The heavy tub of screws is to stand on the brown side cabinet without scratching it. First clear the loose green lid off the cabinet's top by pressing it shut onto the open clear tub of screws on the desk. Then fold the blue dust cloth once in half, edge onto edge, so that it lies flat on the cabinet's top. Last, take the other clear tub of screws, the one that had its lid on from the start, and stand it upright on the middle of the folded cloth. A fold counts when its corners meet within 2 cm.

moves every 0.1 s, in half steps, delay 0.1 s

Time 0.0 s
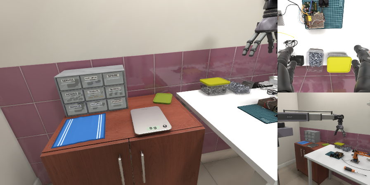C524 R650530422500600500401500484126t518426647i518574647m482574647r482426647e640469399

hold
R487500503500502500500
R467500510500504500500
R441500517500506500500
R416500522500510500500
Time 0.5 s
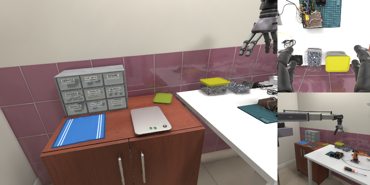C524 R643530424500600500401500486126t518426647i518574647m482574647r482426647e634469401

R396500526500512500500
R383500532500514500500
R374500535500514500500
R374500535501514502500
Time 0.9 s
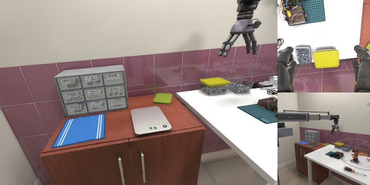C524 R618530431501600500400501496126t518426647i518574647m482574647r482426647e612469407

R374500535501516502500
R371500534500516500500
R371500534498514501500
R371500534500514503500
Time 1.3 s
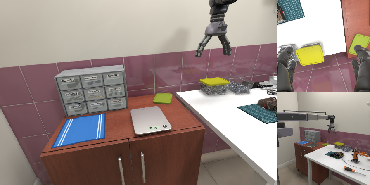C524 R591530438501600500400501508126t518426647i518574647m482574647r482426647e588469413

R373500536501516502500
R370500536501516502500
R371500534501514502500
R374500535500514500500
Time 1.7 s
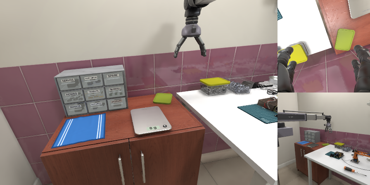C524 R563530446500600500402500519126t518426647i518574647m482574647r482426647e564469421

R383500532500514500500
R390500532500512503500
R412500523500510503500
R433500518500508500500
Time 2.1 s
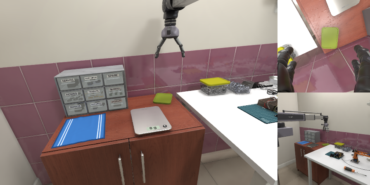C524 R540530452500600500404500528126t518426647i518574647m482574647r482426647e544469427

R459500511500504500500
hold
hold
hold
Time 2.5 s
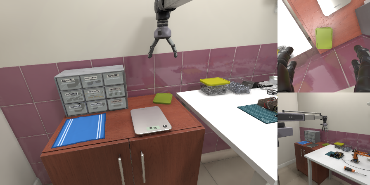C524 R535530453500600500405500530126t518426647i518574647m482574647r482426647e539469429

R500502500
R500510500e502510499
R500520500e502520499
R500530500e502530499
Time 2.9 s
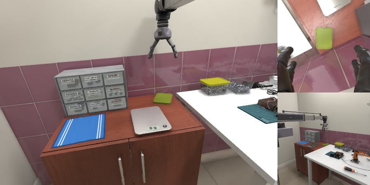C524 R535532453500600500405500530126t518426647i518574647m482574647r482426647e539471429

R500540500e502538499
R500548500e502544499
R500556500e500546500
R500556500e500544500
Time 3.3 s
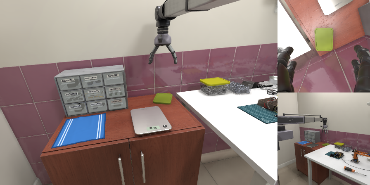C524 R535542453500600500405500530126t518426647i518574647m482574647r482426647e540480429

R500556500e500544500
R500560500e500544500
R500558500e500544500
R500558500e500544500
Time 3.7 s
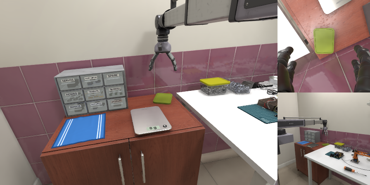C524 R535551453500600500405500530126t518426647i518574647m482574647r482426647e540490429

R500558500e500544500
R500556500e500544500
R500556500e500544500
R500560500e500544500
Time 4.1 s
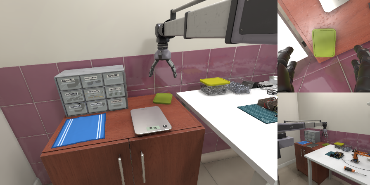C524 R535562453500600500405500530126t518426647i518574647m482574647r482426647e540500429

R500558500e500544500
R500558500e500544500
R500558500e500544500
R500558500e500544500
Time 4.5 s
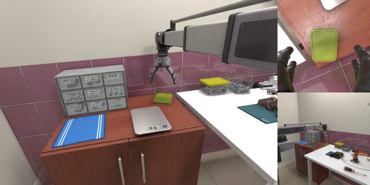C524 R535571453500600500405500530126t518426647i518574647m482574647r482426647e540510429

R500558500e500546500
R500558500e500546500
R500558500e500546500
R500558500e500546500
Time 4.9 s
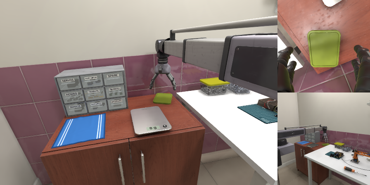C524 R535582453500600500405500530126t518426647i518574647m482574647r482426647e540520429

R500552500e500544500
R500544500e500544500
R500530500e500530500
R500516500e500516500
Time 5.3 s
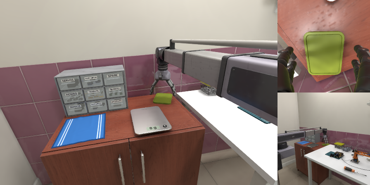C524 R535590453500600500405500530126t518426647i518574647m482574647r482426647e540529429

hold
hold
hold
R500502500
R500516500e500516500
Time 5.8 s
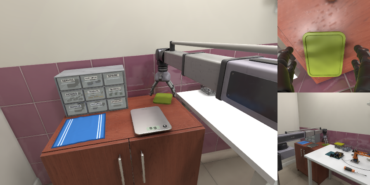C524 R535591453500600500405500530126t518426647i518574647m482574647r482426647e540529429

R500532500e500532500
R498542501e500542500
R500540500e500540500
R500526500e502526499
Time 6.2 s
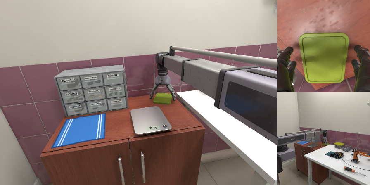C524 R535599453500600500405500530126t518426647i518574647m482574647r482426647e539537429

R500510500
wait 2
Rt500505500i500495500m500495500r500505500
Rt500511500i500490500m500490500r500510500
Rt500512500i500489500m500488500r500511500
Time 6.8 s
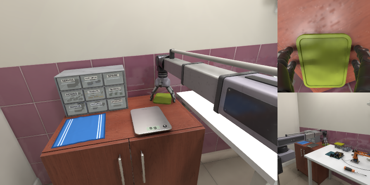C524 R535600453500600500405500530126t518429647i518571647m482571647r482429647e539538429

Rt500510500i500489500m500489500r500511500
Rt500505502i500493502m500494502r500506502
Rt500517504i500469503m500470503r500530503
Rt500533502i500446497m500446497r500553497
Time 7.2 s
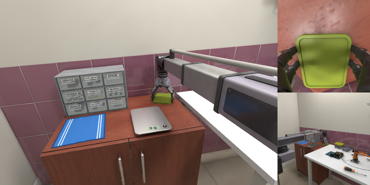C524 R535600453500600500405500530111t518437647i518564647m482564647r482437647e539538429

Rt500540499i500437492m500437492r500562492
Rt500540499
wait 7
R500498500
R500490500e502488499
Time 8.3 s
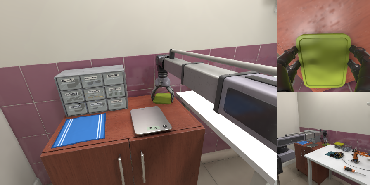C524 R535600453500600500404500530107t518438648i518562648m482561648r482438648e539538429

R500476500e502474499
R500460500e502464499
R500448500e502456499
R500440500e502454499
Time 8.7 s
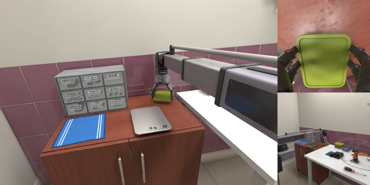C524 R535593453500600500405500530107t518438648i518561648m482561648r482438648e539531429

R500442500e502454499
R500442500e502456499
R500442500e502456499
R500442500e502456499
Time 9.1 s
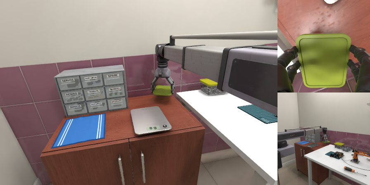C524 R535582453500600500405500530107t518438648i518561648m482561648r482438648e539521429

R500442500e502454499
R500442500e502454499
R500442500e502456499
R500446500e502456499
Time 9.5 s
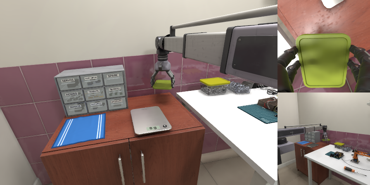C524 R535573453500600500405500530107t518438648i518561648m482561648r482438648e539511429

R500452500e502454499
R500468500e502468499
hold
hold
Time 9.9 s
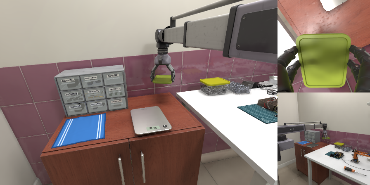C524 R535566453500600500405500530107t518438648i518561648m482561648r482438648e540504429

hold
hold
R521500500
R548500501500496500500
R578498502500494500500
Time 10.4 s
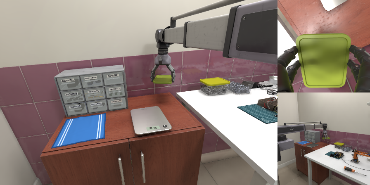C524 R538566453500600500404500529107t518438648i518561648m482561648r482438648e544505429

R598500503500492500500
R619500503500490500500r500562491
R630500504500490500500
R639498505500490500500
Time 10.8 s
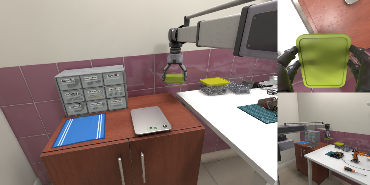C524 R560566454500600500403500523107t518438648i518561648m482561648r482438648e565504429

R640500503500490500500
R637500503502488499500
R637500503502488499500
R639500505499490498500
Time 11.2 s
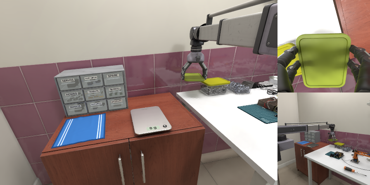C524 R590566455500600500401499515107t518438648i518561648m482561648r482438648e592504430

R639500505499490498500
R639500505502488499500
R635500503502488499500
R635500503499490498500
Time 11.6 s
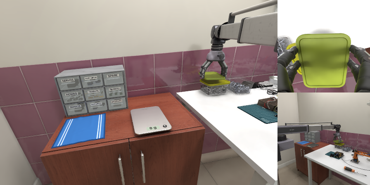C524 R620566456499600500400499506107t518438648i518561648m482561648r482438648e618504431

R636500504499490498500
R622500503500490500500
R610500503502492499500
R584500502502494499500
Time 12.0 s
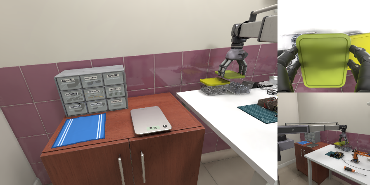C524 R647566456499600500400499499107t518438648i518561648m482561648r482438648e642504433

R561500500
R531500499499498498500
hold
R500500500
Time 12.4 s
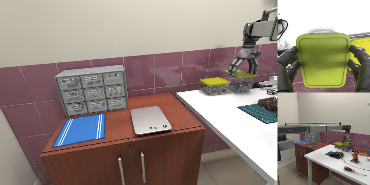C524 R659566457500600500400500496107t518438648i518561648m482561648r482438648e649504434

R500500500
hold
R500500500
R500500497
Rt500538499r500563491
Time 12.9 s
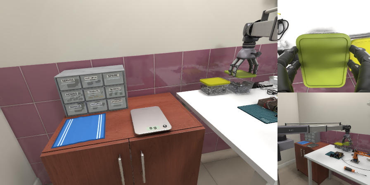C524 R659566456500600500400500496107t518438648i518561648m482561648r482438648e649504433

hold
hold
R500504500
R500518500e500518500
R500536500e500534500
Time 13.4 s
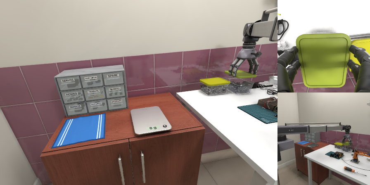C524 R659567456500600500400500496107t518438648i518561648m482561648r482438648e649506433

R500548500e500544500
R500546500e500546500
R500536500e500536500
R500518500e500518500
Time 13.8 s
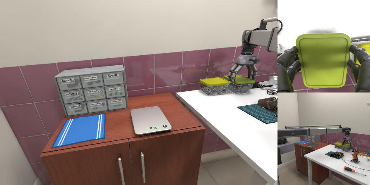C524 R659576456500600500400500496107t518438648i518562648m482561648r482438648e649515433

Rt500540499r500562492
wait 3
Rt500524501i500462500m500462500r500539500
Rt500504500i500493501m500493501r500507501
Rt500499500i500501500m500501500r500499500
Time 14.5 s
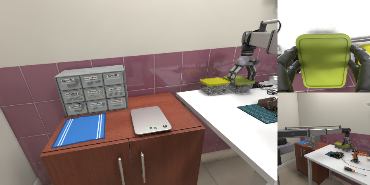C524 R658577456500600500400500496109t518437648i518562647m482562647r482437647e649515433

Rt500499500i500501500m500501500r500499500
Rt500499501i500501501m500501501r500499501
Rt500499501i500501501m500501501r500499501
hold
hold
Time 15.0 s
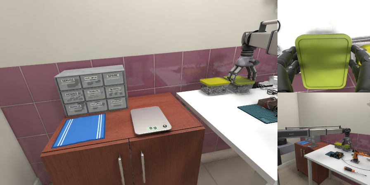C524 R659577456500600500400500496115t518434648i518565648m482565648r482435648e649516433

Rt500499500r500501500
Rt500499499i500500499m500501499r500500499
Ri500501499r500499499
Rt500499499
hold
Rt500500499
Ri500501500m500501500
R500498500
R500486500e500486500
R500470500r500499500e500470500
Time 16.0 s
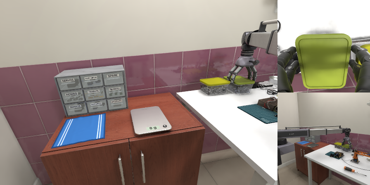C524 R659576456500600500400500496118t518433647i518567647m482567647r482434647e649514433

R500462500e500462500
R500468500e500468500
R500484500e500484500
hold
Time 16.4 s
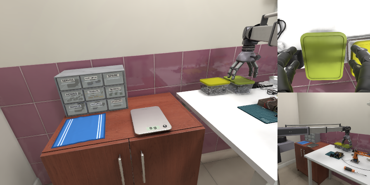C524 R659570456500600500400500496118t518433647i518567647m482567647r482433647e649508433

hold
R481500493t500505500i500496500m500496500r500504500
R454500484500498500500t500511500i500490500m500490500r500510500
R427498473t500511500i500489500m500489500r500511500
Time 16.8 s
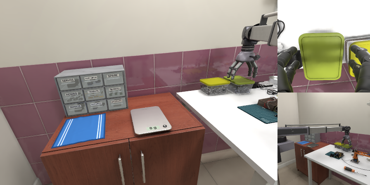C524 R654570455500600500400500496108t518438647i518563647m482563647r482437647e645508431

R409500468500498500500t500508500i500490499m500490499r500510499
R391500462t500505500i500490500m500490500r500511500
R375500460500498500500t500504500i500489500m500489500r500511500
R373498457t500505500i500488500m500488500r500512500
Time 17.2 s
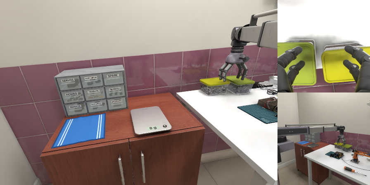C524 R631570447501600500400501495086t518447647i518550647m482550647r482450647e624508423

R371500455501496502500t500507500i500489500m500489500r500512500
R370500456t500508500i500488500m500488500r500512500
R370500456498498501500t500508500i500488500m500488500r500512500
R371500458498498501500t500508500i500488500m500488500r500512500
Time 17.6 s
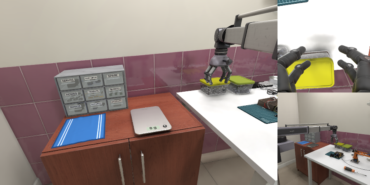C524 R604570437501600500400501493064t518456647i518536647m482536647r482464647e599508412

R368498458t500509500i500488500m500488500r500512500
R368498458500496500500t500512500i500488500m500488500r500512500
R368500458t500512500i500487500m500487500r500512500
R370502462t500512500i500494500m500494500r500506500
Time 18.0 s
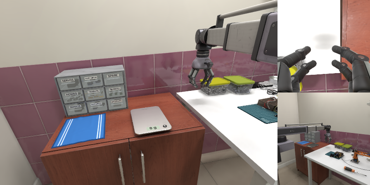C524 R575570428501600500400501490037t518469647i518522647m482522647r482478647e574508403

R371500463500498503500t500512500i500494500m500494500r500506500
R371500463500496503500t500506499i500498499m500498499r500502499
R371500463t500508497i500484494m500484494r500516494
R369500465498498501500t500502500i500498500m500498500r500501500
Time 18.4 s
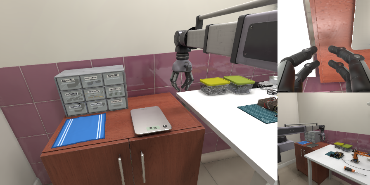C524 R547570420500600500401501489019t518480646i518515646m482515646r482485646e551508395

R366500465498498501500t500503501i500501501
R366500467500496500500
R366500467t500505498i500493497m500493497r500507497
R366500467500498503500t500501500i500501500m500501500r500499500
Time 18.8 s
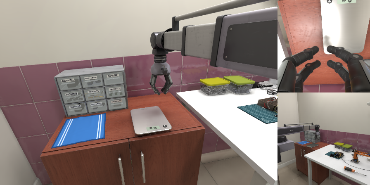C524 R519570413501600500401501487014t518484646i518514646m482514646r482486646e526508389

R369500468500498503500
R370500469
R369500470498496501500i500503501m500503501
R369500470
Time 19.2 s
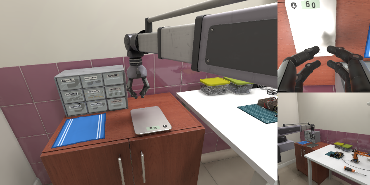C524 R490570406501600500401501485016t518484646i518515646m482515646r482484646e501508384

R368500469
R368500469501498502500
R365500469501496502500
R366500470
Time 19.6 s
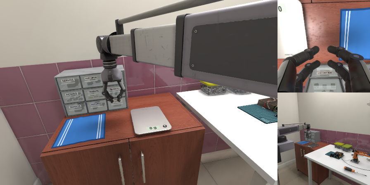C524 R461570399500600501401501483016t518484646i518516646m482516647r482484646e476508379

R369500470498498501500
R369500470498498501500
R368500469
R381500473500498500500
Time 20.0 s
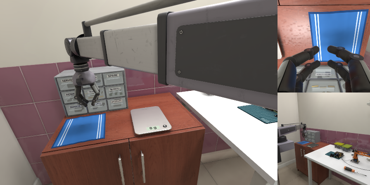C524 R433570393500600500402500482016t518484646i518516646m482516647r482484646e450508375

R395500477500496500500
R419500483
R441500487
R471500494
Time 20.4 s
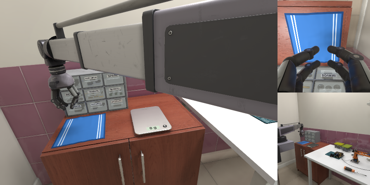C524 R415570389501600500402501480016t518484646i518516646m482516647r482484646e433508372

hold
hold
hold
R500504500
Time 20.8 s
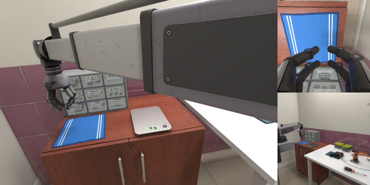C524 R414570388501600500402501480016t518484646i518516646m482516647r482484646e432508372

R500514500e502514499
R499528498e502528499
R500542500e502538499
R500554500e503544500
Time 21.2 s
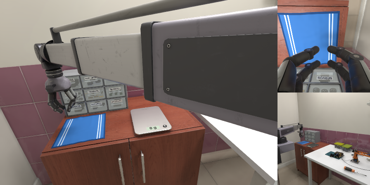C524 R414575388500600500402500480016t518484646i518516646m482516647r482484646e432514372

R500558500e503544500
R500556500e502544499
R500556500e502544499
R500556500e502544499
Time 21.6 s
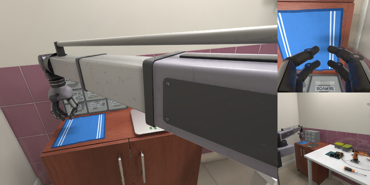C524 R414585388500600500402500480016t518484646i518516646m482516647r482484646e432524372

R500558500e502544499
R500556500e502544499
R500556500e502544499
R500548500e502544499
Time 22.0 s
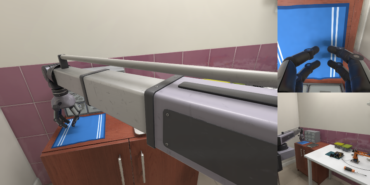C524 R414595388500600500402500480016t518484646i518516646m482516647r482484646e432534372

R500536500e502536499
hold
hold
Rt500502499i500496499m500496499r500503499
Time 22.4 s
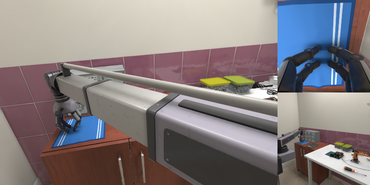C524 R414600388500600500402500480016t518484646i518515646m482515646r482484646e432538372

Rt500506498i500491497m500491497r500509497
Rt500509497i500487495m500486495r500514495
Ri500489496m500489496
Ri500495499m500496499r500505499
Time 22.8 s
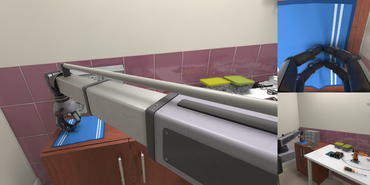C524 R414600388500600500402500480000t518491644i518506643m482505643r482494643e432538372

Rt500501501i500500501m500500501r500500501
Rt500500501i500502502m500502502r500498502
Rt500499501r500498501
Ri500502501m500501501r500499501
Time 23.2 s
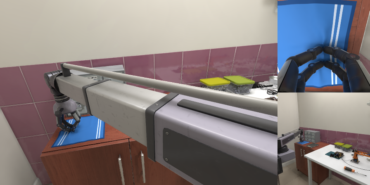C524 R414600388500600500402500480000t518491645i518507644m482508645r482492645e432538372

Rt500499501i500502501r500499501
Rm500501501r500498501
Rt500499501i500502501m500502501
Rm500501501
R496500498
R490500498
R480500496500502500500
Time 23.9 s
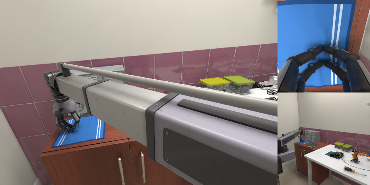C524 R413600388501600500402501480003t518490646i518509645m482508646r482491646e431538372

R472502495
R468502496501502502500m500502501
R465500496500504503500
R469500498
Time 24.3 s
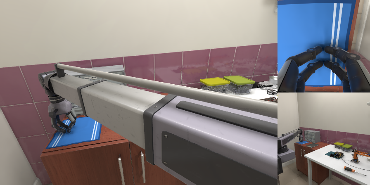C524 R407600387500600500402500482004t518489646i518509645m482508646r482490646e426538371

R475502498500502500500
R485502497
hold
hold
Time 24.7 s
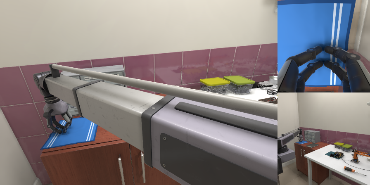C524 R404600387501600500401501483004t518489646i518509646m482508646r482490646e422538371

hold
R493500498502502493500t500498501i500503501m500504501r500498501
R490500498504502480500t500491501i500510501m500512501r500490501
R490496498505500472500t500483501i500518501m500520501r500482501
R490490501505500466500t500483500i500520501m500521501r500481500
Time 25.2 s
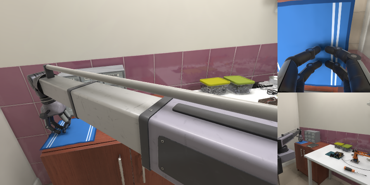C524 R403599386512599502402512484018t518481647i518515645m482514645r482482647e415538370

R483484502507500462500i500519501m500519501r500487500
R473478502506500461500i500515500m500515500
R464474507506500464500i500506500m500506500
R456470514507500465500i500500501m500500501
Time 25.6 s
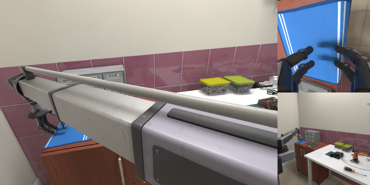C524 R398595387538592506409539485048t518470647i518534646m482534646r482470647e395538369

R453472516505500469500i500497500m500497500
R456474517505500475500i500497500m500497500
R472482514503500482500
R482488507502500490500
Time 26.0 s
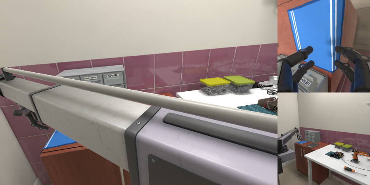C524 R390590391555583509418556486045t518470647i518531646m482531647r482470647e378538371

hold
R497498500
R500500500
hold
hold
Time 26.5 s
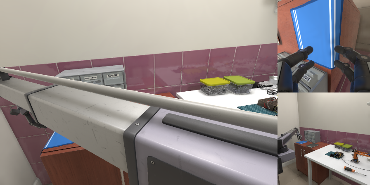C524 R389589391556582510419557487045t518470647i518531646m482531647r482470647e376538372

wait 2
R500510500e498510501
R500526500e498528501
R500544500e501538502
R500552500e504544502
R500554500e504544502
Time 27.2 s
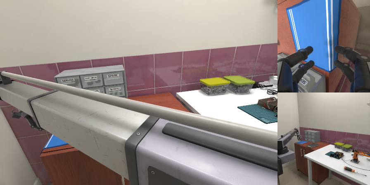C524 R389595391556583510419557487045t518470647i518531646m482531647r482470647e376546372

R500550500500500497500e500544500
R500538500e494542500
R500520500e494524500
hold
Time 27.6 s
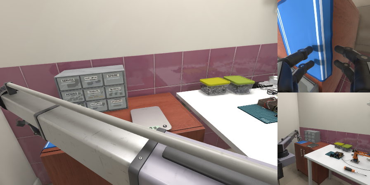C524 R389604391556582510419557487045t518470647i518531646m482531647r482470647e375554372

R500498500
hold
hold
hold
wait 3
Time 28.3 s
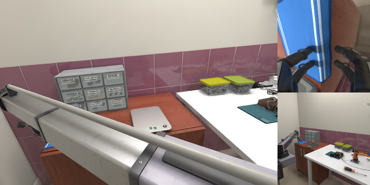C524 R389604391556582510419557487045t518470647i518531646m482531647r482470647e376554372

R500502500
R501502502498500501500
R507502502
R513500502
R518500503
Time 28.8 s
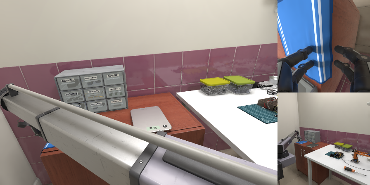C524 R390604391556582509419557486045t518470647i518531646m482531647r482469647e377554372

R521500503
R521500503
R515500503
R510500502
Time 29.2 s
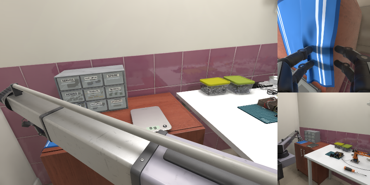C524 R394604392556582509419557486045t518470647i518531646m482531647r482469647e381554372

Rt500499500
hold
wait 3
R500496500t500501500
R500484500e502482499
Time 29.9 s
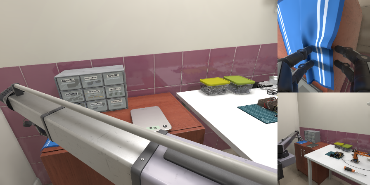C524 R395604392556582509419557486046t518469647i518531646m482531647r482469647e381553372

R500468500e502468499
R500462500e502462499
R500470500e502470499
R500488500e502488499
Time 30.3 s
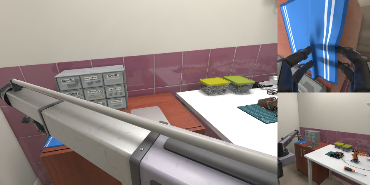C524 R395598392556582509419557486045t518470647i518531646m482531647r482469647e381547372

hold
hold
hold
hold
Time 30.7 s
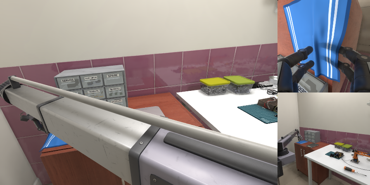C524 R395597392556582509419557486045t518470647i518531646m482531647r482469647e381547372

Rt500505500i500495500m500495500r500505500
hold
Rt500505500i500495500m500495500r500505500
Rt500505500i500495500m500495500r500505500
Rt500505500i500495500m500495500r500505500
Rt500505500i500495500m500495500r500505500
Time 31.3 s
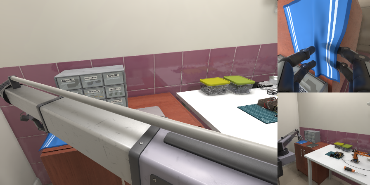C524 R395597392556582509419557486032t518477647i518525647m482525647r482476646e381547372

Rt500505500i500498500m500495500r500505500
Rt500505500i500501500m500500499r500505500
Rt500505500i500501500m500500499r500505500
Rt500505500r500505500
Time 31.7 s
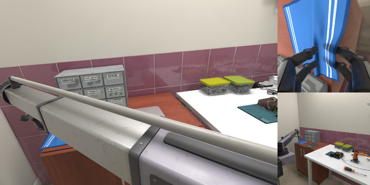C524 R395597392556582509419557486025t518484647i518524647m482524646r482482647e381547372

Rt500505500r500505500
Rt500505500m500501500r500505500
Rt500505500r500505500
Rt500505500r500505500
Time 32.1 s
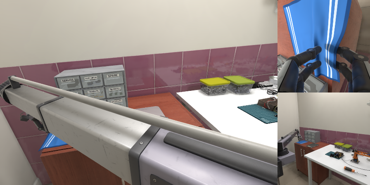C524 R395597392556582509419557486019t518490647i518525647m482525646r482488647e381547373

Rt500505500r500505500
Rt500505500r500505500
Rt500505500r500505500
Rt500505500r500505500
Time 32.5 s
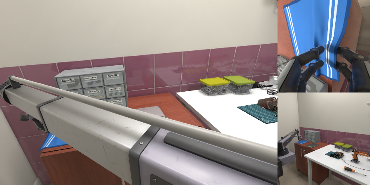C524 R395597392556582509419557486013t518496647i518525647m482525646r482493647e381547373

Rt500504500r500505500
Rr500505500
Rt500506497i500490498m500491498r500509496
Ri500489498m500490498
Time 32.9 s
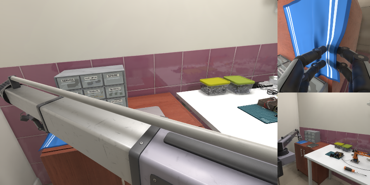C524 R395597392556582509419557486008t518501646i518525647m482524646r482500646e381547373

Ri500489497r500506496
Rt500502499
R504498502502500499500
hold
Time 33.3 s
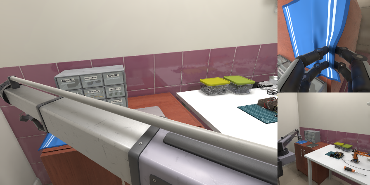C524 R394598392555583509418556486001t518505644i518522646m482521646r482505643e381547372

hold
R506498500r500501500
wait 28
R504490502e503492500
R504474502e503476500
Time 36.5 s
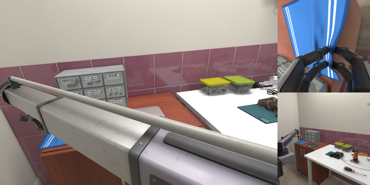C524 R394597392556582509419557487000t518505644i518521646m482519646r482503644e381546372

R503458500t500501500i500492498m500495499r500503499e500462500
R500450500t500503499i500491498m500493498r500504498e499456498
R500450500t500504498i500490497m500492497r500506497e499454498
R500458500t500505497i500488496m500490497r500508496e502456499
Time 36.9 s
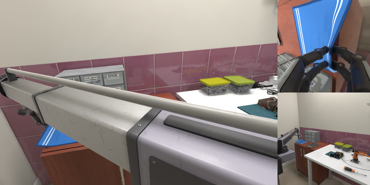C524 R395587392556582510419557487000t518504645i518520646m482519646r482503644e381537372

R500476500i500487495m500489496r500509495e503474500
R500492500t500507497i500486495m500488496r500510495e500492500
Rt500508496i500484494m500487495r500511494
Rt500508495i500483494m500485495r500512493
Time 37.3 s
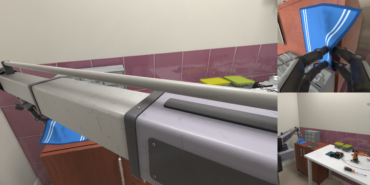C524 R395584392556582510419557486000t518504645i518519646m482519645r482503644e381534372

Rt500509495i500482493m500484494r500514492
Rt500510494i500480492m500483493r500515491
Rt500511494i500479492m500481493r500516491
Rt500512493i500478491m500480492r500517490
Ri500477490m500479491r500518488
Rt500513492i500476490m500478491r500519488
Rt500514491i500475489m500476490r500520487
Rt500515491i500474488m500475489r500521486
Rt500516490i500472487m500474488r500522485
Rt500516489i500471486m500473487r500523484
Rt500517489i500470486m500472487r500524483
Rt500518488i500469485m500471486r500525482
Ri500468484m500470485r500526481
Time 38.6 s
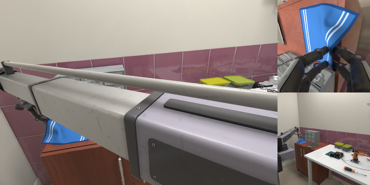C524 R395584392556582510419557486000t518504644i518519646m482518645r482504644e381534372

Rt500519487i500467483m500469484r500527480
Rt500520486i500466482m500468483r500528479
Rt500521485i500465481m500467482r500529478
Ri500464480m500466481r500529477
Rt500522484i500463479m500465480r500530475
Ri500462479m500464480r500531475
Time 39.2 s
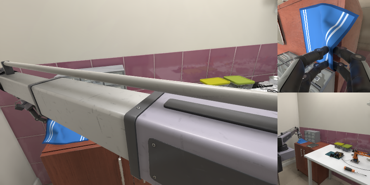C524 R395584392556582510419557486000t518504644i518519646m482519645r482504643e381534372

Rt500523483i500461477m500463479r500531474
Rt500524482i500460476m500462478r500532473
Rm500461477r500532473
Rt500525481i500458475m500460476r500532473
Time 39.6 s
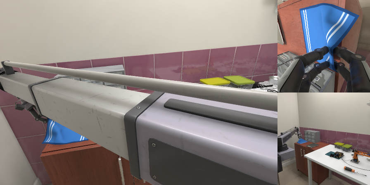C524 R395584392556582510419557486000t518504644i518519646m482519645r482507641e381534372

Rt500526480i500458474m500458475r500532473
R500500500t501526479i500457472m500457473r500533471
Rt500527478i500456471m500457472r500533470
Ri500455470m500456471r500534469
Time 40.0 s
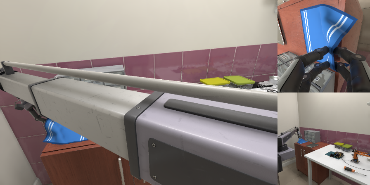C524 R395584392556582509419557486000t518505644i518519645m482519646r482507641e381534372

Rt500527478i500454470m500455470
R500502500501500502500
hold
R500500500
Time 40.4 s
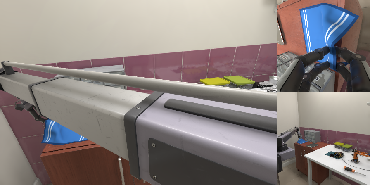C524 R395584392556582510419557487000t518506643i518519645m482519646r482507641e381534372

hold
hold
hold
hold
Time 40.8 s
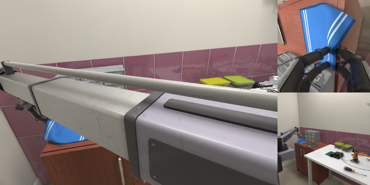C524 R395584392556582510419557487000t518506643i518519645m482519646r482507641e381534372

hold
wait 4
R500502500
R500510500e500510500
R500520500e500520500
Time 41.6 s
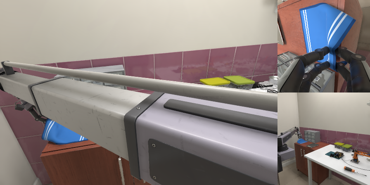C524 R395585392556582510419557487000t518506643i518519645m482519646r482507641e381534372

R500522500e500522500
hold
R500502500
hold
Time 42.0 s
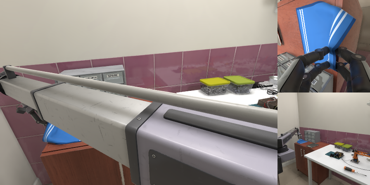C524 R395588392556582510419557487000t518506643i518519645m482519646r482507641e381537372

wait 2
R520502496497494500500
R543504492494490502500
R566506488494486505500
R577508489492488507500
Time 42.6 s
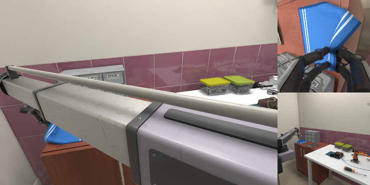C524 R401588391555583510419556481000t518506643i518519645m482519646r482507641e391537370

R578512499495500512500
R574516513499512517500
R561516519503520516500
R543514519503522513500
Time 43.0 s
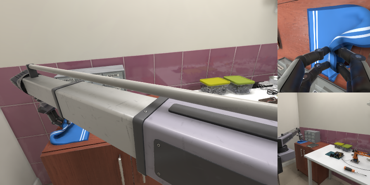C524 R417591391546588507414547482000t518506643i518519645m482519646r482507641e410537372

R522508513502514509500
hold
hold
hold
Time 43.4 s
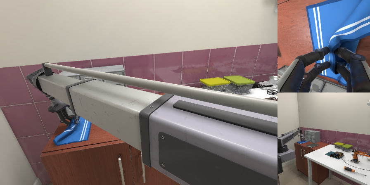C524 R421593393542590505410543490000t518506643i518519645m482519646r482507641e414537375

hold
Rt501526479
hold
hold
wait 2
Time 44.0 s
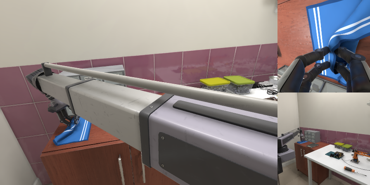C524 R421593393543590505410543489000t518506642i518518646m482519646r482507641e414537374

R501500502500502500500
hold
Rt501525480
Rr500534468
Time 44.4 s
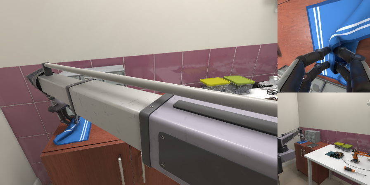C524 R421593393543590505410543490000t518507642i518519646m482518645r482507641e414537375

hold
hold
hold
hold
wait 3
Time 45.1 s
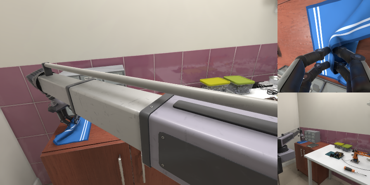C524 R421593394543590505410543490000t518507642i518519646m482518645r482507641e414537375

Ri500454468
R499500498
hold
hold
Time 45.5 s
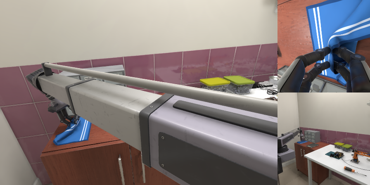C524 R421593393543590505410543490000t518508642i518519646m482518646r482507641e414537375

hold
hold
hold
hold
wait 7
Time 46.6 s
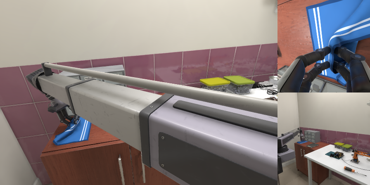C524 R421593393543590505410543490000t519509641i518519647m482519646r482507641e414537375

hold
Rt500523482
hold
hold
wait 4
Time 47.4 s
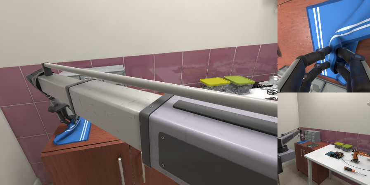C524 R421593393543590505410543490000t519509641i518520647m482519646r482507641e414537375

hold
hold
hold
hold
hold
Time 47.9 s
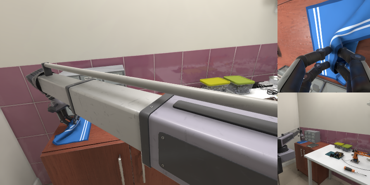C524 R421593393543590505410543490000t519510641i518520647m482519646r482507641e414537375

hold
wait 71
R500498500
R500494500
hold
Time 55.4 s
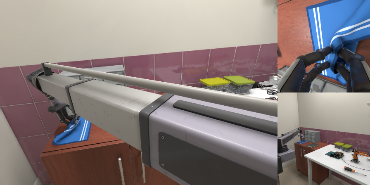C524 R421592393543590505410543490000t519510640i518520647m482519646r482507641e414537375

hold
hold
R504504505498484507500
R506510510496468514500
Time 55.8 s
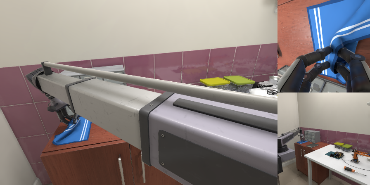C524 R421593394541591506410541486000t519510640i518520647m482519646r482507641e415536374

R509514513493456519500
R507518515490446522500
R509516516487442522500
R512514516486442520500r500534469
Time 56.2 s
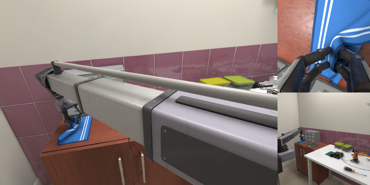C524 R422596397523597511417526451000t519510640i518520647m482519646r482507641e427536374

R514512517481444521500
R516510515480446523500
R520506514476448524500
R523502509474450522500
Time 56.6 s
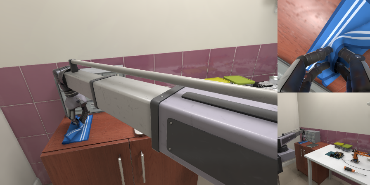C524 R425598400504600502441504419000t519510640i518520647m482519646r482507641e440537381

R521498506477460520500
R517496504481470514500
R511498504488482508500
hold
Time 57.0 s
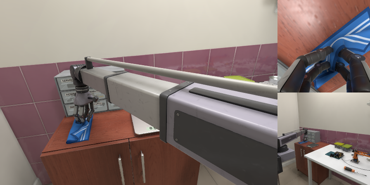C524 R428597401494599488462487409000t519511640i518520647m482519646r482507641e448536389

hold
hold
hold
hold
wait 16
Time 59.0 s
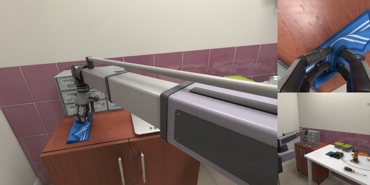C524 R429597401494599488462487409000t519511640i518520647m482520647r482508641e448536389

hold
hold
hold
hold
hold
hold
hold
hold
hold
hold
hold
hold
hold
hold
hold
hold
hold
Rm500454468
Ri500452466
hold
hold
hold
Rt499520484
Rr500532470
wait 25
R510498499494522502500
R521496497490546506500
R527496498489568509500
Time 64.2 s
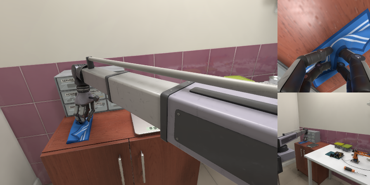C524 R430597400492599486452484414000t518511639i518521647m482520647r482509640e453536390

R523496496491582508500
R513498494495590504500
R503500492500592497500
R495502491502594493500
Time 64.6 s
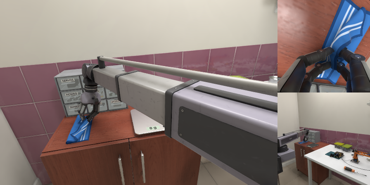C524 R433596400480597490413478456000t518512639i518521647m482520647r482509640e461537385

R492502491502592493500
R491502492502580493500
R489502494499562493500
R493500498499534496500
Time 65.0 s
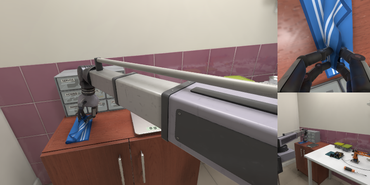C524 R432597398483599503403483515000t518512639i518521647m482520647r482509640e458537377

R497500500
R500500500500502500500
hold
hold
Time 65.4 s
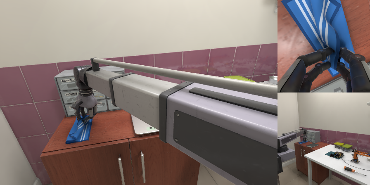C524 R431597398485599504404484525000t518512639i518520647m482520647r482509640e457536377

hold
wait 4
R503502503499514496500t501517486i500453468m500455469r500530472
R505504509496528493500t501503496i500465481m500466482r500515488
R507504515497540490500t501479505i500488494m500489495r500485502
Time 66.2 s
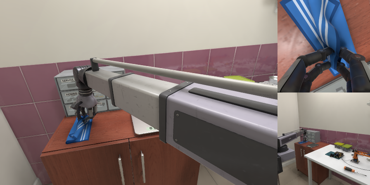C524 R432597399488599504407487534000t518511639i518520647m482520647r482509641e456536378

R509502519494548487500t500470507i500503499m500504500r500468506
R508502522492552488500t500464507i500507499m500507500r500466506
R507502526492548491500t500474504i500511502r500471505
R505500527497532497500t500490501i500506501m500505501r500489501
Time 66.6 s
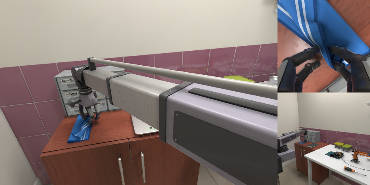C524 R434598403497600502424496565032t518475646i518523646m482523646r482476646e452537383

R501498526504514502500t500500501r500499500
R499500517t500506499i500494499m500494499r500508499
R500500506501502502500t500512497i500483495m500483495r500519495
Rt500518493i500474490m500474490r500526490
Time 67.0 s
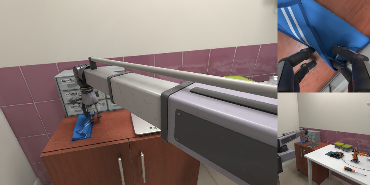C524 R434598407496600504429495570025t518478646i518519645m482519645r482480645e452536386

Rt500511497i500484495m500484495r500516495
Rt500504500i500496500m500495500r500504500
Rt500498502i500504503m500501502r500499502
Rt500498502i500505503m500502502r500498502
Ri500504503m500502502r500498502
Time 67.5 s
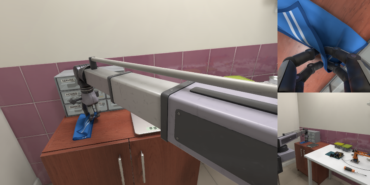C524 R434598407496600504429495570003t518488644i518507642m482508643r482491643e453536386

Rt500498502i500504503m500503502r500497502
Rm500503502
Rr500498501
Rr500499501
hold
Rt500485500r500488501
Rt500477500r500486501
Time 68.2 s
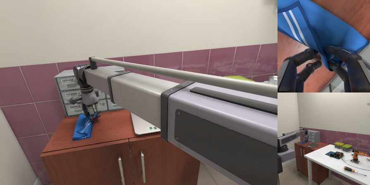C524 R434598407496600504429495570010t518485646i518511645m482512646r482487646e453536386

Rr500486501
Rt500489500r500485500
Rr500487500
hold
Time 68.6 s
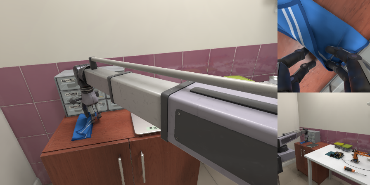C524 R434598407496600504429495570032t518463646i518511645m482512646r482470647e453536386

hold
hold
hold
hold
R504500505502486499500
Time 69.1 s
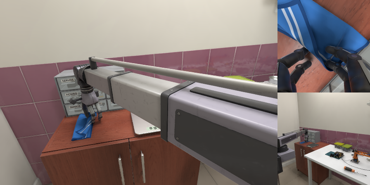C524 R434598407496600504429495570033t518462646i518511645m482512646r482463647e453536386

R509500511504472499500
R515500514509460498500
R519500516510454497500
R520498517511452498500
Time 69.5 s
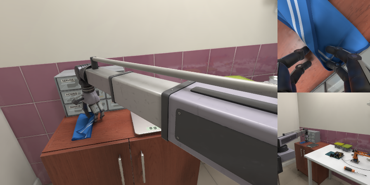C524 R436598409496600507415493552033t518462646i518511645m482512646r482463647e455536386

R521498521514454501500
R523494520520456501500
R524490519525460505500
R527484513532468509500
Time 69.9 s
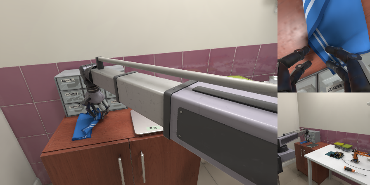C524 R441597414492598518403488520033t518462646i518511645m482511646r482463647e463536383

R529476509536474514500
R527472503534482515500
R520472499529488515500
R509484498518494508500
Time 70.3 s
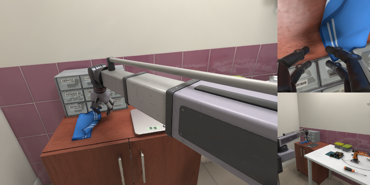C524 R446592416478590538403477498033t518462646i518511645m482512646r482463647e476536371

R502494499
hold
hold
R478496490498502510500
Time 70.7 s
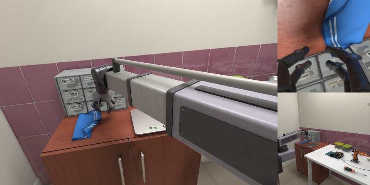C524 R446590416475587542403475495033t518462646i518511645m482512646r482463647e477537370

R455490478497502518500
R434486467495504525500
R425484459494506529500
R427488446488510529500
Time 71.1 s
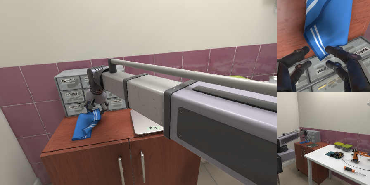C524 R433588409462583541409459499033t518462646i518511645m482512646r482463647e473536365

R438494434483514523500
R449500422480518517500
R456502419479518513500
R467502428481516511500
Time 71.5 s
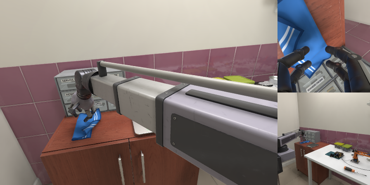C524 R421587393455582535416448517033t518462646i518511645m482512646r482463647e467536354

R477502446485514510500
R487502469491508505500
R495500491
hold
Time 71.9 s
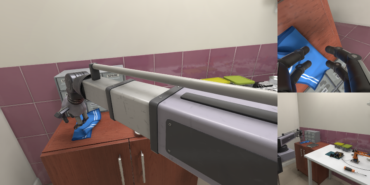C524 R418587386454583532420446526033t518462646i518511645m482512646r482463647e465536349

R500500500
R500502500497498500500
R500516503487490490500
R501530504476482481500
R505530503473478478500
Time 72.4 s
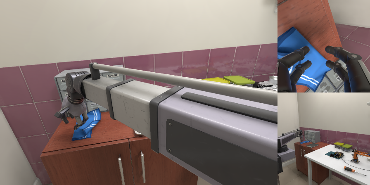C524 R418590386456587524416451525033t518462646i518511645m482512646r482463647e462536355

R516524500479480479500
R527516495486484481500
R536510493494488487500
R547506491498494491500
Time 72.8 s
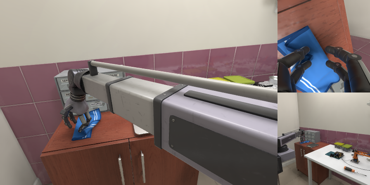C524 R423594385467594507408467519033t518462646i518511645m482512646r482463647e461536363

R556504491
R557502490500500497500
R556500489
R559500489500498500500
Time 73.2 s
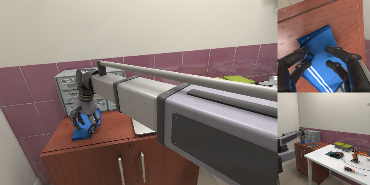C524 R434595383470595506406470517033t518462646i518511645m482512646r482463647e471537360

R560496490500496506500
R556488491502494517500
R550476497504492529500
R531468502504486536500
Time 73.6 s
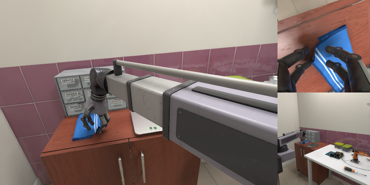C524 R446593381462592506409462514033t518462646i518511645m482512646r482463647e488536358

R506466510504482536500
R474476519502482524500
R450488522501482510500
R439500521500484500500
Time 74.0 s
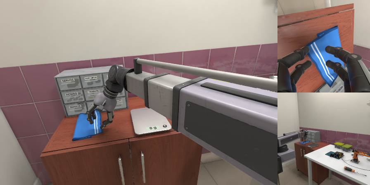C524 R445587383443582502418443502033t518462646i518511645m482512646r482463647e493536363

R443502517500486497500
R465502509
R489500502500496500500
hold
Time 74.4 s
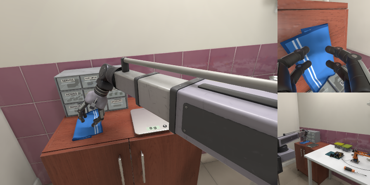C524 R435587386444583497417444495033t518462646i518511645m482512646r482463647e484536368

R500500500
hold
hold
hold
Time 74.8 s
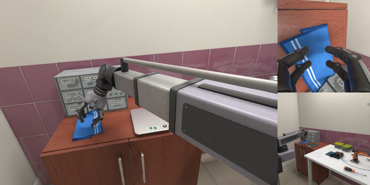C524 R435587386444583497417444495033t518462646i518511645m482512646r482463647e484536368

R500504500
hold
hold
hold
R486514512501494489500
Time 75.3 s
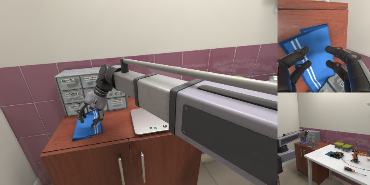C524 R435588386444583497418444495033t518462646i518511645m482512646r482463647e485537368

R471526522503488476500
R460532530504484468500
R461528528505482466500
R467522523505486469500
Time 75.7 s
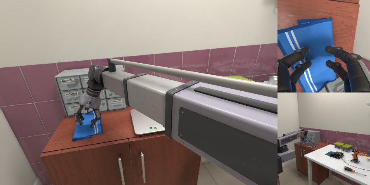C524 R429594391463593494409462484033t518462646i518511645m482512646r482463647e467537376

R478518514503492473500
R484510503503496482500
R486504496502502490500
R485502492500506497500
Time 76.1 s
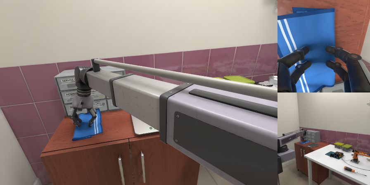C524 R425597393476597495405476480033t518462646i518511645m482512646r482463647e456537377

R480500489500508500500
R474500488500510500500
R474500488500510500500
R477500488500508500500
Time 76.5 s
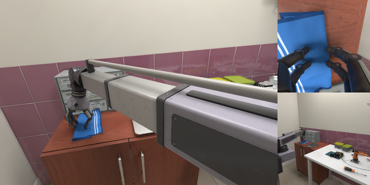C524 R420597390476597497404476487033t518462646i518511645m482512646r482463647e452537374

R481500490500506500500
R486500493500506500500
R492500497
R496500498
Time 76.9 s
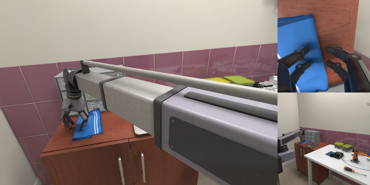C524 R417597389476597498403476491033t518462646i518511645m482512646r482463647e449537372

hold
hold
hold
R510492502499498514500
R521484509498496525500
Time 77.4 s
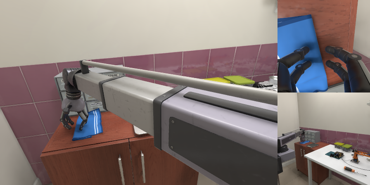C524 R417597389475597498404475490033t518462646i518511645m482512646r482463647e451537373

R536484514497492524500
R540490519498486513500
R534502518500486497500
R526512515503490485500
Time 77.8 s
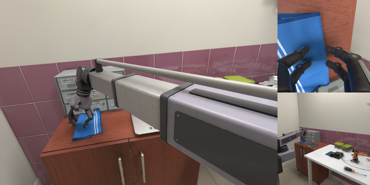C524 R423594392463593494409462484033t518462646i518511645m482512646r482463647e462537377

R512514511504494480500
R504512505504496480500
hold
hold
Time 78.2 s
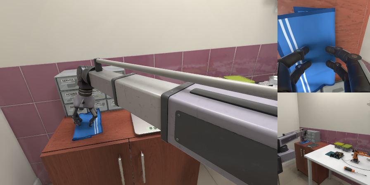C524 R426596393475597495406475479033t518462646i518511645m482512646r482463647e458537378

hold
hold
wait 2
R500502500
R500504500
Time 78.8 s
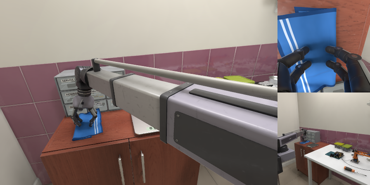C524 R426597393476597495405475479033t518462646i518511645m482512646r482463647e458537378

R500504500
hold
hold
R496502498502502499500
R492500497
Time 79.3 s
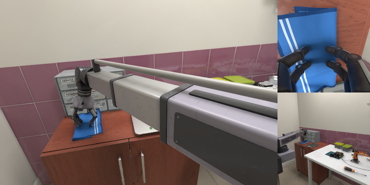C524 R426597393476597495405476480033t518462646i518511645m482512646r482463647e457537377

R488500495500504500500
R486500493
R490500495500504500500
hold
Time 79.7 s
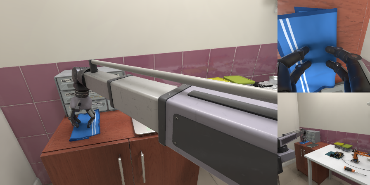C524 R424597392476597496405476482033t518462646i518511645m482512646r482463646e455537376

hold
hold
R502500496
R501500492
R502500487
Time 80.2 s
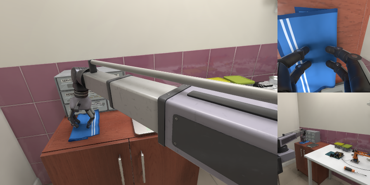C524 R424597391476597496405476482033t518462646i518511645m482512646r482463646e455537375

R504500486
R504500489
hold
hold
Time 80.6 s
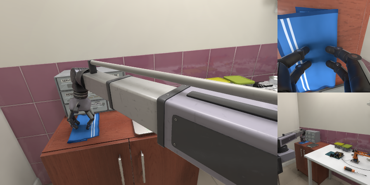C524 R424597389476597496405476482033t518463646i518511645m482512646r482463646e456537373

hold
R500496500
R500484500e501484502
R500472500e501472502
R500468500e501470502
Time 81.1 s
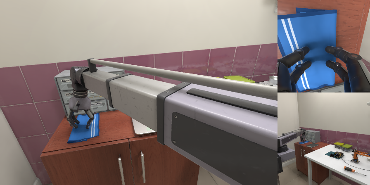C524 R424594389476597496405476482033t518462646i518511645m482512646r482463647e456534373

R500480500e501480502
hold
hold
R507502502497516497500t500507500i500508501m500507501r500506500
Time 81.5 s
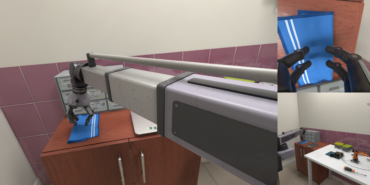C524 R424592389476597496405476482033t518462646i518511645m482512646r482463647e456532373

R512504505496534495500t500501500i500525501m500525501r500501500
R518504508493548492500t500494500i500530501m500529501r500494500
R522504510492556491500t500486500i500529500m500529500r500487500
R525502510491562489500t500483500i500524500m500523499r500483500
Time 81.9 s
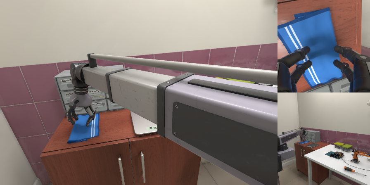C524 R428592391480598499403481515064t518458646i518538647m482538647r482459647e457532373

R525502510491562492500t500486500i500518500m500518499r500485500
R523502512489560494500t500491500
R523502512488560495500
R523500512488562495500m500502500
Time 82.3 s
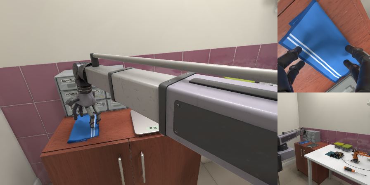C524 R433593393485599498419489558095t518444647i518556647m482555646r482445647e459532375

R523500512487562498500r500499500
R525500510486562499500
R525500510487562500500
R522498510490554501500
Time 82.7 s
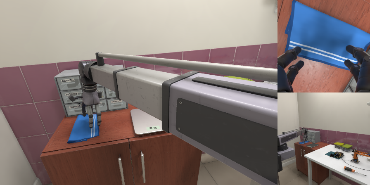C524 R438593396485599496454497589096t518444647i518556647m482556646r482444647e464532379

R517498507493540501500
R508498503496522501500
hold
R500500500
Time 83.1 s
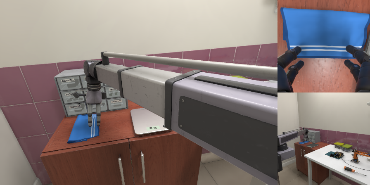C524 R440592396483598495471500596096t518444647i518556647m482556646r482444647e466532380

R501500502500500500500
R500502500
R500510500e500510500
R500524500e500524500
R500534500e500534500
R500532500e500532500
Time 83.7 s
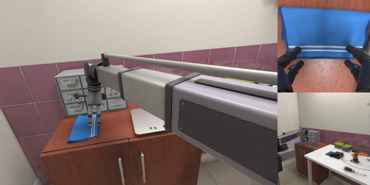C524 R441596396483598495471500596096t518444647i518556647m482556646r482444647e466536380

R500518500e500518500
hold
hold
hold
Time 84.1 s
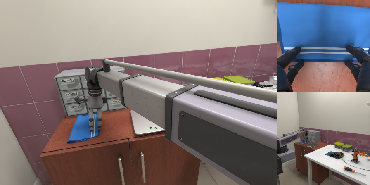C524 R441599396484599495471500596096t518444647i518556647m482557646r482444646e466538380

R496502498m500499501
R492502497500502500500
R485502492498504501500
R481502490500504503500m500498501r500499501
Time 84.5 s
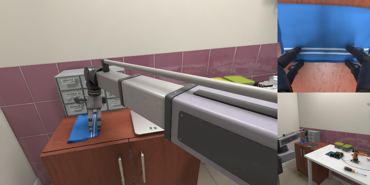C524 R439599396484599495472500596096t518444647i518556647m482558646r482444646e465538379

R481502490500504503500m500497501
R482502492498504501500m500496501r500500501
R486502493m500495501
R490502495500502503500m500494501
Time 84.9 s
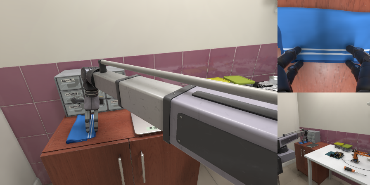C524 R437599394484599496475500597096t518444647i518556647m482559646r482443646e463539378

Rr500501501
Rm500493501r500501501
hold
R490500498m500492502
R486500493500502503500r500502501
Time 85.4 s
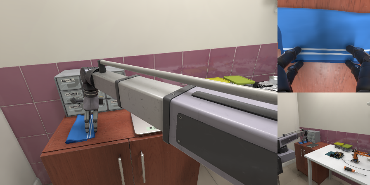C524 R437599394484599496475500597096t518444647i518556647m482558646r482443646e462539378

R482502492500504503500m500492502
R481502490500504503500
R478502490500504503500r500503501
R477502491500504503500
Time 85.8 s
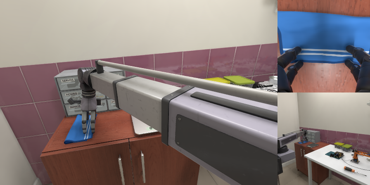C524 R434599393484599497477500597096t518444647i518556647m482557646r482443646e460539376

R478502493m500492501
R481502493498504504500
Rr500504501
hold
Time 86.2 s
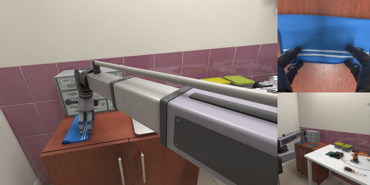C524 R432599392484599497479500598096t518444647i518556647m482556646r482443646e458539375

Rr500504502
Rm500492502
R493500498r500504502
R492496499500500503500
R492492499
R496492498r500504501
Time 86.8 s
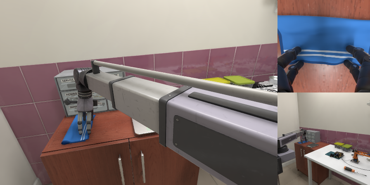C524 R431598391484599497479500598096t518444647i518556647m482551648r482446648e457538375

Rm500499500r500501500
Rm500505499r500498499
Rm500506499
hold
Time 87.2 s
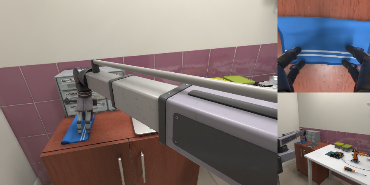C524 R431598391483599497479500598096t518444647i518556647m482553647r482446647e458537375

Rm500503499
R497502500502500496500
R493504501504502486500r500499500
R487506500504504478500
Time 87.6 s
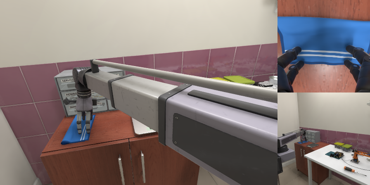C524 R430598391487599498480499598096t518444647i518556647m482555646r482445647e455537374

R480504499503504473500
R473502497505504475500
R469500498504504478500
R470498496503502485500
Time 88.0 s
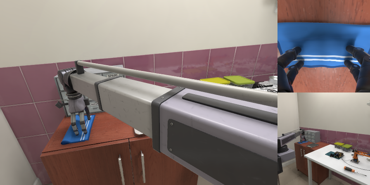C524 R426599391505600501482500598096t518444647i518556647m482556646r482444647e440537373

R473498497502500490500
R478498496500500494500
R483500496
R490500498
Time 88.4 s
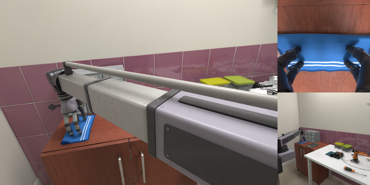C524 R421598390510599502483500599096t518444647i518556647m482556646r482444647e433537372

hold
R498500501
hold
hold
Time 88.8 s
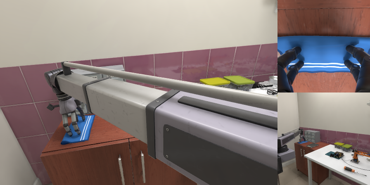C524 R420598390510599502483500598096t518444647i518556647m482556646r482444647e432537372

hold
R496500498
R490500498
R485500497
R482500497
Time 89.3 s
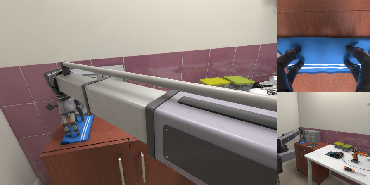C524 R418598390510599502483500598096t518444647i518556647m482556646r482444647e431537372

R479500497
R482500497
R486500496
R490500498
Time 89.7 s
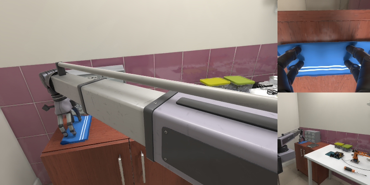C524 R415598389510599502483500598096t518444647i518556647m482556646r482444647e427537372

hold
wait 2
R502500499t500494500i500506499m500506500r500494499
Rt500489500i500511499m500512500r500489499
R502500496t500484500i500516500m500516500r500484500
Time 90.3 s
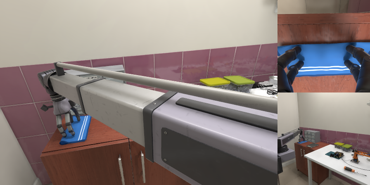C524 R414598389510599502483500598102t518441647i518559647m482558647r482442647e427537372

R500500494t500490501i500513500m500513500r500487500
R500500494t500493500
R500500494
R502500493
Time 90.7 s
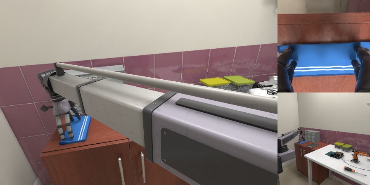C524 R414598388510599502483500598126t518427647i518574646m482574646r482426646e427537370

R502500493
R502500496
R500500497
R500500497
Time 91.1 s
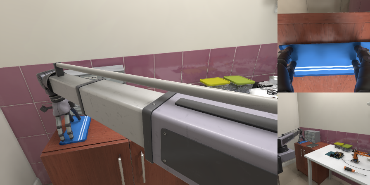C524 R415598387510599502483500598126t518426647i518574646m482574647r482426646e427537369

R500500494
R500500497
hold
hold
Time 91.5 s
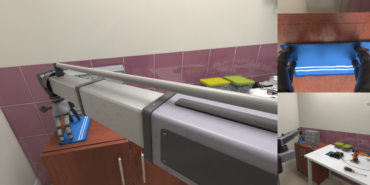C524 R415598386510599502483500598126t518426647i518574646m482574647r482426646e428537369

hold
R500496500
R500486500e502486499
R500472500e502472499
R500458500e500462497
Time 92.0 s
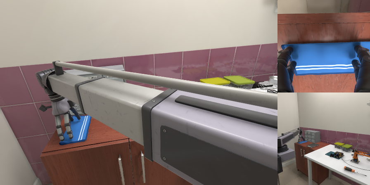C524 R415596386510599502483500598126t518426647i518574646m482574647r482426646e428534369

R500446500e499454498
R500440500e497456497
R500442500e499456498
R500442500e499456498
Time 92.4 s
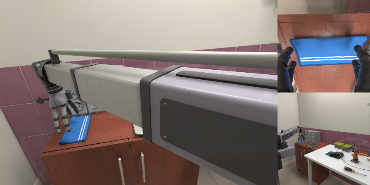C524 R415585386511599502483500598126t518426647i518574646m482574647r482426646e427524369

R500442500e502456499
R500444500e502456499
R500442500e502456499
R500444500e502456499
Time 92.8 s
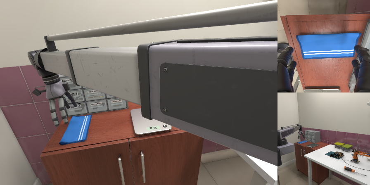C524 R415575386511599502483500598126t518426647i518574646m482574647r482426646e427514369

R500452500e502456499
R500466500e504466499
R500484500
hold
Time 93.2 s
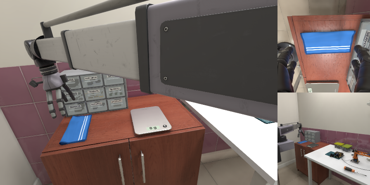C524 R415568386510599502483500598126t518426647i518574646m482574647r482426646e428507369

hold
hold
R504498502
R524498503501500502500
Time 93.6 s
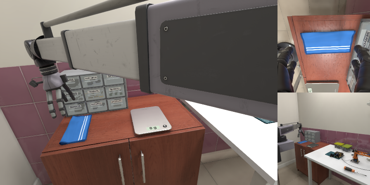C524 R415569386510599502483500598126t518426647i518574646m482574647r482426646e428507369

R549500508
R581500515504500502500
R608500521504500502500
R632500524504500502500
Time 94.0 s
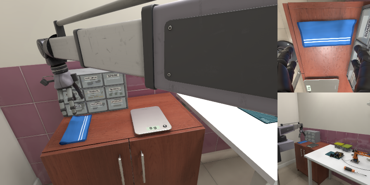C524 R431568389509600504483498598126t518426647i518574646m482574647r482426646e444507370

R645500528505502503500
R651500528505502503500
R651500528505500503500
R651500531507500502500
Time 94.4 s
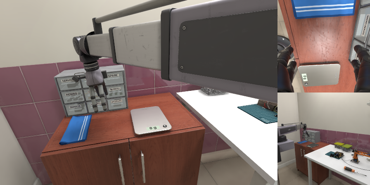C524 R462568395506600507483494598126t518426647i518574646m482574647r482426646e474507371

R652500533507500502500
R648500536506500500500
R647500539506500500500
R649498541505502503500
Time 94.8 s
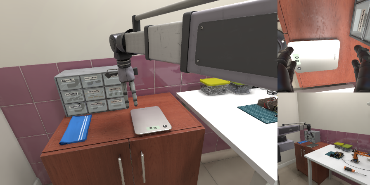C524 R495568403504599512484489598126t518426647i518574646m482574647r482426646e504507374

R644498542505502503500
R645498549507500502500
R645500555506500500500
R639498557506500500500
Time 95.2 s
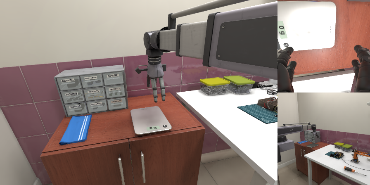C524 R526568414502599516484485598126t518426647i518574646m482574647r482426646e532507380

R640498561506500500500
R639498563507502502500
R642498567
R639498570504500502500
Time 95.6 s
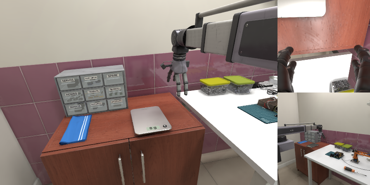C524 R557568427500598519485481597126t518426647i518574646m482574647r482426646e559507391

R634498569506500500500
R634496569507500502500
R634496569507502502500
R635498571504502502500
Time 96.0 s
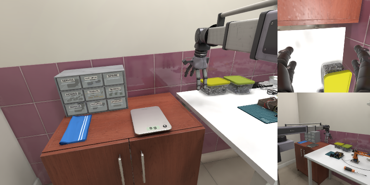C524 R586567443498597523486477596126t518426647i518574646m482574647r482426646e585507403

R634498572504500502500
R620498566506500500500
R606496556506500500500
R585498543
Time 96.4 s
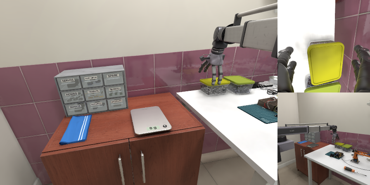C524 R612567457496596526486473595126t518426647i518574646m482574647r482426646e609507416

R559498531503502500500
R530498516
hold
R500500500
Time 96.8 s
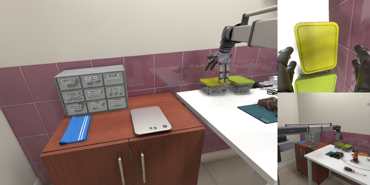C524 R620566461496596528487472595126t518426647i518574646m482574647r482426646e616507420

hold
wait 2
R500504500
R500518500e501518502
R500534500e501534502
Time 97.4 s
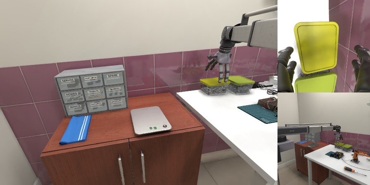C524 R620567461496596528487472595126t518426647i518574646m482574647r482426646e616509420

R500548500e501542504
R500554500e501544504
R500554500e501546504
R500546500e502546499
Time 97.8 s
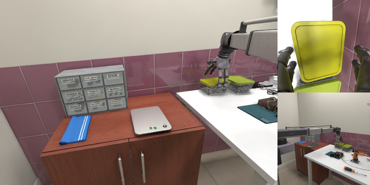C524 R620576461496596527487473595126t518426647i518574646m482574647r482426646e616519420

R500528500e500528497
hold
hold
hold
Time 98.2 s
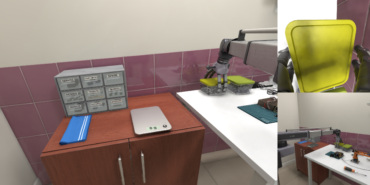C524 R620581461496596528487472595126t518426647i518574646m482574647r482426646e616522420

hold
Rt500503500i500497500m500497500r500503500
Rt500505500i500495500m500495500r500505500
Rt500505500i500495500m500495500r500505500
Rt500504500i500495500m500496500r500505500
Rt500503500i500495500m500496500r500505500
Rt500503500i500495500m500496500r500505500
Ri500501500m500501500r500504500
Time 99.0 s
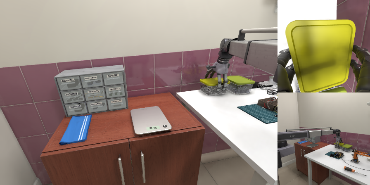C524 R620581461496596528487472595117t518434647i518566647m482567647r482435647e616522420

Rt500503500m500501500r500504500
Rt500503500r500504500
Rt500503500r500504500
Rt500503500r500504500
Rr500499500
Rt500502500r500499500
hold
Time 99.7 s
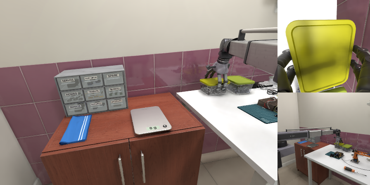C524 R620581461496596528487472595112t518440647i518568647m482568647r482439647e616522420

Rt500502500
Rt500504501i500488503m500488503r500511502
Rt500521501i500463503m500463503r500536499
Rt500537498i500441496m500441496r500556491
Rt500542496i500437493m500437493r500562487
hold
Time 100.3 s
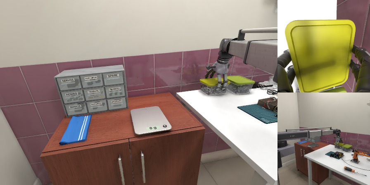C524 R620581461497596527487473595105t518442647i518563647m482563647r482442647e616522420

Ri500440493
hold
hold
hold
R500494500
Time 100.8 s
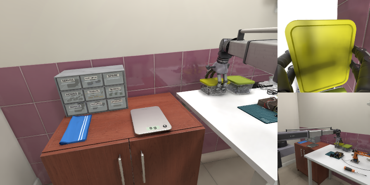C524 R620582461497597526487474596104t518442647i518563647m482563647r482443647e616522421

R500482500e502484490
R500468500e502472490
R499462496e502468493
R500468494e500480494
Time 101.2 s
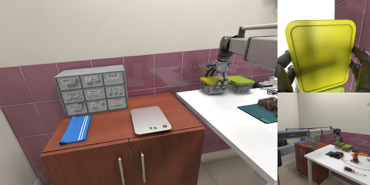C524 R620577461496596527487473595104t518442647i518563647m482563647r482442647e616518420

Re502494499
Re503504500
Re501508502
Re501508502
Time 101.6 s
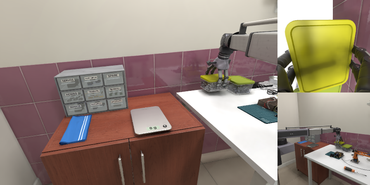C524 R620575461496596528487472595104t518442647i518563647m482563647r482442647e616516420

Re501508502
Re501508502
Re500508500
R488496492500496500500e492508497
R472496482500492500500e478508487
R448498471500488500500e462508475
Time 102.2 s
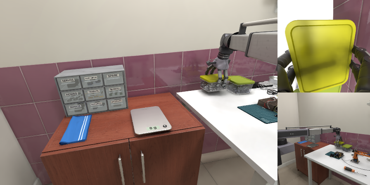C524 R617575460496596527484472595104t518442647i518563647m482563647r482442647e614516418

R435498461500484500500e452508465
R419498451500480500500e438508456
R408496445500476500500e431506451
R399496441498474501500e426506448
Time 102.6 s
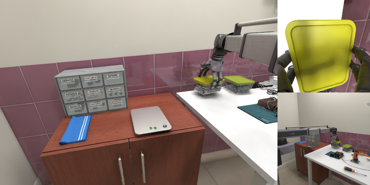C524 R600575450492596526471472592104t518442647i518563647m482563647r482442647e601516409

R401496443498474501500e426508451
R401498443501476502500e426508451
R401498443501476502500e424508449
R402498445500474500500e425508453
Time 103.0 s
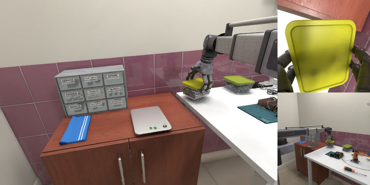C524 R579575438487596525454472585104t518442647i518563647m482563647r482442647e585516398

R400498446500474500500e424506455
R398498443500474500500e424508455
R400496446498476501500e427506458
R400498449498476501500e425506462
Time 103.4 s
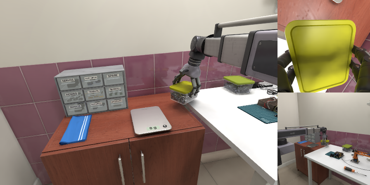C524 R557575427483596521439473574104t518442647i518563647m482563647r482442647e568516389

R396498450501474502500e422508462
R397498451501474502500e423508463
R396496453500474500500e420506469
R396498455500474500500e418506473
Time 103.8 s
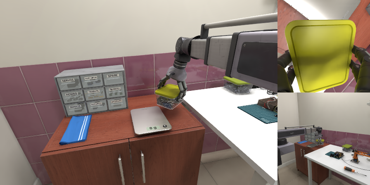C524 R534575417479596518426472561104t518442647i518563647m482563647r482443647e551516381

R395498458498474501500e418508475
R395498461498476501500e419508480
R391496465500476503500e413506482
R390498468501474502500e413508485
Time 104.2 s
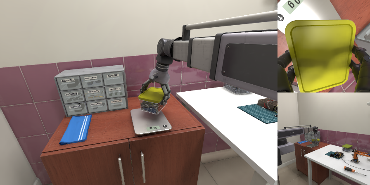C524 R511575408476596514416472547104t518442647i518563647m482563647r482442647e533516376

R393498471500474500500e413508491
R390498471500474500500e410506493
R390496473498474501500e410506496
R390496476498474501500e408508500
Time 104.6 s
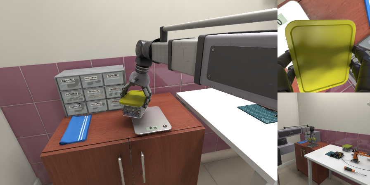C524 R487575402474596509409473530104t518442647i518563647m482563647r482443647e514516374

R390498479501476502500e406508502
R391498481501476502500e405508500
R388498480498474501500e403508504
R391496483498476501500e403506507
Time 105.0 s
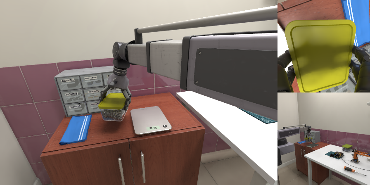C524 R463575398473596503405473512104t518442647i518563647m482563647r482442647e493516375

R389496482501476502500m500440493e400506504
R391496483501474502500e400508504
R388498483498474501500e397508507
R396498484498476501500e403508507
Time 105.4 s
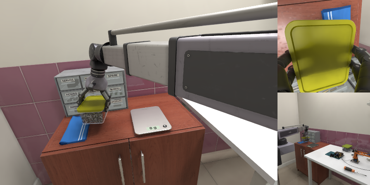C524 R438575394472596498404472494104t518442647i518563647m482563647r482442647e471516376

R409498486500480500500e413508503
R427496489501484502500e430506502
R448496492501488502500e449506502
R471496494500492500500e472506501
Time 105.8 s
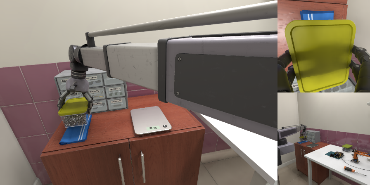C524 R421575392473596495406472482104t518442647i518563647m482563647r482443647e455516376

Re489508502
Re500508500
Re503508500
Re503508500
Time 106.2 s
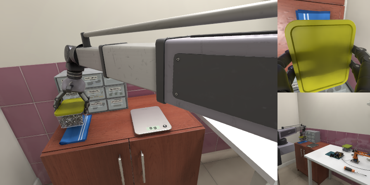C524 R420575392473596494406472481104t518442647i518563647m482563647r482442647e454516376

Re500508500
Re500508500
R502504499e508516501
R502518499e503526500
R502536499e500536500
R503548500e500544500
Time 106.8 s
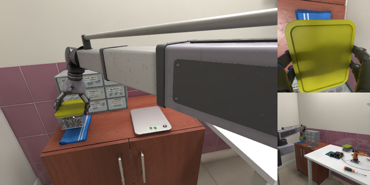C524 R420579391473596494406472481104t518442647i518563647m482563647r482442647e454520376

R503548500e500546500
R502540499e503546500
R502524499e508536501
Re502518499
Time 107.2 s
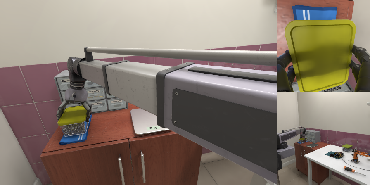C524 R420588391473596494406472481104t518442647i518563647m482563647r482443647e454528376

Re502508499
Re503506500
Re503508500
Re503508500
Re503508500
Re503508500
R500506500t500521500i500469502m500469502r500533499e503508500
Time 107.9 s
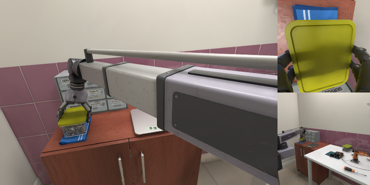C524 R420588391474596495406473481104t518442647i518563647m482563647r482443647e453528376

Rt500499500i500500501m500500501r500500501
Ri500501500m500501500r500499500
Rt500498500i500500501m500500501r500498500
Rt500498500i500499501m500499501r500498500
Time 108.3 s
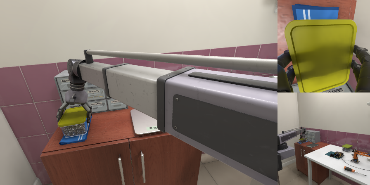C524 R420589391474596495406473481111t518440647i518567647m482567647r482440647e453529376

Rt500498500i500500501m500500501r500498500
Rt500489500i500505501m500505501r500490500
Rt500488500i500507500m500507500r500488500
Rt500490500r500490500
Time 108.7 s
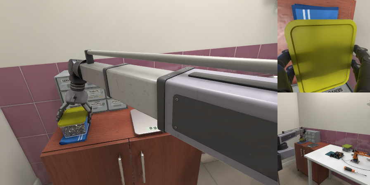C524 R420588391473596495406472481126t518430647i518572647m482573647r482431647e454529376

Ri500502499m500501499
Rt500499500
hold
hold
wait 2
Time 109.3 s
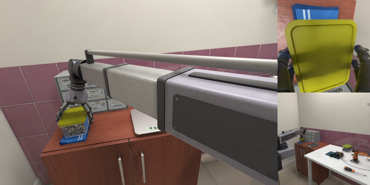C524 R420588391473596495406472481126t518426647i518574646m482573646r482426647e454529376

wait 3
R500496500
R500484500e502484499
R502468499e502468499
R502452499e504458499
R500444500e507456502
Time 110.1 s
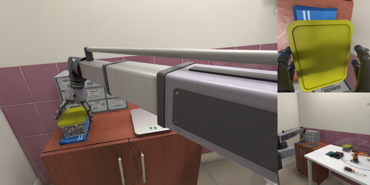C524 R420584391473596495406472481126t518426647i518574646m482573646r482426647e454523376

R498442501e506456500
R500442500e504454502
R500442500e503454500
R500446500e500454500
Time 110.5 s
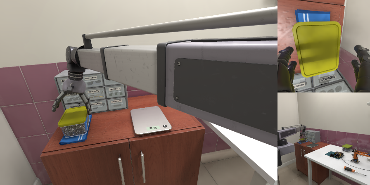C524 R420574391472596494406471481126t518426647i518574646m482573646r482426647e454513376

R500458500e494456500
R500474500e496472498
hold
hold
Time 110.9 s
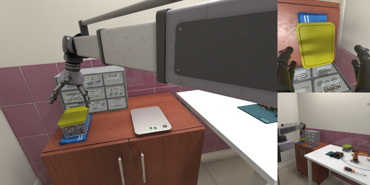C524 R420566391473596495406472481126t518426647i518574646m482574646r482426647e454507376

hold
hold
hold
hold
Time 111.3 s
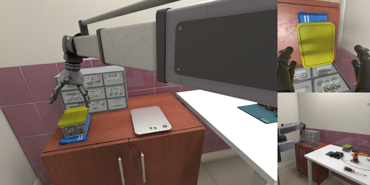C524 R420566391473596495406472481126t518426647i518574646m482574646r482426647e454507376

hold
hold
hold
hold
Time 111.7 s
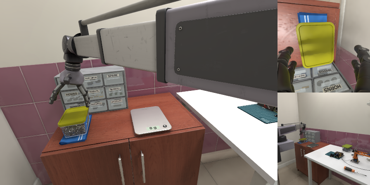C524 R420566391473596495406472481126t518426647i518574646m482574646r482426647e454507376

hold
hold
hold
hold
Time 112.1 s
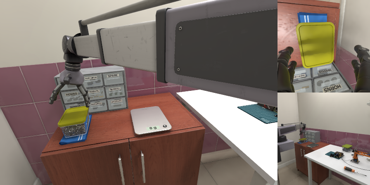C524 R420566391473596495406472481126t518426647i518574646m482574646r482426647e454507376

done
